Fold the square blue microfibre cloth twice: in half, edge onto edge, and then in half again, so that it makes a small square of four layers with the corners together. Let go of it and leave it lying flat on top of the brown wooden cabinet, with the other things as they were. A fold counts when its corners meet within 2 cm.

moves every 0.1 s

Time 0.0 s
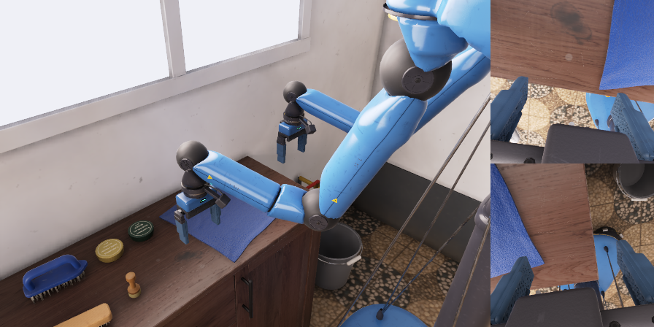C533 R539676533500600500574500567094e611635502 L468676441500600500574500567094e541642420

R500500500500500500462 L500500500500500500460
R493498501501498502500 L496498507501499501460
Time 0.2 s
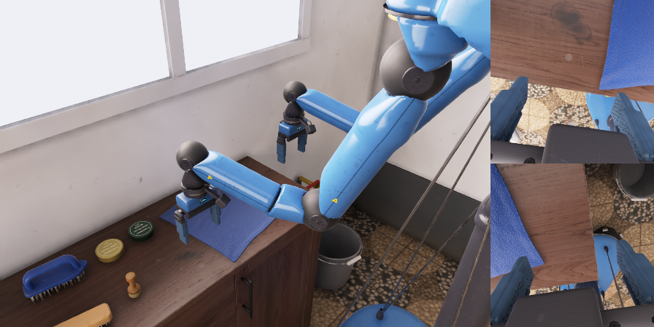C533 R539676533500600500574500567094e611635502 L468676441500600500574500567094e541642420

R483496503503496504500 L489496517502498502460
R472494504505494506500 L481495529503497503460
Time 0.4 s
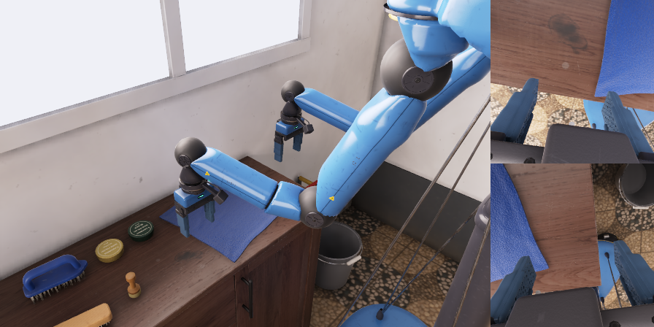C533 R534675534496600503571501570081e609634502 L465675446498600502573500569066e540641421

R462493506505493507500 L476494538503496504460
R457492507506492508500 L473493542504496504470
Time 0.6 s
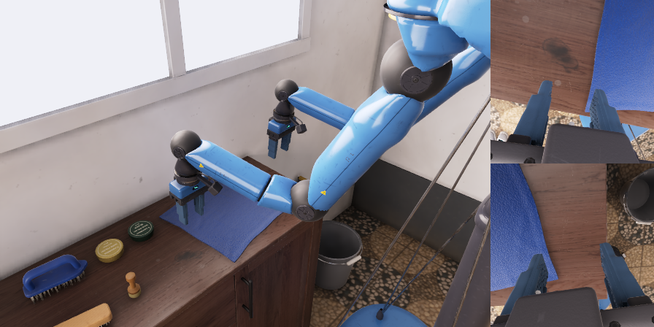C533 R525673536490599507567501574056e605632503 L459673455495600504570501571037e535639425

R457492507506492509500 L472492544504496505500
R457492506506492509500 L472492543504496505500
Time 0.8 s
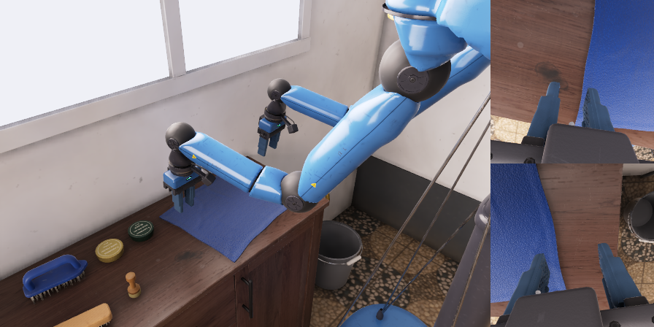C533 R516671538484598511562502578056e600629504 L453672465491599507568501573029e531635429

R458491506506491509500 L473491543504496505500
R458491507506491509500 L473491543505496505500
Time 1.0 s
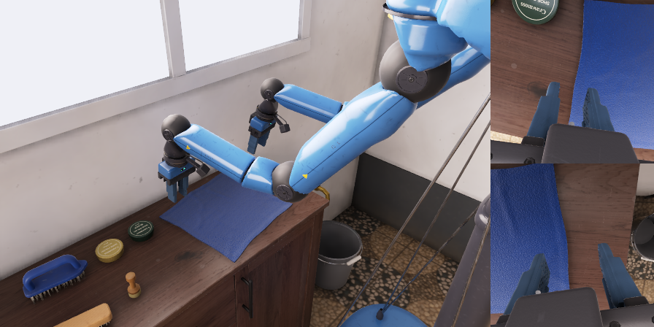C533 R506670539477596514556502583056e596625504 L447670475488599510566501575029e526631434

R458491507506492509500 L473492543505496505500
R462492506506493508500 L475493539504496504500
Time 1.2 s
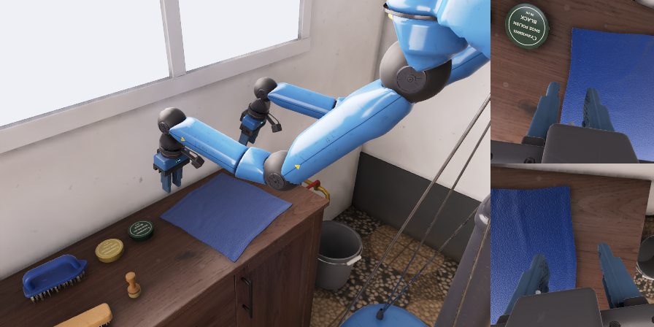C533 R497668541470594517551501586056e591620505 L442668484484598513564500577029e521627438

R469494504505494507500 L480494532503497504500
R481496502504495505500 L488496519502498503500
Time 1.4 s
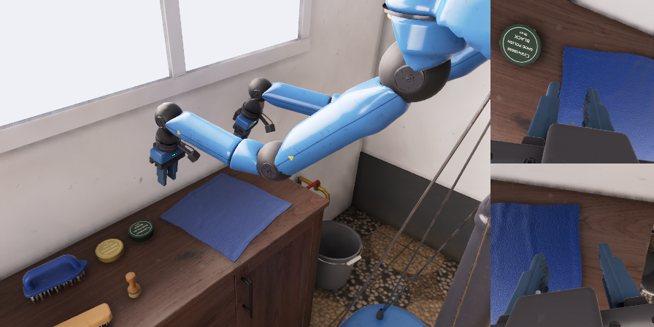C533 R491667542466592519548500588056e588617506 L438668490482597514562500579029e518622442

R493497501 L496497507
L499498501501500501500
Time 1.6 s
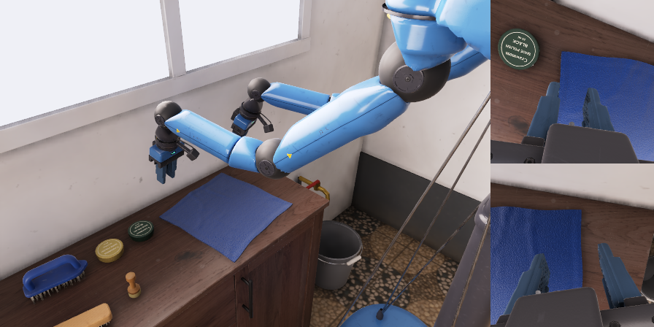C533 R490667542464591519546500589056e587616506 L437667491481597514561500579029e517621443

hold
hold
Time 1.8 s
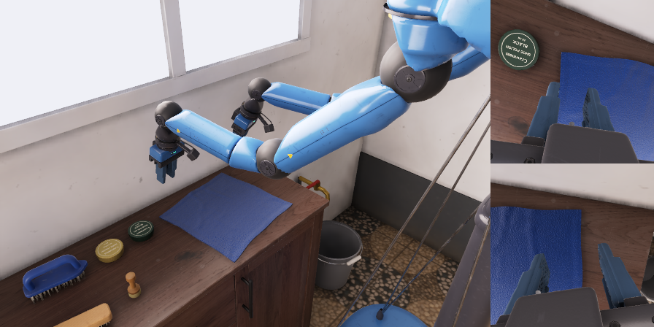C533 R491666542464591519546500589056e587616506 L437667491481597515562500579029e517621443

hold
hold
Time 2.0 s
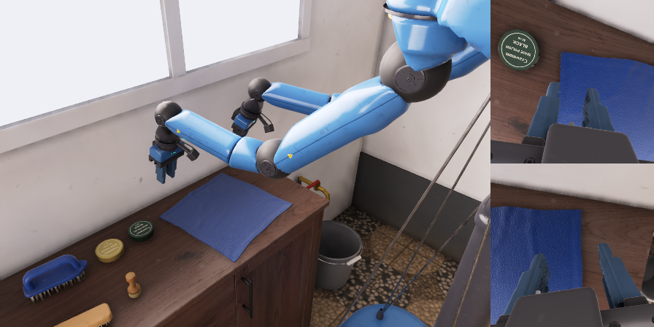C533 R490667542464591519546500589056e587616506 L437667491481597515562500579029e517621443

R500499500
Re500505500 L501499499e500505500
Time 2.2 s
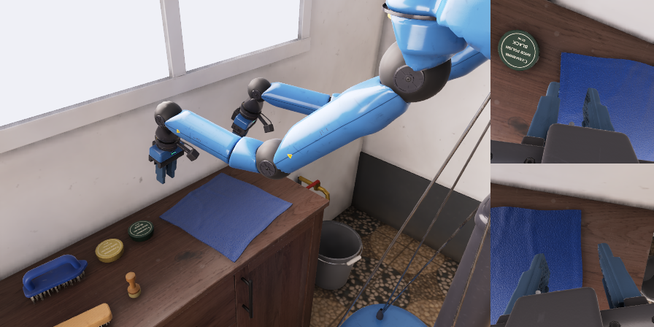C533 R490666542464591519546500589056e587616506 L437667491481597515562500579029e517621443

Re500509500 Le499508500
Re499511500 Le498510501
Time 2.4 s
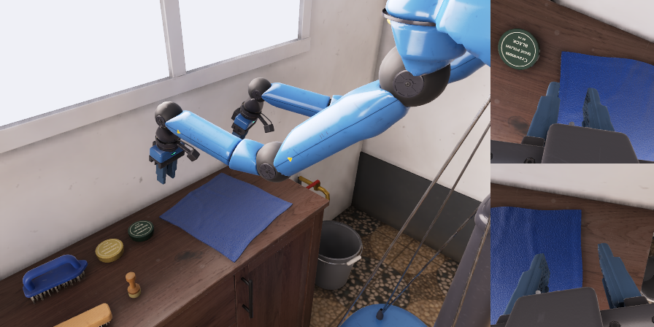C533 R490666542464591519546500589056e587618506 L438667491481597515562500579029e517623443

Re499512501 Le498510501
Re498514501 L500499500e497513502
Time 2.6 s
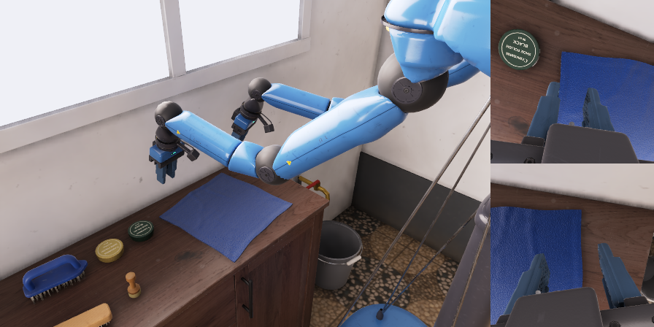C533 R490666542464591519546500589056e587621506 L437667491481597515562500579029e517626443

Re498515501 Le497514502
Re497516501 Le496515502
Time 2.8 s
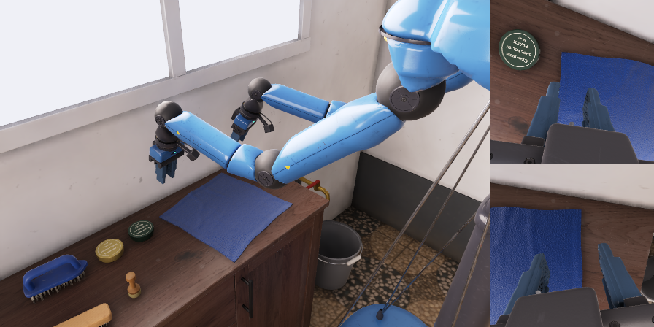C533 R490666542464591519546500589056e587624506 L437667491481597515562500579029e516629444

Re497516501 Le496515502
Re497516501 Le496515503
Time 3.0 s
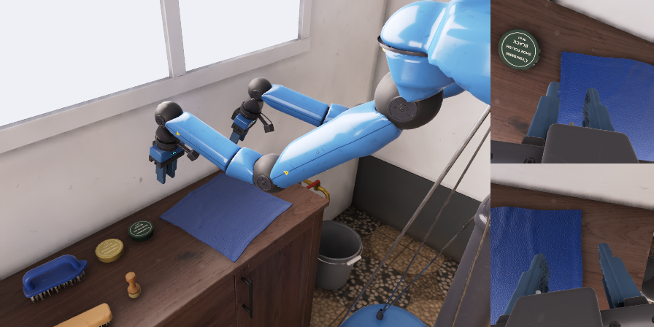C533 R490666542464591519546500589056e586628506 L437667491481597515562500579029e515633444

Re496515501 Le495514503
Re496515501 Le495514503
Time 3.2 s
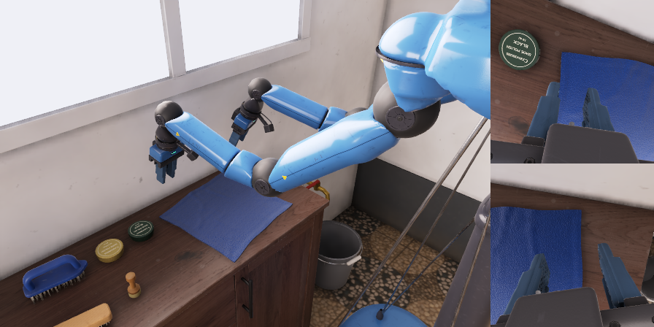C533 R490666542464591519546500589056e585631506 L437667491481597515562500579029e515636445

Re496515501 Le495514503
Re496514501 Le495513503
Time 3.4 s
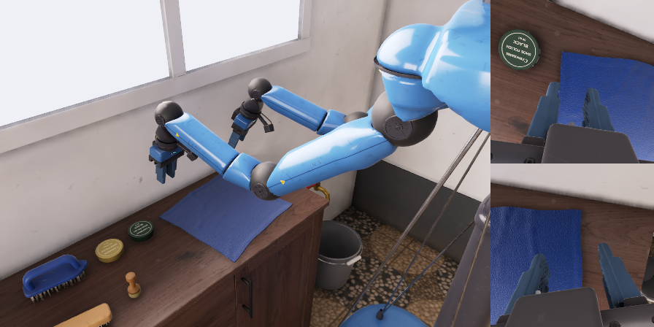C533 R490666542464591519546500589056e585635507 L437667491481597515562500579029e514639445

Re496512501 L500500500e496511502
R500500500e497510501 Le496509502
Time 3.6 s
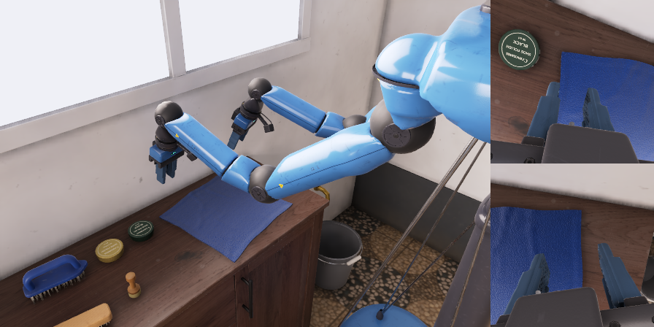C533 R490666542464591519546500589056e584638507 L437667491481597515562500579029e513642446

Re497508501 Le497507502
hold
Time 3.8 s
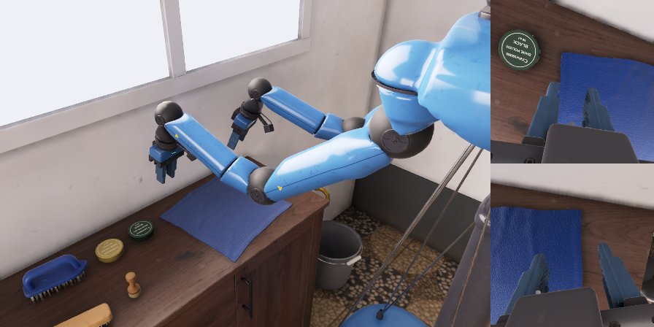C533 R490666542464591519546500589056e583639507 L437667491481597515562500579029e512643446

R500500500e499504500 Le499504501
hold
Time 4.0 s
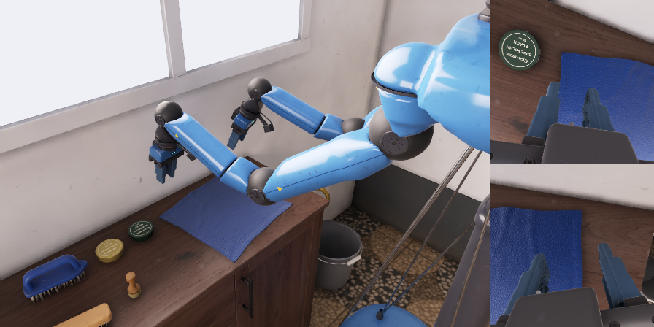C533 R490667542464591519546500589056e583640507 L437667491481597515562500579029e512644447

hold
L500500500
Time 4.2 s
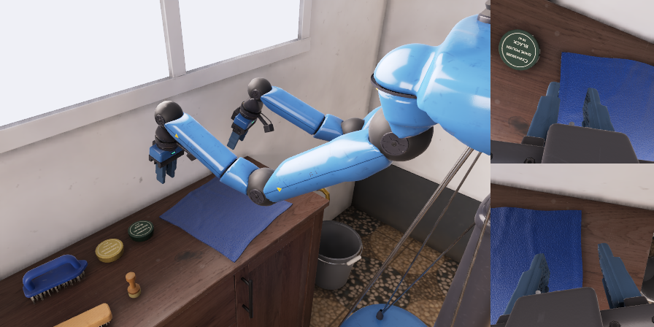C533 R490666542464591519546500589056e583640507 L437667491481597515562500579029e511644447

hold
hold
hold
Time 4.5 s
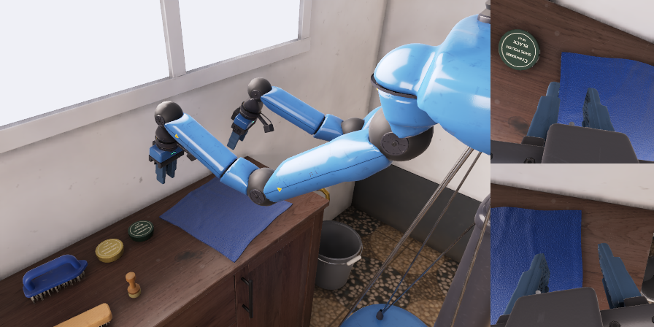C533 R490666542464591519546500589056e583640507 L437667491481597515562500579029e511644447

R501503500 L500503500
R501510500e501510500 L500510500e500510500
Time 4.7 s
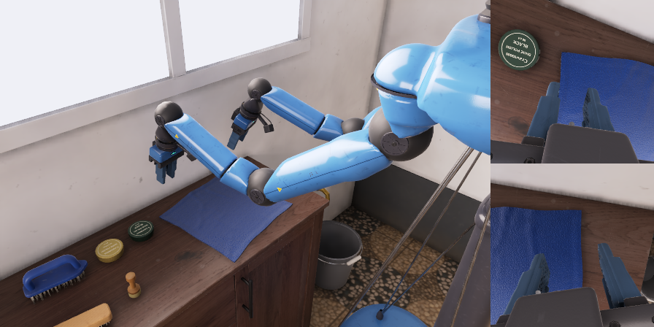C533 R490667542464591519546500589056e583641507 L437668491481597515562500579029e512644447

R500518500e500519500 L501518500e500519500
R500524500e500523500 L500524500e501523500
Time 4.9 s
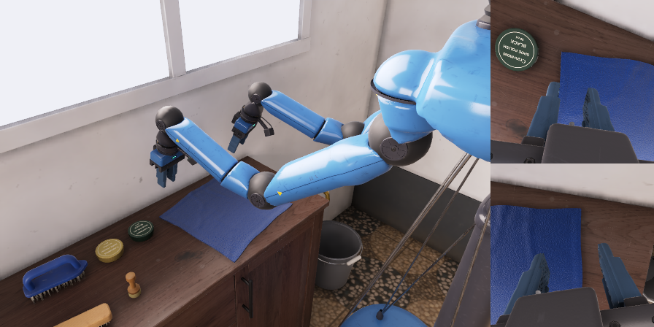C533 R491671542464591519546500589056e583645507 L438672491481597515562500579029e512649446

R499525500e501522500 L499525500e501522499
R500523500e501521500 L500522500e501521500
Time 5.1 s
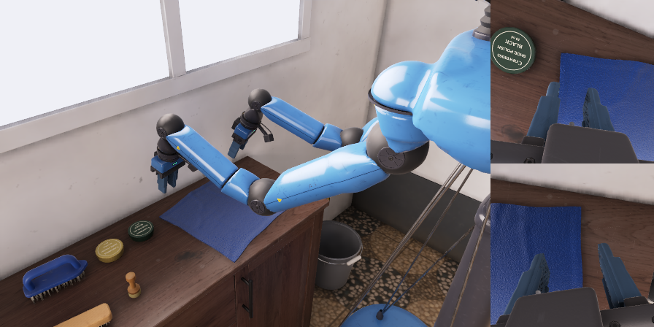C533 R490677542464591519546500589056e583650507 L437678491481597515562500579029e512654446

R500520499e501521500 L501520500e501521500
R501519499e500521500 L501519500e500521500
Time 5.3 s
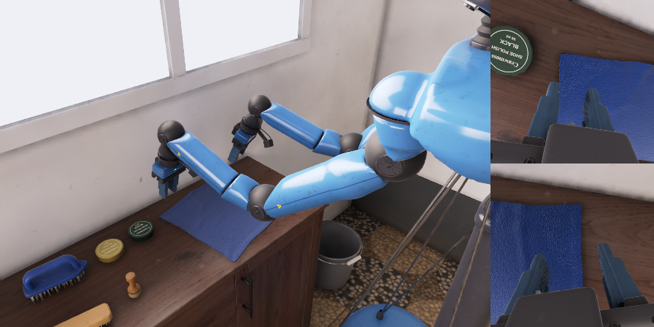C533 R490680542464591519546500589056e583654507 L437681491481597515562500579029e512658446

R500520500e500521500 L501520500e500521500
R500520500e500521500 L500520500e500521500
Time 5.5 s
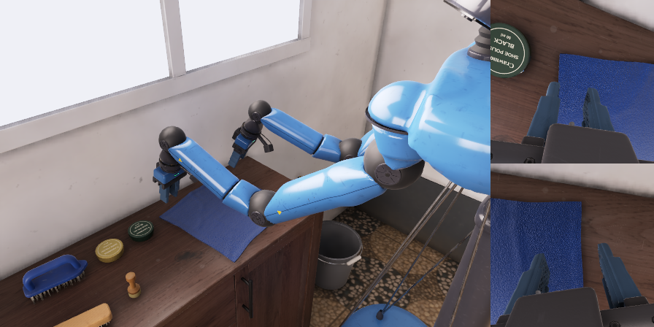C533 R490686542464591519546500589056e583659507 L437687491481597515562500579029e512663446

R500517500e500520500 L500518500e499520500
R500511500e499516501 L500511500e498515501
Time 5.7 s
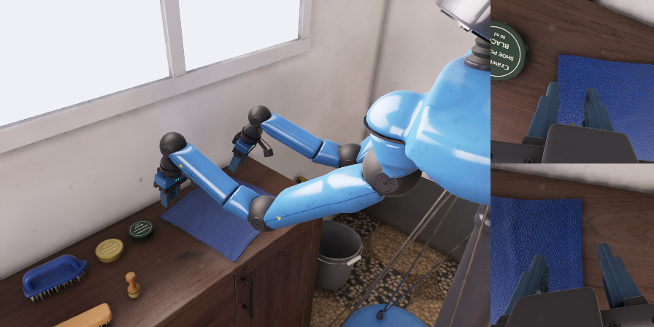C533 R490689542464591519546500589056e583663507 L437690491481597515562500579029e512667446

hold
hold
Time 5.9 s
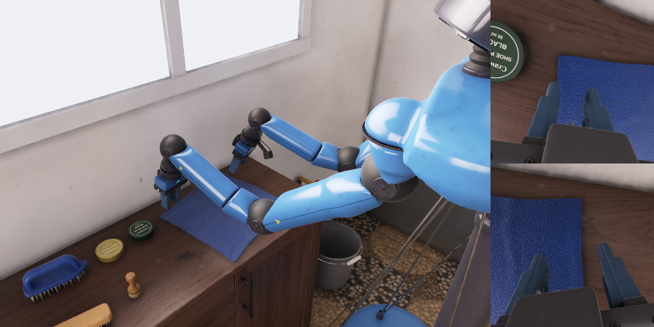C533 R490691542464591519546500589056e583665507 L437692491481597515562500579029e511669447

hold
hold
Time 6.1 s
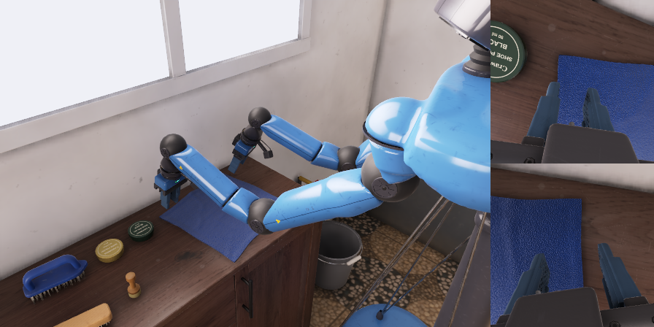C533 R490691542464591519546500589056e583665507 L437692491481597515562500579029e511669447

hold
R495502502500500502472 L497502501501500502500
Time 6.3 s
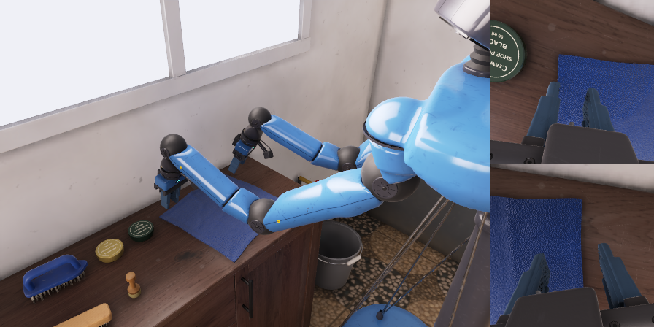C533 R490691542464591519546500589056e583665507 L437692491481597515562500579029e511669447

R490502505501500503500 L494503503502500503500
R486503508502500504500 L492505505503499504500
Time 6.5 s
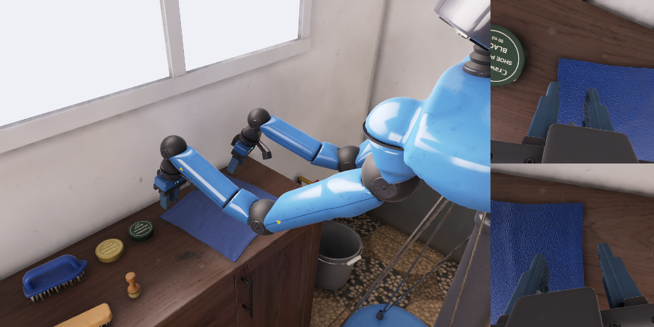C533 R488692543462590520546500589055e582664508 L436693492479596516562500579029e512669446

R482505509502500504500 L491506506504499504500
R481506509502500504500 L491508506504500504500
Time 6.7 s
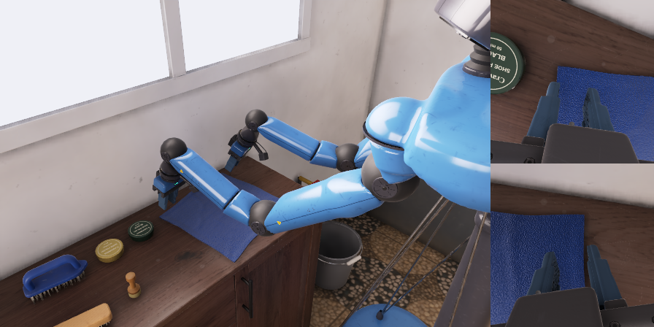C533 R484693545460589521546500589028e581662508 L434694493476595519561500579029e512670446

R482507509502500505500 L491509506503500505500
R482509509503500505500 L493510505503500505500
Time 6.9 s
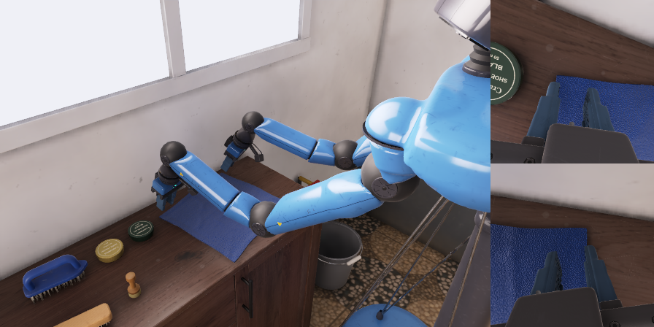C533 R480695548457587522546500589028e580660509 L432696495473594521561500579029e513671446

R484511508503500505500 L494511505504500505500
R485513507502500505500 L494512503503500505500
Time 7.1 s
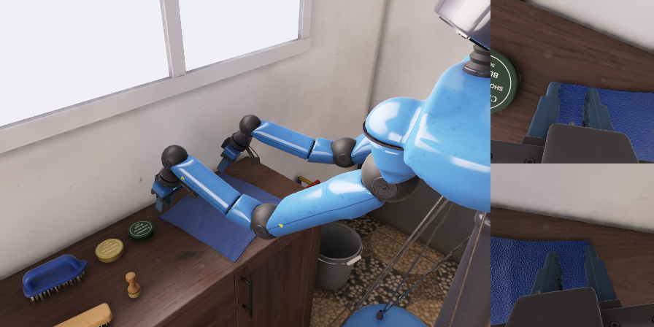C533 R477697549455586524547500589028e579658509 L431698496470593523561500579029e514673445

R487515506502500504500 L496513502503500504500
R491515504 L498513502502500503500
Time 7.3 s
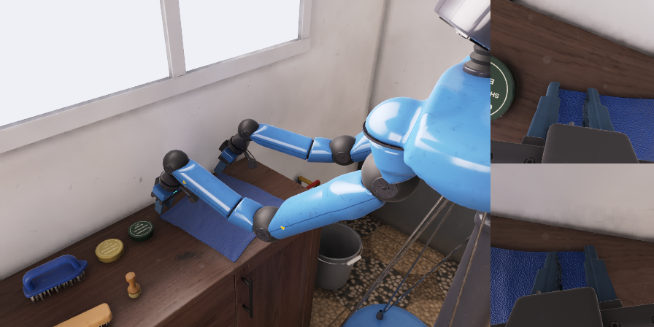C533 R474701551452584526547500588028e578656510 L430701496467591526561500579029e515674444

R495514502 L498513501
R498511501500500501500 L499510501
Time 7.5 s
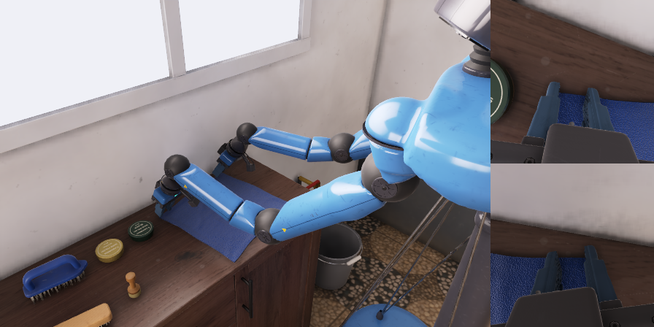C533 R472704552451583526547500589028e577654510 L429704497465590526561500579029e516675444

R499508500 L500507500
L501504500
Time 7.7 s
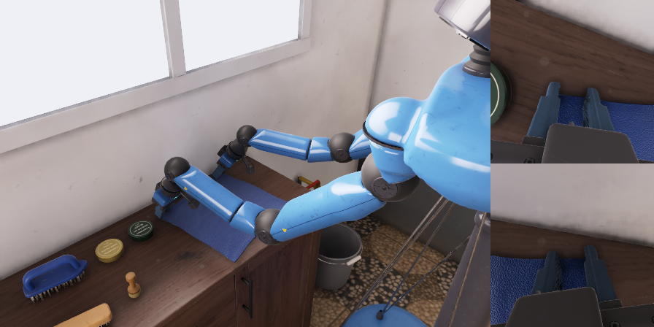C533 R472705552451583526547500588028e577654510 L429706497465590526561500579029e516675444

hold
R500503500
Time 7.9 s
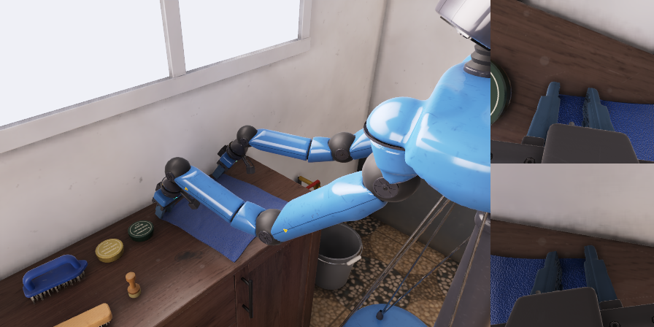C533 R472705552450583526547500588028e577654510 L429706497465590526561500579029e516676443

hold
R500503500500500500490 L500503500500500500490
R499502498500500500490 L501502502500500500490
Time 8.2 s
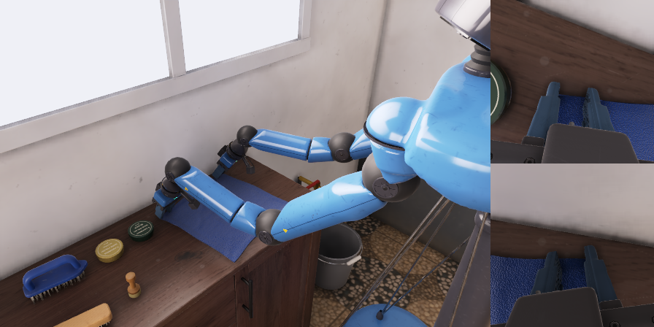C533 R472705552450583526547500588028e577654510 L429706497465590527561500579029e517676443

R498502497500500499490 L502502503500500499490
R498502496 L503502504
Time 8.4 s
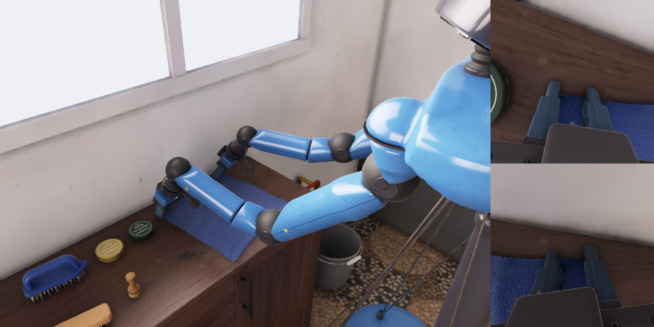C533 R472705551450583526547500588028e576654510 L430706497465590527561500579029e517676444

R498502495 L503502504
R498502495 L503502503500500500491
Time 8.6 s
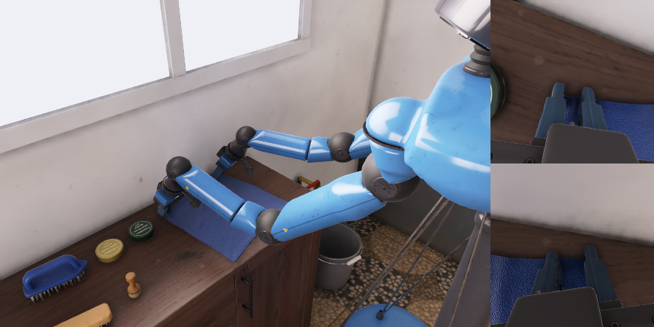C533 R471705551450583526547500588028e576653510 L430706498465590527561500579019e517676444

R498502496 L503502503500500500491
R499502497 L502502502500500500495
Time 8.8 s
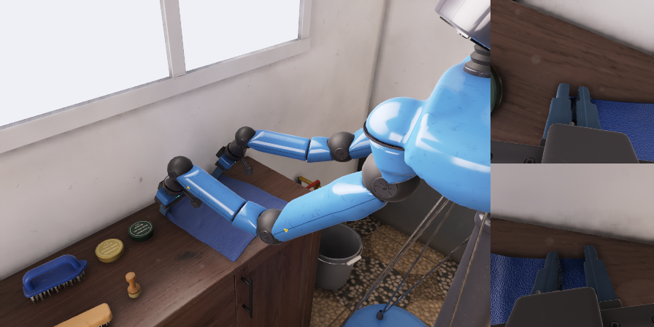C533 R471705550450583526547500588021e576653509 L431706499465590527561500579009e517676444

R500501499500500500490 L501501501
R502497499500500500491 L501497499
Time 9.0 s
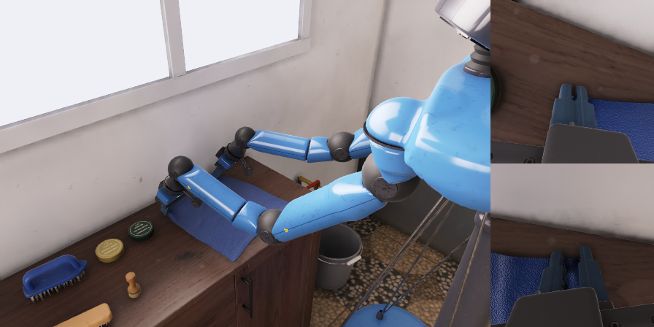C533 R471705549450583526547500588018e576653509 L431706499465590527561500579004e518676444

R504491498500500500491 L503491498
R505485496500500500491 L505485496
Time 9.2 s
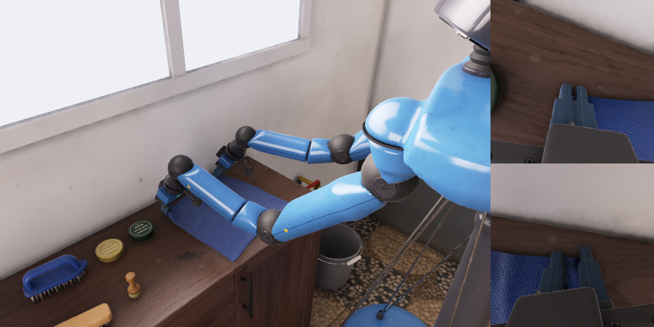C533 R471704549450583526547500588018e577655509 L431704499465590527561500579004e518676444

R506483495 L507483495500500500490
R505488496 L505488496
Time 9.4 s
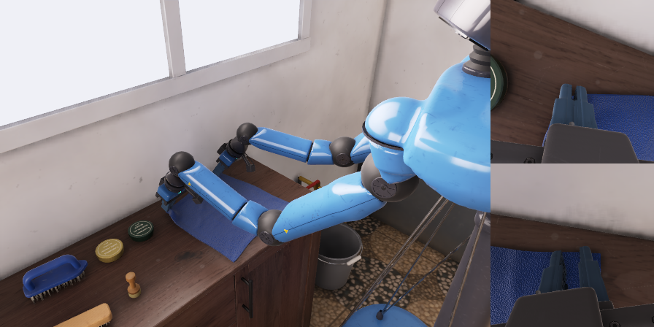C533 R473700548450583526547500588018e578657508 L433701498465590527561500579004e518677444

hold
R500501500500500500491
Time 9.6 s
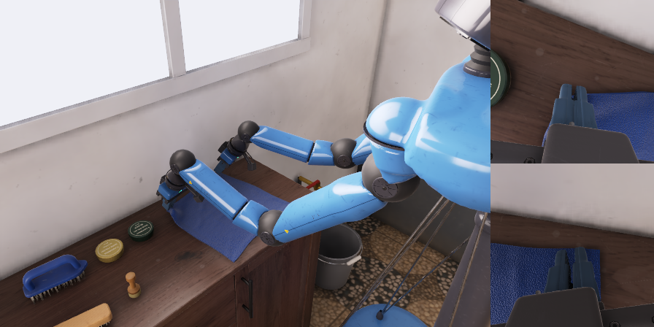C533 R473699547450583526547500588008e578658508 L433699497465590527561500579004e518677444

hold
hold
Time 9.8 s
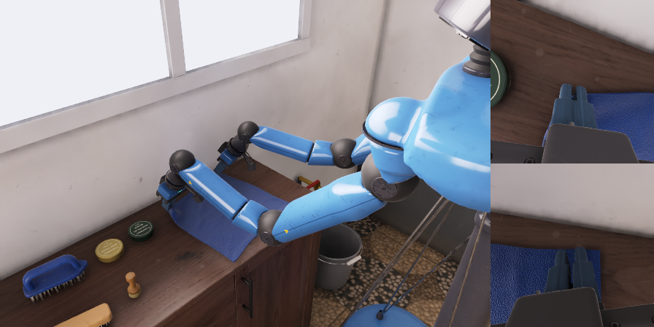C533 R473699547450583526547500588008e578658508 L433700497465590527561500579004e518677444

hold
hold
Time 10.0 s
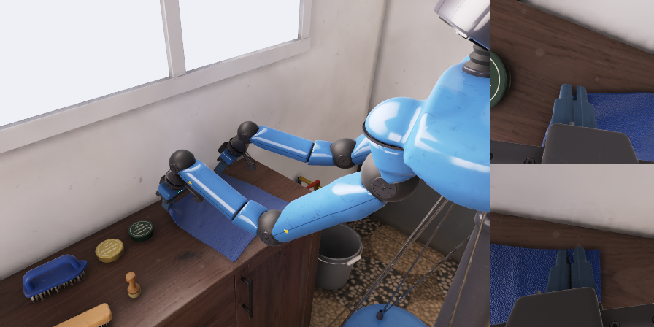C533 R473699547450583526547500588000e578658508 L433700497465590527561500579004e518677444

R500499500
hold
hold
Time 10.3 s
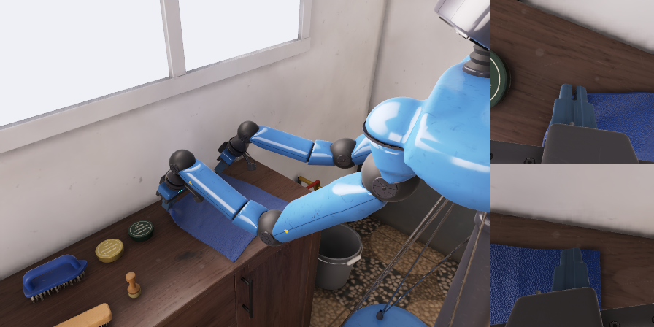C533 R473699547450583526547500588000e578658508 L433700497465590527561500579004e518677444

hold
R500498501500500500528
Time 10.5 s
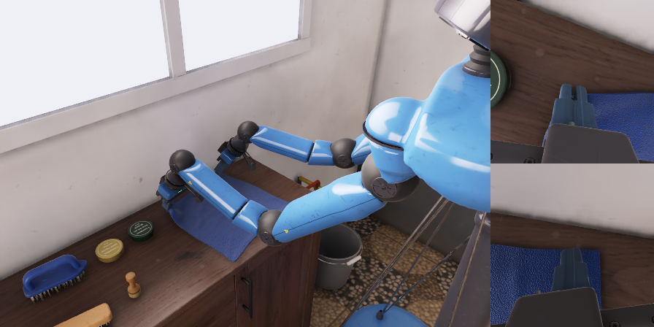C533 R473699547450583526547500588000e578658508 L433700497465590527561500579004e518677444

R499497503
R498498505
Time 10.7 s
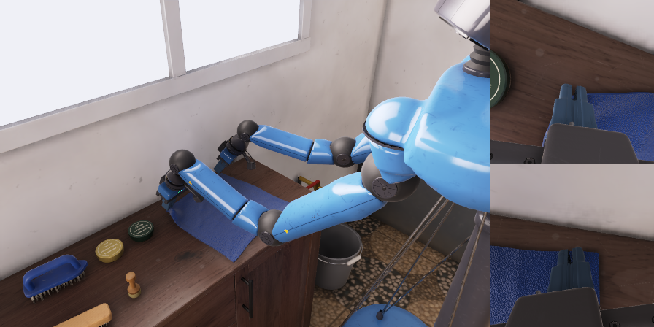C533 R473698548450583526547500588010e578657508 L433699497465590527561500579004e518677444

R497500506
R497502506
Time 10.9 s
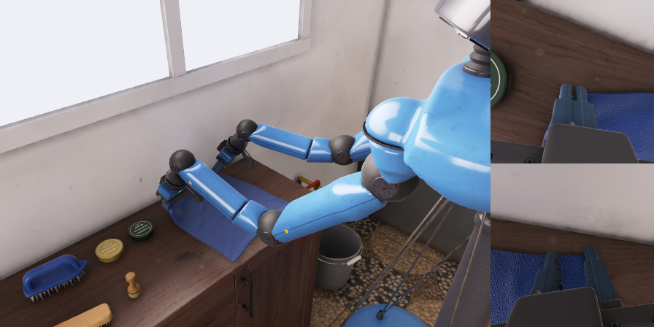C533 R472698550450583526547500588028e577656509 L433700497465590527561500579004e518677444

R498505505
R500507503
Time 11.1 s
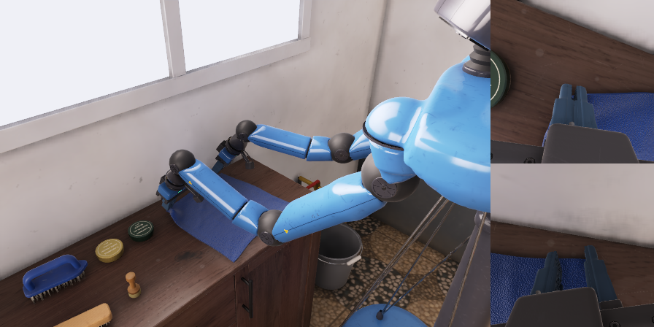C533 R472700551450583526547500588028e576654510 L433700497465590527561500579004e518677444

R500507501
R499507501
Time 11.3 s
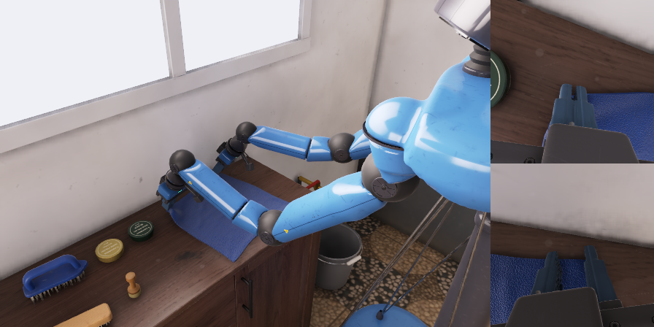C533 R471702551450583526547500588028e576654510 L433700497465590527561500579004e518677444

R499507501
R500507501
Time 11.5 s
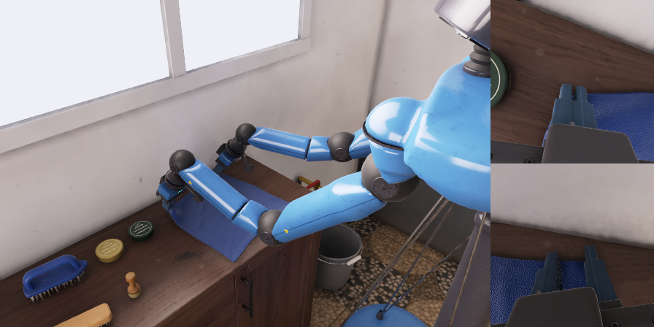C533 R471703551450583526547500588028e576653510 L433700497465590527561500579004e518677444

R501508500
R500507500
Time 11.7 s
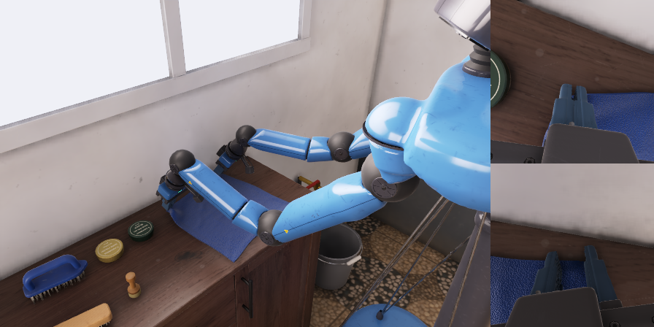C533 R471705551450583526547500588028e576654510 L433700497465590527561500579004e518677444

R500505500
hold
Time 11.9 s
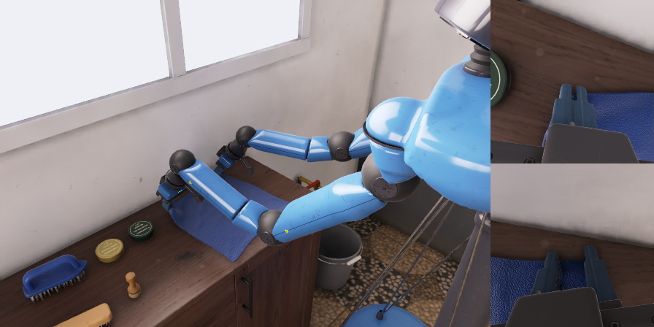C533 R471705551450583526547500588028e576653510 L433699497465590527561500579004e518677444

hold
hold
R500503498500500499494
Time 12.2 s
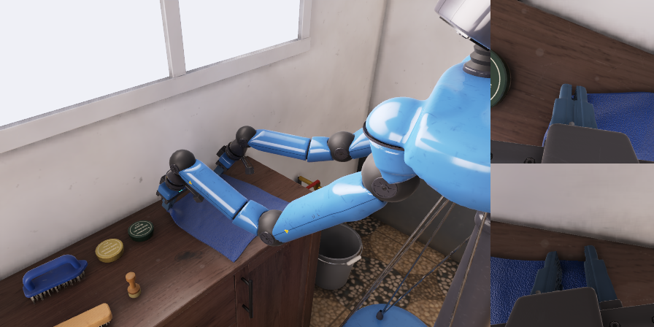C533 R471705551450583526547500588028e576653510 L433699497465590527561500579004e518677444

R500502497500500499490
R499502496
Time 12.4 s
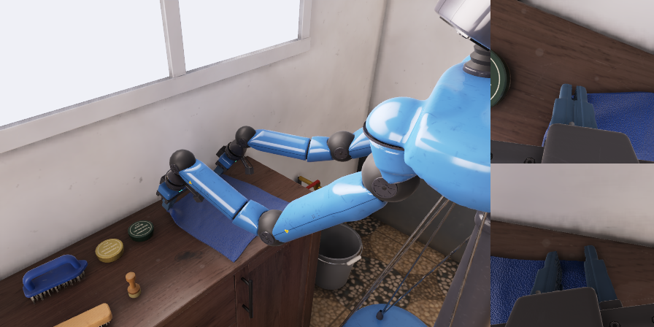C533 R471705551450583526547500588024e576653510 L433699497465590527561500579004e518677444

R499502497500500500490
R499502497500500500494
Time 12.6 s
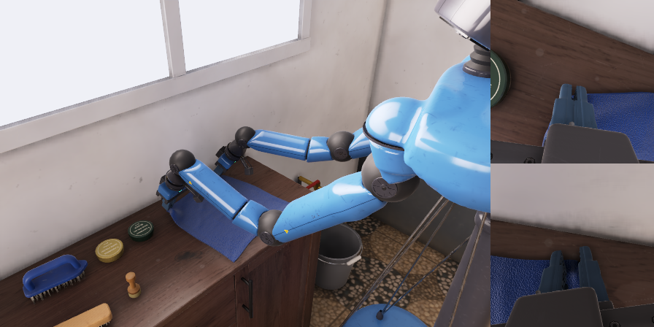C533 R471705550450583527547500588013e576653510 L433699497465590527561500579004e518677444

R499502497500500500491
R499502497500500499494
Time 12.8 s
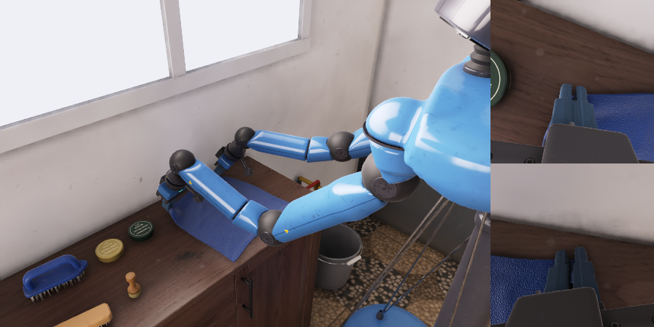C533 R470705550450582527547500588008e575653509 L433699497465590527561500579004e518677444

R499502496
hold
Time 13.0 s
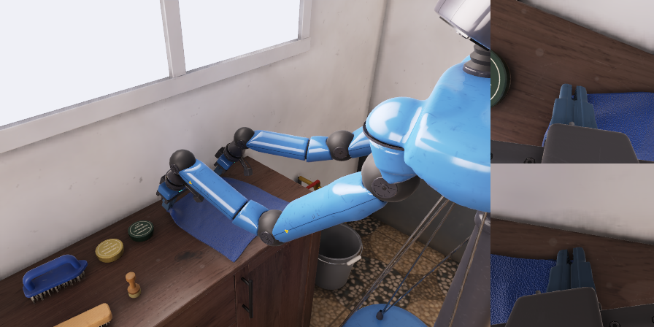C533 R470705549451583527547499588005e575652509 L433699497465590527561500579004e518677444

hold
R502496498
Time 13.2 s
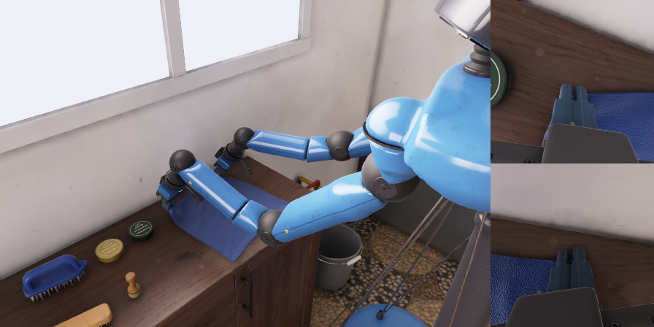C533 R470705549451583527547499588004e575652509 L433699497465590527561500579004e518677444

R504490497
R505485496
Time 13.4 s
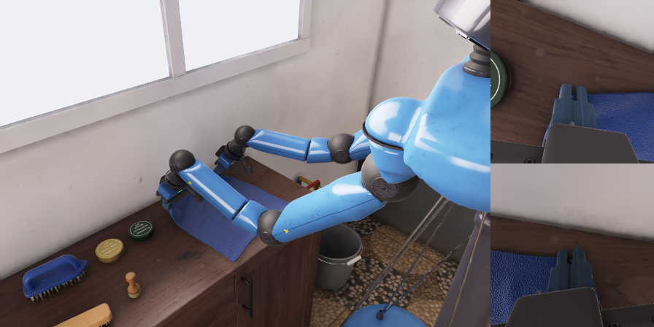C533 R471703548451583526547499588004e576654508 L433700497465590527561500579004e518677444

R506484495
R504489496
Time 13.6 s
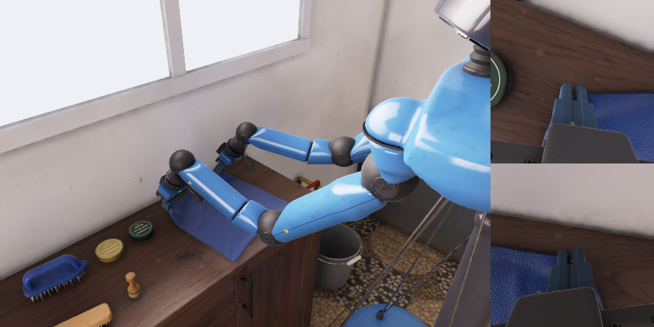C533 R472699547451583526547500588004e577656508 L433700497465590527561500579004e518677444

hold
hold
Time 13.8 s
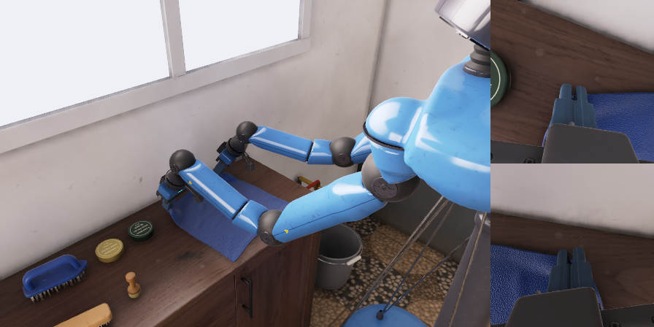C533 R472699547451583526547499588004e577657507 L433699497465590527561500579004e518677444

hold
R501498500500500501500 L501498499
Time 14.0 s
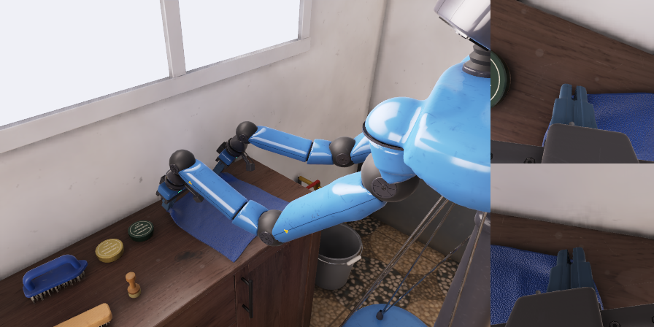C533 R472699547451583526547500588004e577657507 L433700497465590527561500579004e518677444

R506489496501498504500 L506489496502504502500
R512479491502496506500 L513478491505507504500
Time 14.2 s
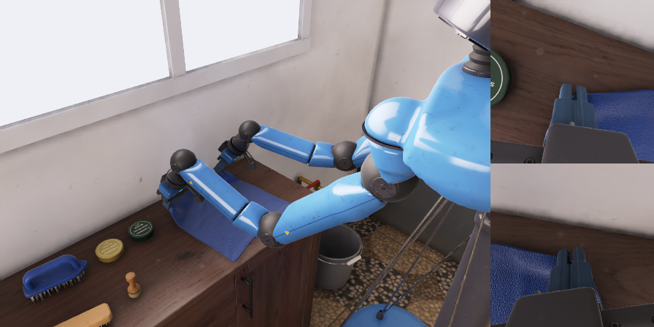C533 R474696546447581526545500589004e579660507 L435696496464588530564499577004e518678443

R520472484503495508500 L521471485506509506500
R526468479503494509500 L528468481507511506500
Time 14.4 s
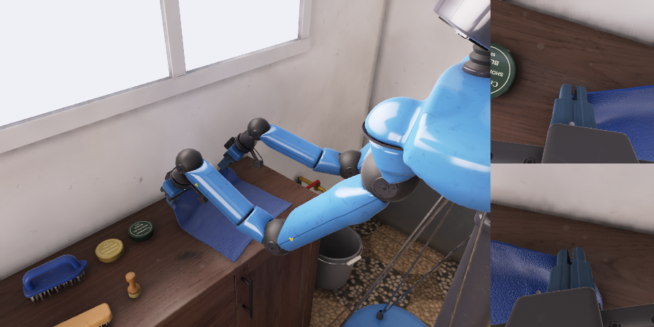C533 R478689542441577526541501591004e584668505 L440690492462585537569499572004e521681440

R531470476503494509500 L533470477507512506500
R533474475504494509500 L536474474507512507500
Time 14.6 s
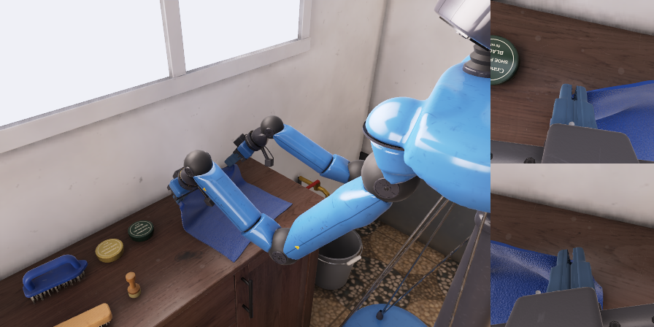C533 R485683536435572525537501593004e590675502 L447683487462581545575499566003e525685435

R536481472504494509500 L538481472508512507500
R538487470503494509500 L540487471508511506500
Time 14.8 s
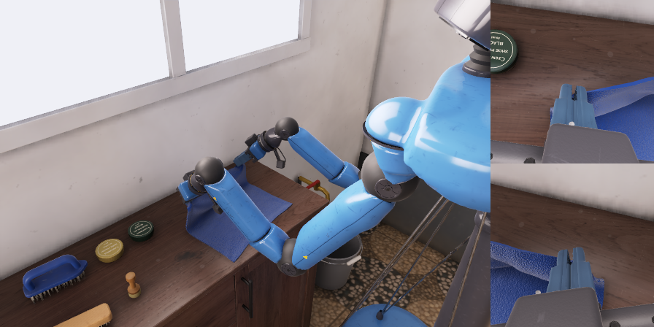C533 R491680532430567525534500594004e597683499 L453680482462577551579499561003e530690429

R539495470503494509500 L541495470507510505500
R539502470503495507500 L541502470505509505500
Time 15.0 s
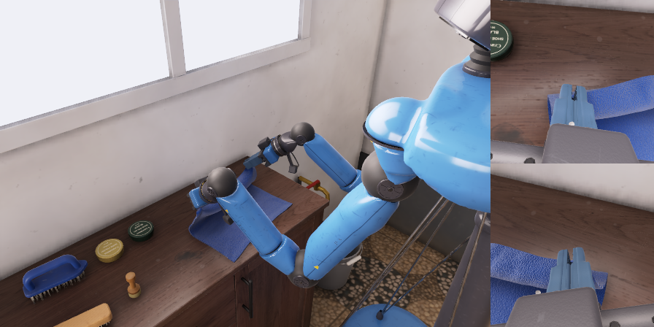C533 R500678525425562523530500596004e606689496 L462679475462572558584499555003e536694424

R538510471501497504500 L540510471503506503500
R536518473 L538518472
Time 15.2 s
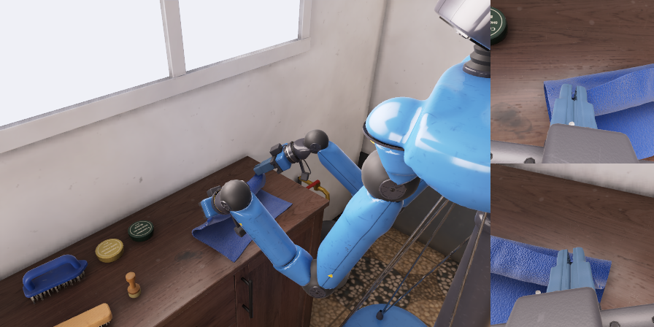C533 R508680518422559522527500596004e615694492 L471680468463569562586501551003e545698419

R533526475500500500500 L535526474
R529531477 L531531477
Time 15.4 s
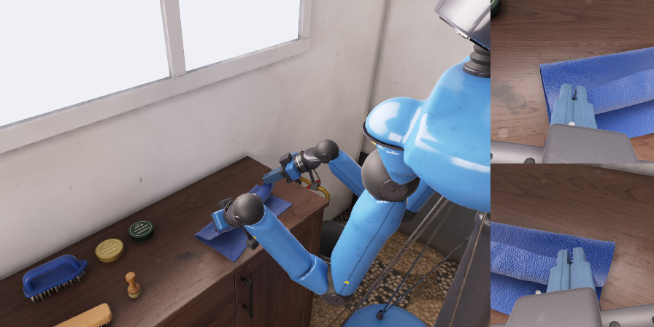C533 R517687511422559522527500596004e625698489 L480687461463569562586500551003e556701415

R523531482 L524531483
R516529488 L517529488
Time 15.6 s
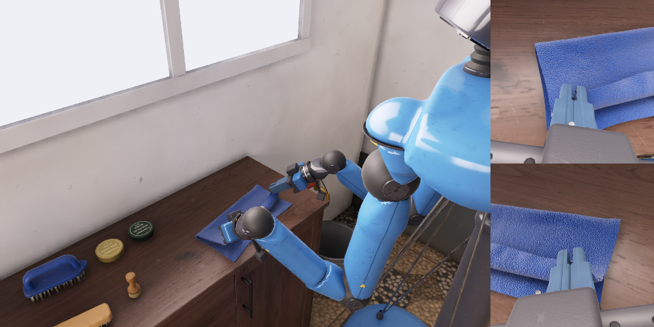C533 R521694507422559522527500596004e633701486 L485694457463569562586500551003e566703412

R510522493 L511522492
R506516496 L506516495
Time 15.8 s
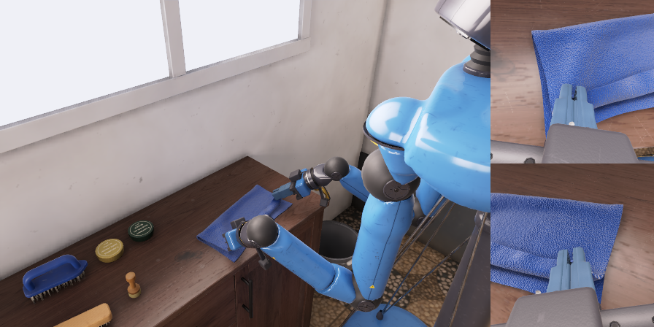C533 R523698506422559522527500596004e638702485 L487699456464570562586500551003e573703411

R502508498 L503509498
L501502499500501500500
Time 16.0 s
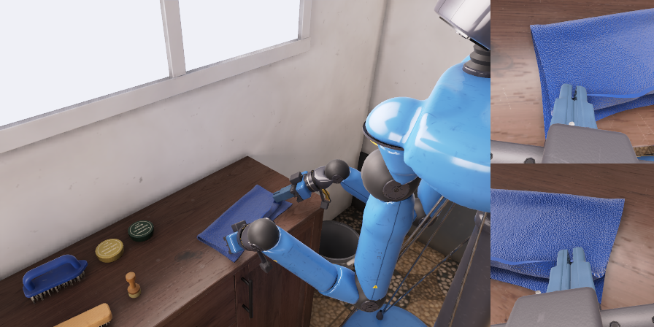C533 R524700506422559522527500596004e640702485 L487700456464569562586500551003e575703411

R500500500
L500500500
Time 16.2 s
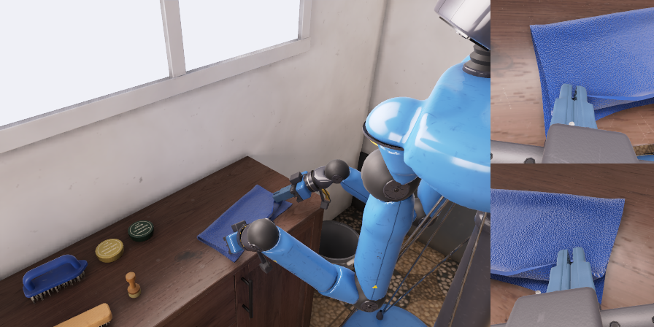C533 R524700506422559522527500596004e640702485 L487700455464570562587500550003e575703411

hold
R500500500500500500528 L500500500500500500529
R501500500 L500500501
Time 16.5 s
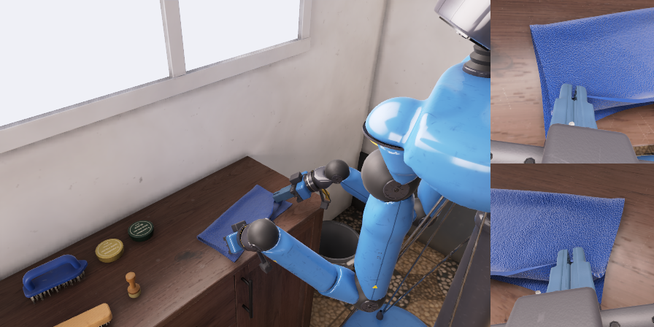C533 R524700506422559522527500596004e640702485 L487700455464570562587500550003e575703411

R502496501 L501499501
R503485503 L502496500
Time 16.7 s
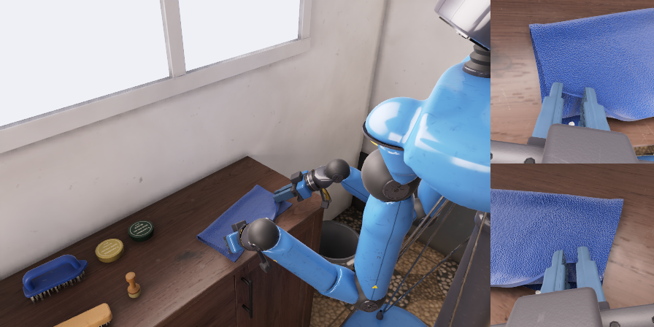C533 R524699506422559522527500596014e640702485 L487700456464570562587500550022e575703411

R506474506 L502493500500499500500
R514466515500502500500 L501490499500497500500
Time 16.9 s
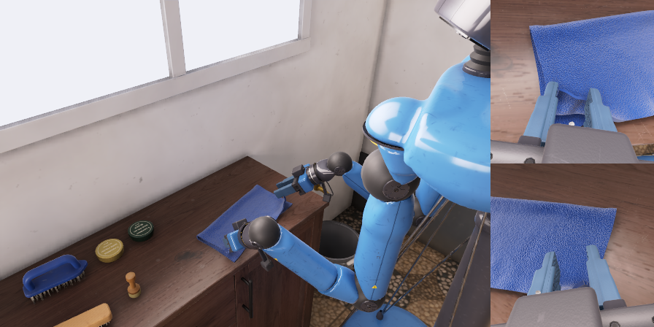C533 R526692508422559522527500596032e638702486 L488698456463570562586500551032e575703411

R521464525500505500500 L500489499499494499500
R526469533500507499500 L500488499498490498500
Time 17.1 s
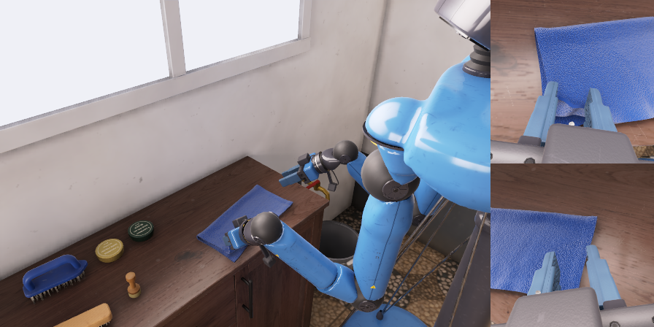C533 R531684514423559526532500595032e636701487 L488696455460571559583500556032e574703411

R528475538499508499500 L499488498497487497500
R530481540499510499500 L498488498497485497500
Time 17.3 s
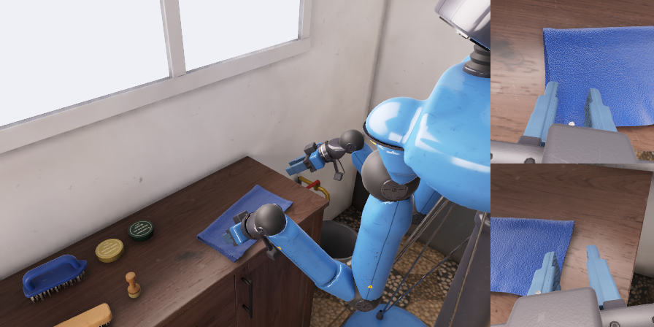C533 R538679522425560530538501593032e635701489 L487693455456573553576499565032e572703411

R531485542500511499500 L497490498497484497500
R531489543500511498500 L496493497497485498500
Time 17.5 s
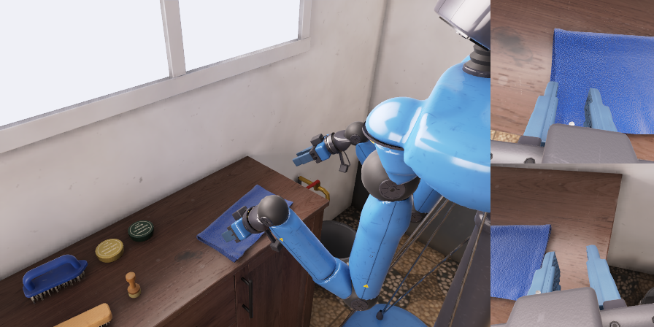C533 R545676531429560536545501589032e636701490 L487691454452575545568499573032e571703412

R531491543499511498500 L495496498497488498500
R531493544499511499500 L496499499
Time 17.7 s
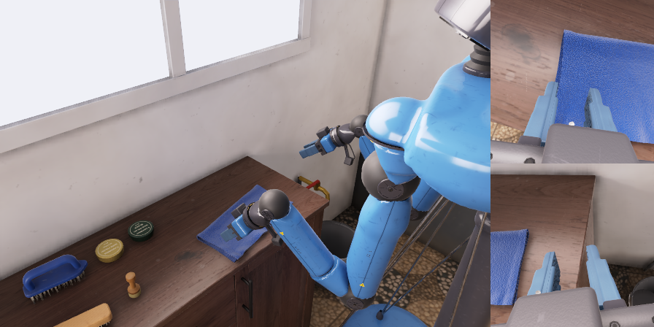C533 R552674541432562540552501585032e635701493 L486690454449576540562500578032e569703413

R532494544500511499500 L499500500500498499500
R532495544500511498500 L500500500
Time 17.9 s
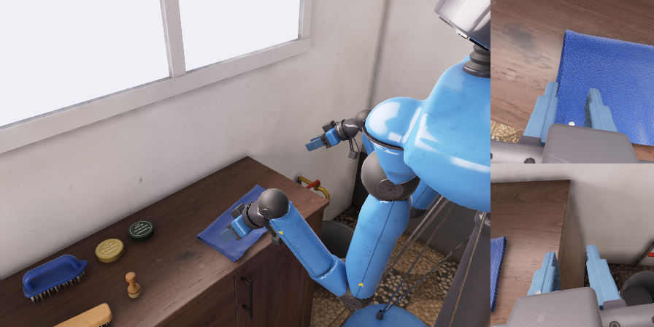C533 R559673550436562545559501581032e636701495 L485690454449577540561500579032e568703413

R532496544500511498500
R532498544500511499500
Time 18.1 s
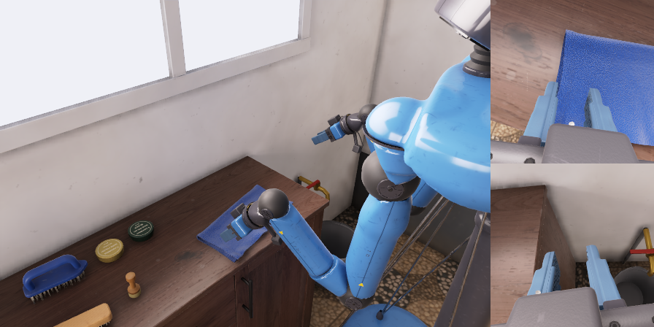C533 R565672557440563549563500577032e636700498 L485690454449577540561500579032e568703413

R530498543500510499500
R526499536499509499500
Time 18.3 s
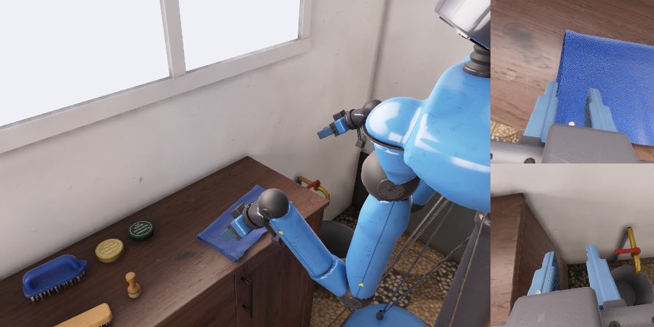C533 R573672569445564554570500571032e637700501 L485691454449577540561500579032e568703413

R519500526499508499500
R510500514500505499500
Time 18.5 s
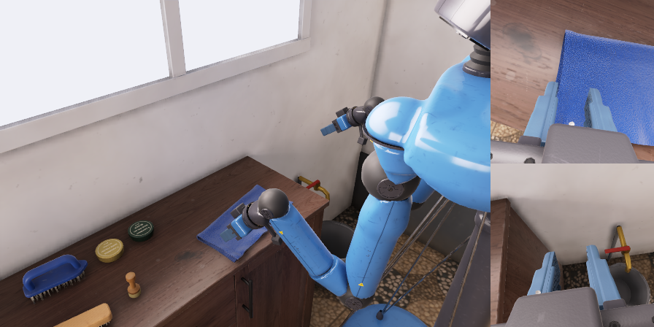C533 R576672573447564556573501568032e637699504 L485691454449577540561500579032e568703413

hold
hold
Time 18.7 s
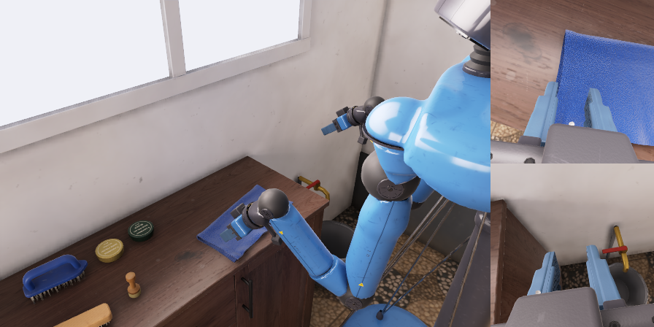C533 R577672574449564557574500567032e637699504 L485691454449577540561500579032e568703413

hold
hold
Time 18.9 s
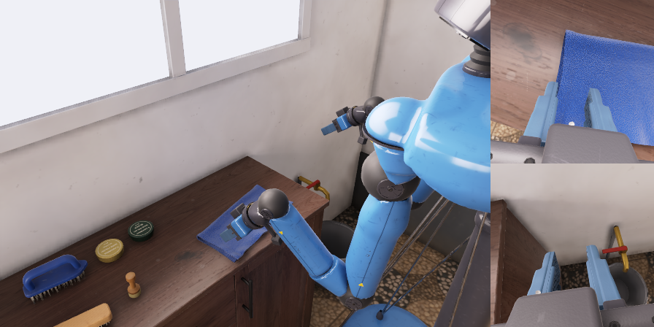C533 R577672574449564557574500567032e637699504 L485691454449577540561500579032e568703413

L493504507
L486510514
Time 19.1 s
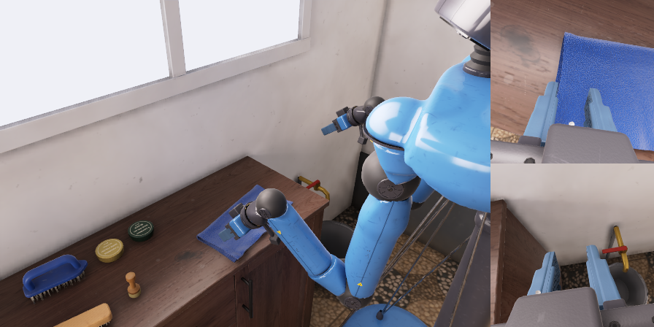C533 R577672573449564557574500567032e637699504 L483692456449577540562500579032e567703413

L483520517
L483528517499499500500
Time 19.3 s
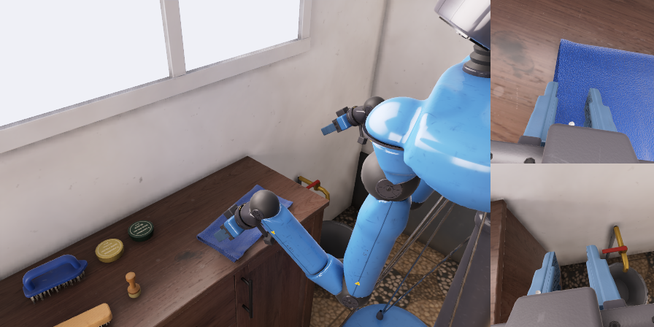C533 R577672574449564557574500567032e637699504 L479697460450577539561500579032e566703414

L489525511
L496518504
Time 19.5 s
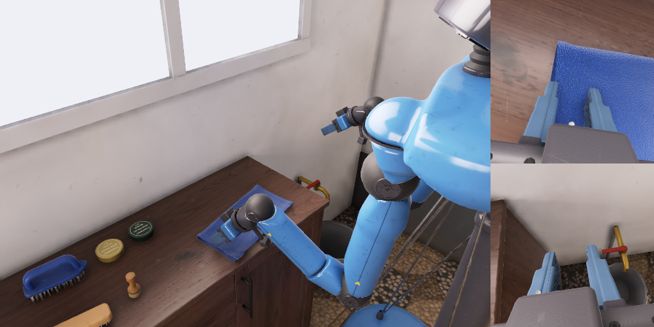C533 R577672574449564557574500567032e637699504 L477702462449577539561500579032e567703414

L499512501
L500507500
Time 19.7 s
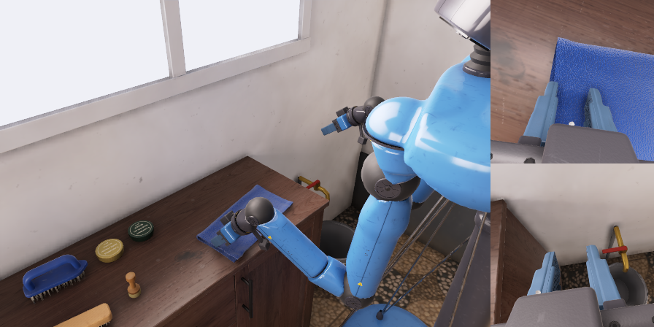C533 R577672573449564557574500567032e637699504 L477704462449577539561500579032e569703413

L500504500
hold
hold
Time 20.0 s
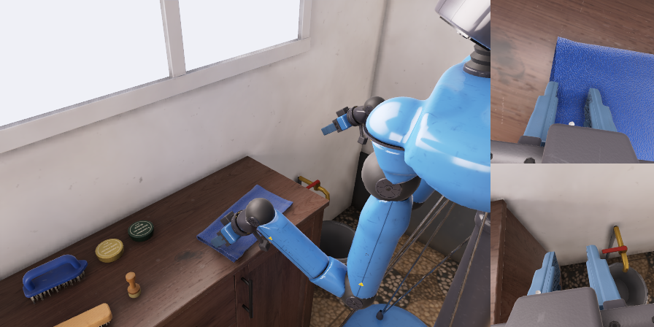C533 R577672573449564557574500567032e637699504 L477705462449577539561500579032e569703413

L501502501500500500490
L502502503500500500490
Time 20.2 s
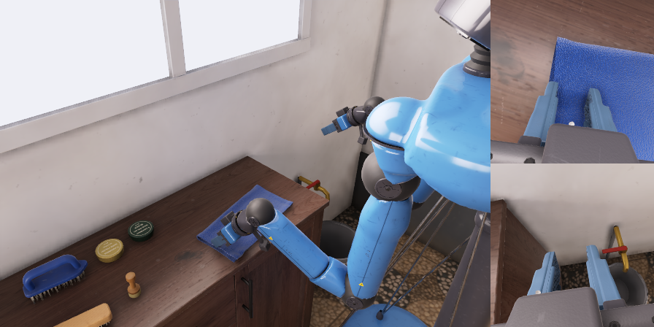C533 R577672573449564557574500567032e637699504 L478704463448576539561501579032e569703413

L503502504500500499490
L504502504
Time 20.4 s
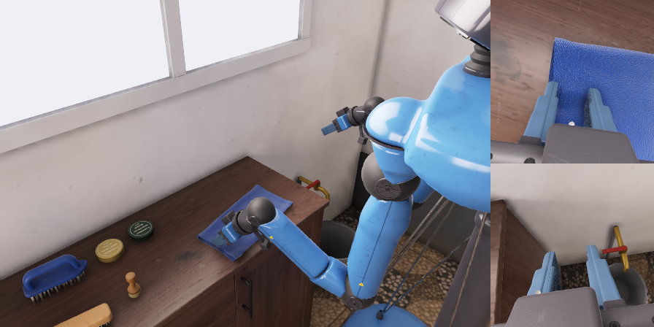C533 R577672573449564557574500567032e637699504 L478704463449576539561500579026e570703413

L504502505
L503502504500500500490
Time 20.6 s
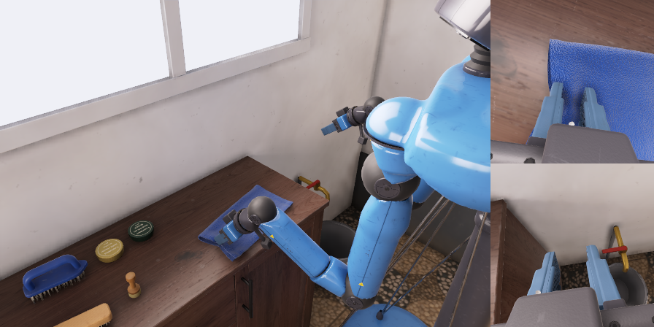C533 R577672574449564557574500567032e637699504 L479704464449576539561500579016e570703413

L502502502500500500490
L501502501500500499493
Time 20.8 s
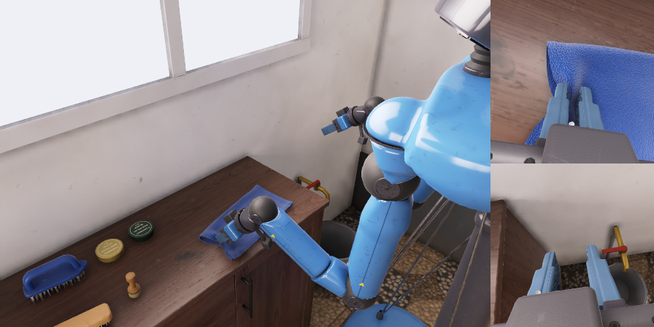C533 R577672574449564557574500567032e637699504 L479704465448576539561501579013e570703413

L501497502500500499494
L502491503
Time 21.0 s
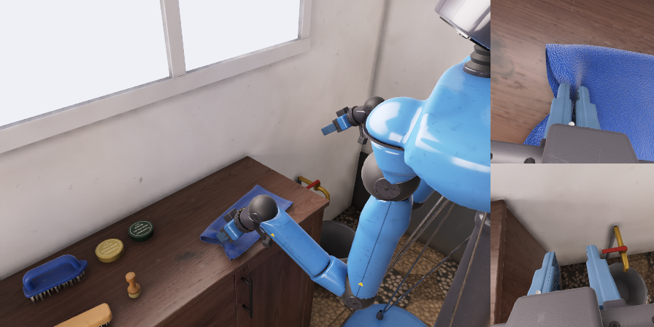C533 R577672573449564557574500567032e637699504 L480703465449577539561500580008e570703413

L503485504
L504483505
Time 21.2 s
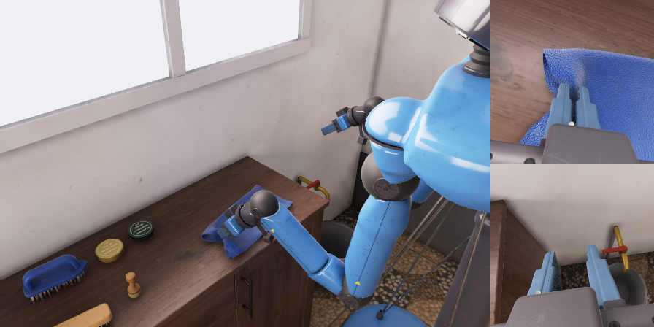C533 R577672574449564557574500567032e637699504 L480700466449577539561500579008e568703414

L503489503
L501496501
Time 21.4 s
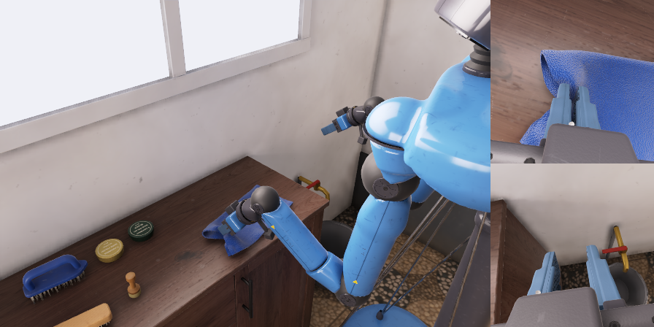C533 R577672574449564557574500567032e637699504 L481698467449577539561500580008e567703415

hold
hold
hold
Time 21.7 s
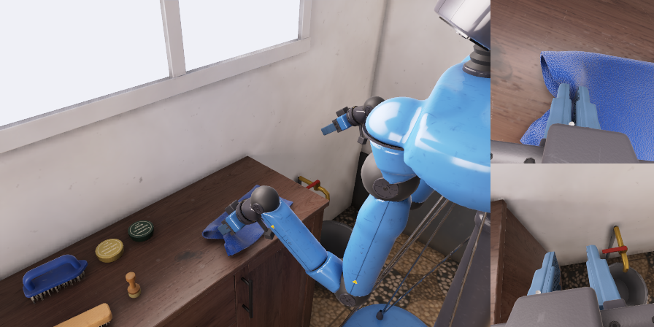C533 R577672574449564557574500567032e637699504 L481698467449577539561500579008e566703415

hold
L504490505495500503500
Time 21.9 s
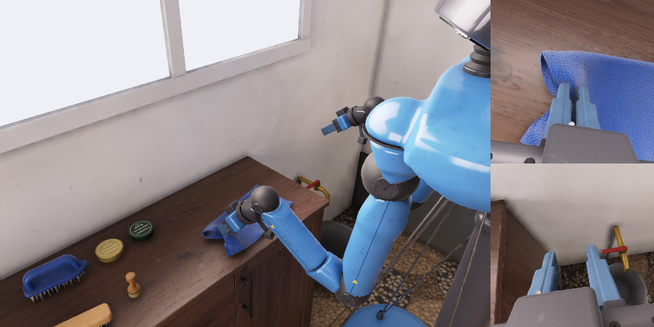C533 R577672573449564557574500567032e637699504 L481698467449577538561501580008e566703415

L508480510490500507500
L512472516488500509500
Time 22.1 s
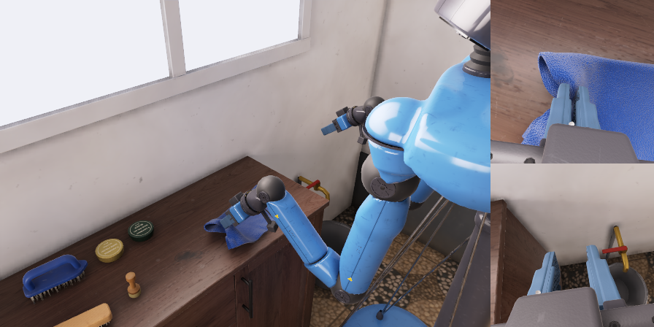C533 R577672573449564557574500567032e637699504 L483692470444576532560512579008e565702417

L516469521487500509500
L519470526486500510500
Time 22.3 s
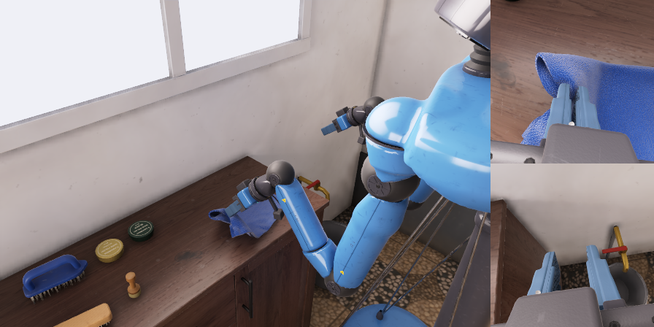C533 R577672574449564557574500567032e637699504 L486687473439575526559521578008e562702422

L521475529486500511500
L523480532486500511500
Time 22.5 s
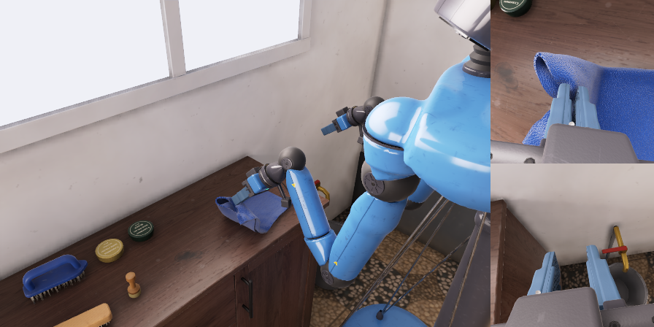C533 R577672574449564557574500567032e637699504 L492680481431571516556537574008e561701428

L525486533485500510500
L526494534485500510500
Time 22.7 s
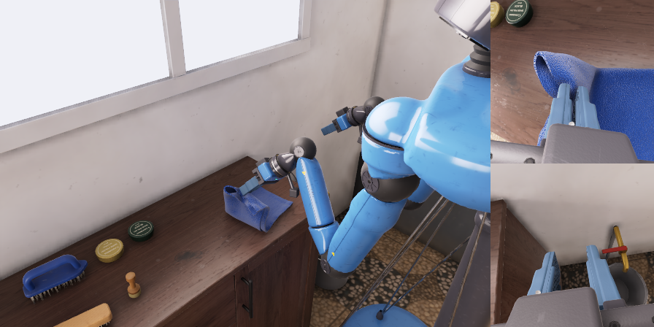C533 R577672574449564557574500567032e637699504 L498678489426567508553550569008e562699434

L525502535486500510500
L524511534487500510500
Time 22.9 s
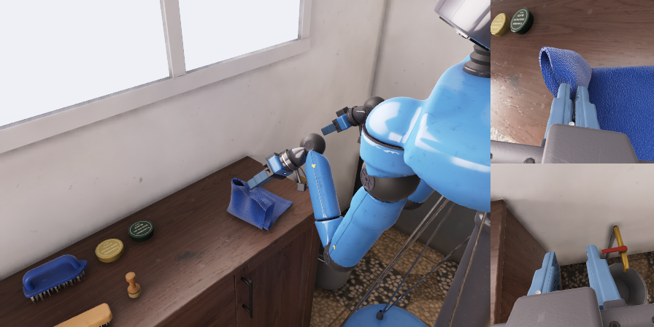C533 R577672574449564557574500567032e637699504 L504679497421561502548561563007e565698439

L523517531489500509500
L521524528492500506500
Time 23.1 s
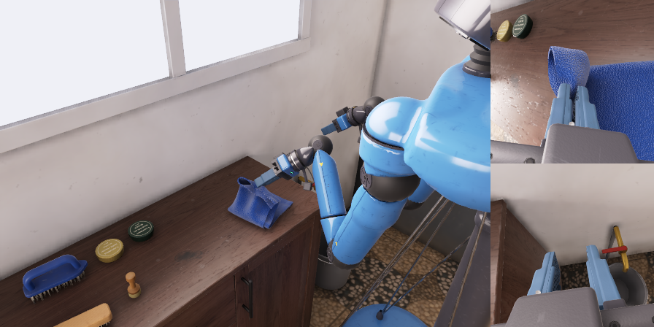C533 R577672574449564557574500567032e637699504 L509683503417555497544569558007e568698441

L518529524496500503500
L514530519
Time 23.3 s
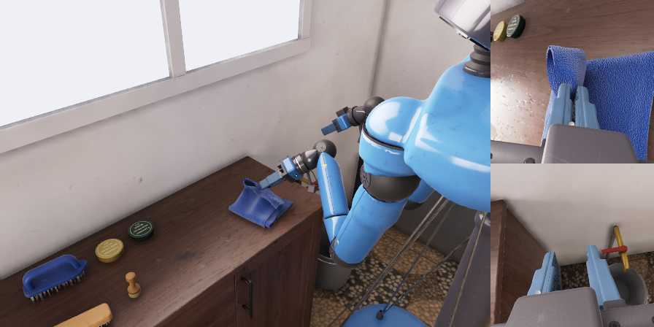C533 R577672574449564557574500567032e637699504 L513690508416554495542571556007e570698441

L510528513
L507522508
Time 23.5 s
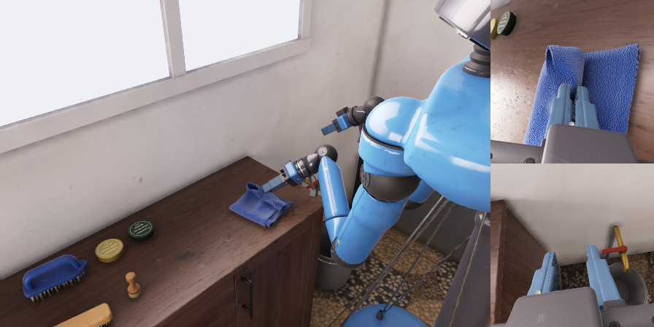C533 R577672574449564557574500567032e637699504 L515695510416554495542571557007e570698441

L504515505
L502507502
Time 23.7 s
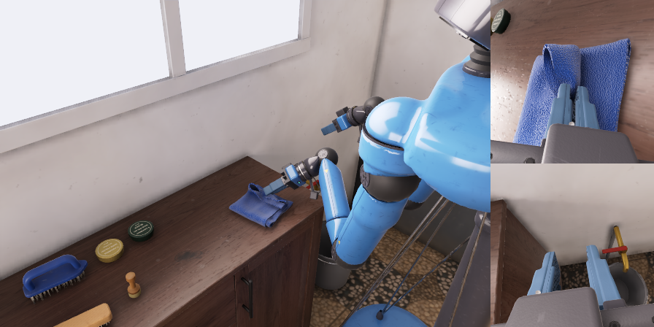C533 R577672574449564557574500567032e637699504 L516699511416554495542571557007e571698441

hold
L500500500
hold
L500500499500500500535
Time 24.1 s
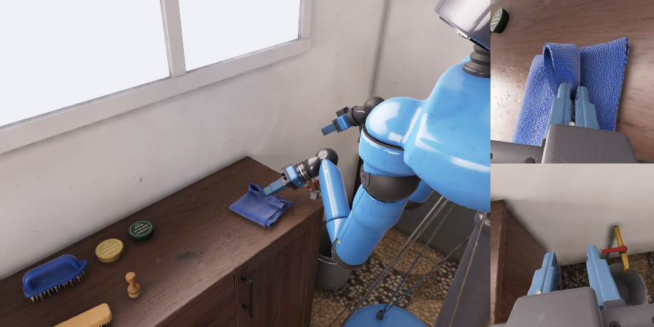C533 R577672574449564557574500567032e637699504 L516699512416554496543571557007e571698440

hold
hold
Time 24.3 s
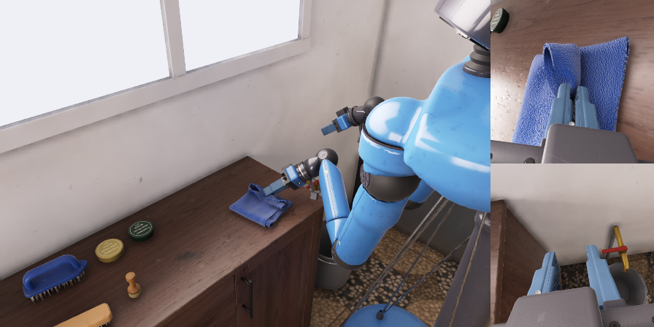C533 R577672574449564557574500567032e637699504 L516699511416554496543571557007e571698440

hold
hold
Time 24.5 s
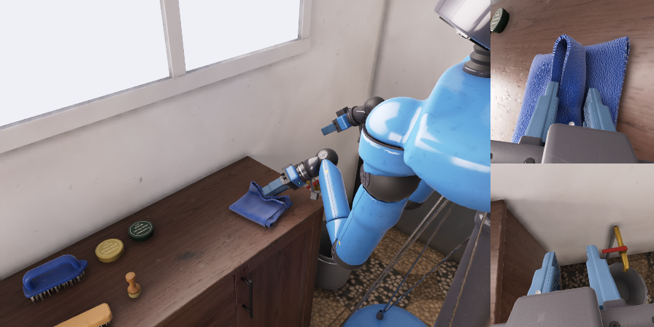C533 R577672574449564557574500567032e637699504 L516699511416554496543571557038e571698440

hold
L500498501
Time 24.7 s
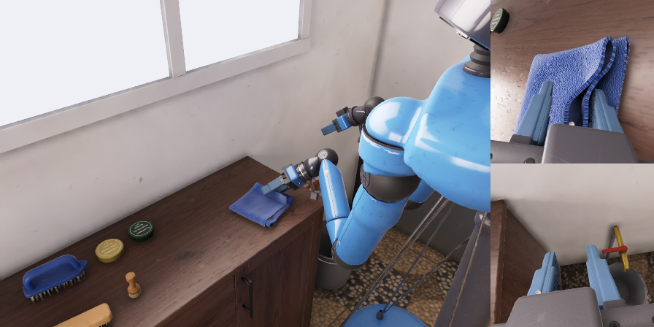C533 R577672574449564557574500567032e637699504 L516699511416554496543571557042e571698440

L503491505
L506482508
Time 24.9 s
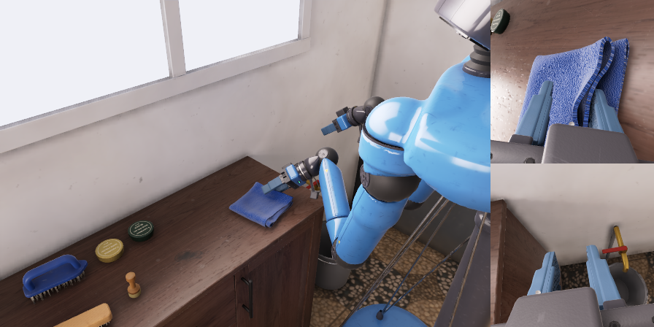C533 R577672574449564557574500567032e637699504 L516698512416554496543571557042e571698442

L509472511500501500500
L510466513
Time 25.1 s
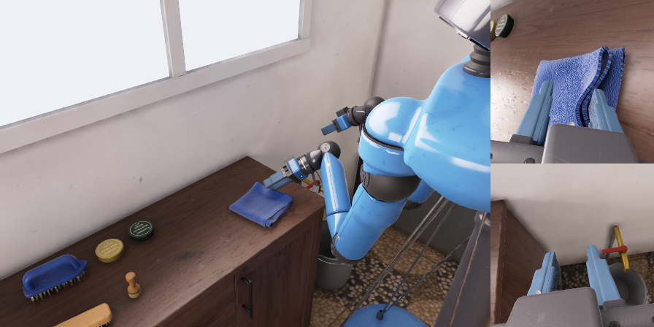C533 R577672574449564557574500567032e637699504 L518692514416554496543571556042e571696445

L510462513
L509463512
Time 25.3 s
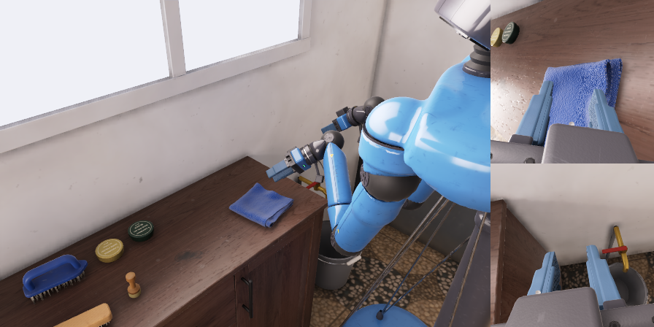C533 R577672574449564557574500567032e637699504 L521683517416554497543571556042e572694451

L507468509500501500500
L504476506
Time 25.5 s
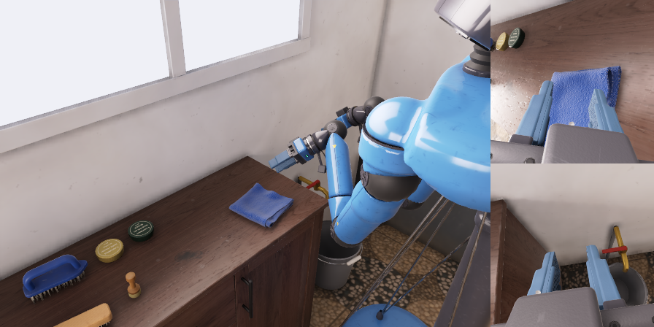C533 R577672574449564557574500567032e637699504 L522676520416554497544571556042e573691456

L502487503
hold
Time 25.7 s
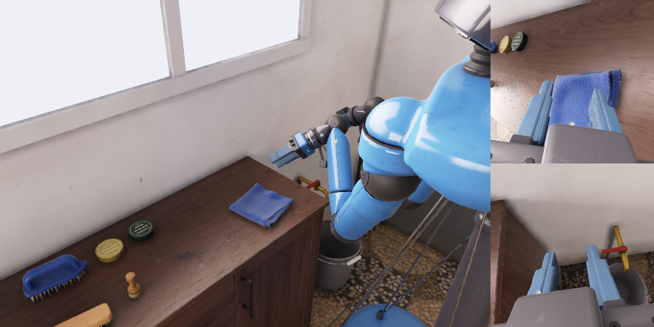C533 R577672574449564557574500567032e637699504 L523673520416554497544571556042e573690459

L500499500
hold
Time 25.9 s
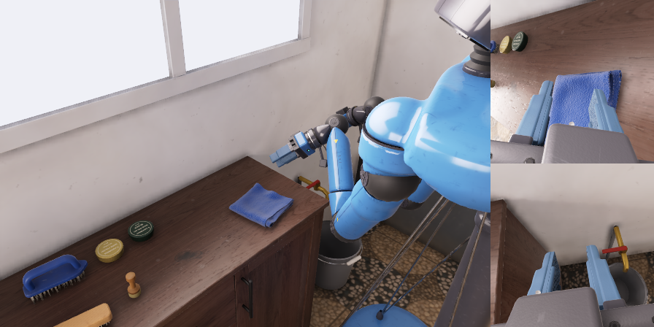C533 R577672574449564557574500567032e637699504 L523673520416554497544571556042e573690459

hold
hold
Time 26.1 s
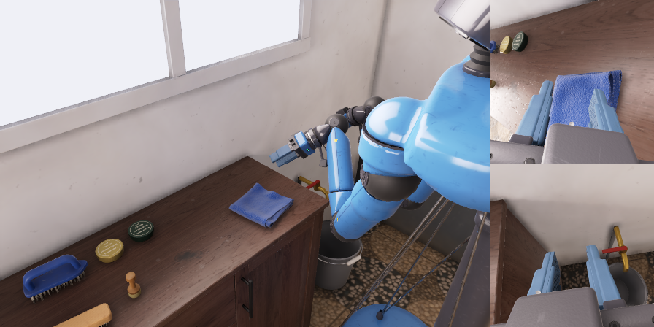C533 R577672574449564557574500567032e637699504 L523673520416554497544571556042e573690459

hold
hold
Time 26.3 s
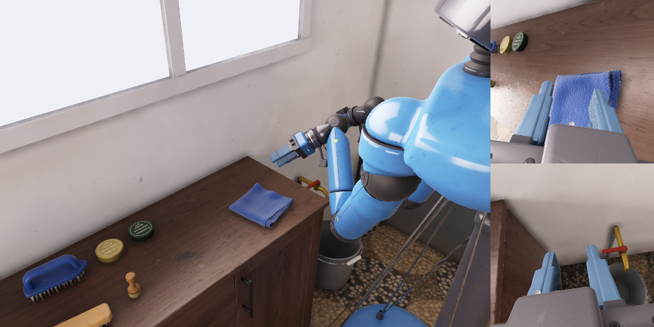C533 R577672574449564557574500567032e637699504 L523673520416554497544571556042e573690459

hold
hold
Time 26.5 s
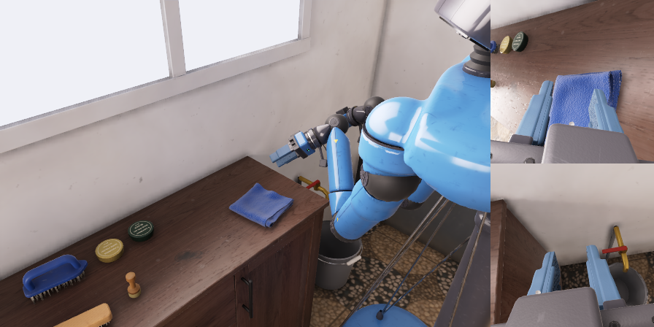C533 R577672574449564557574500567032e637699504 L523673520416554497544571556042e573690459

done
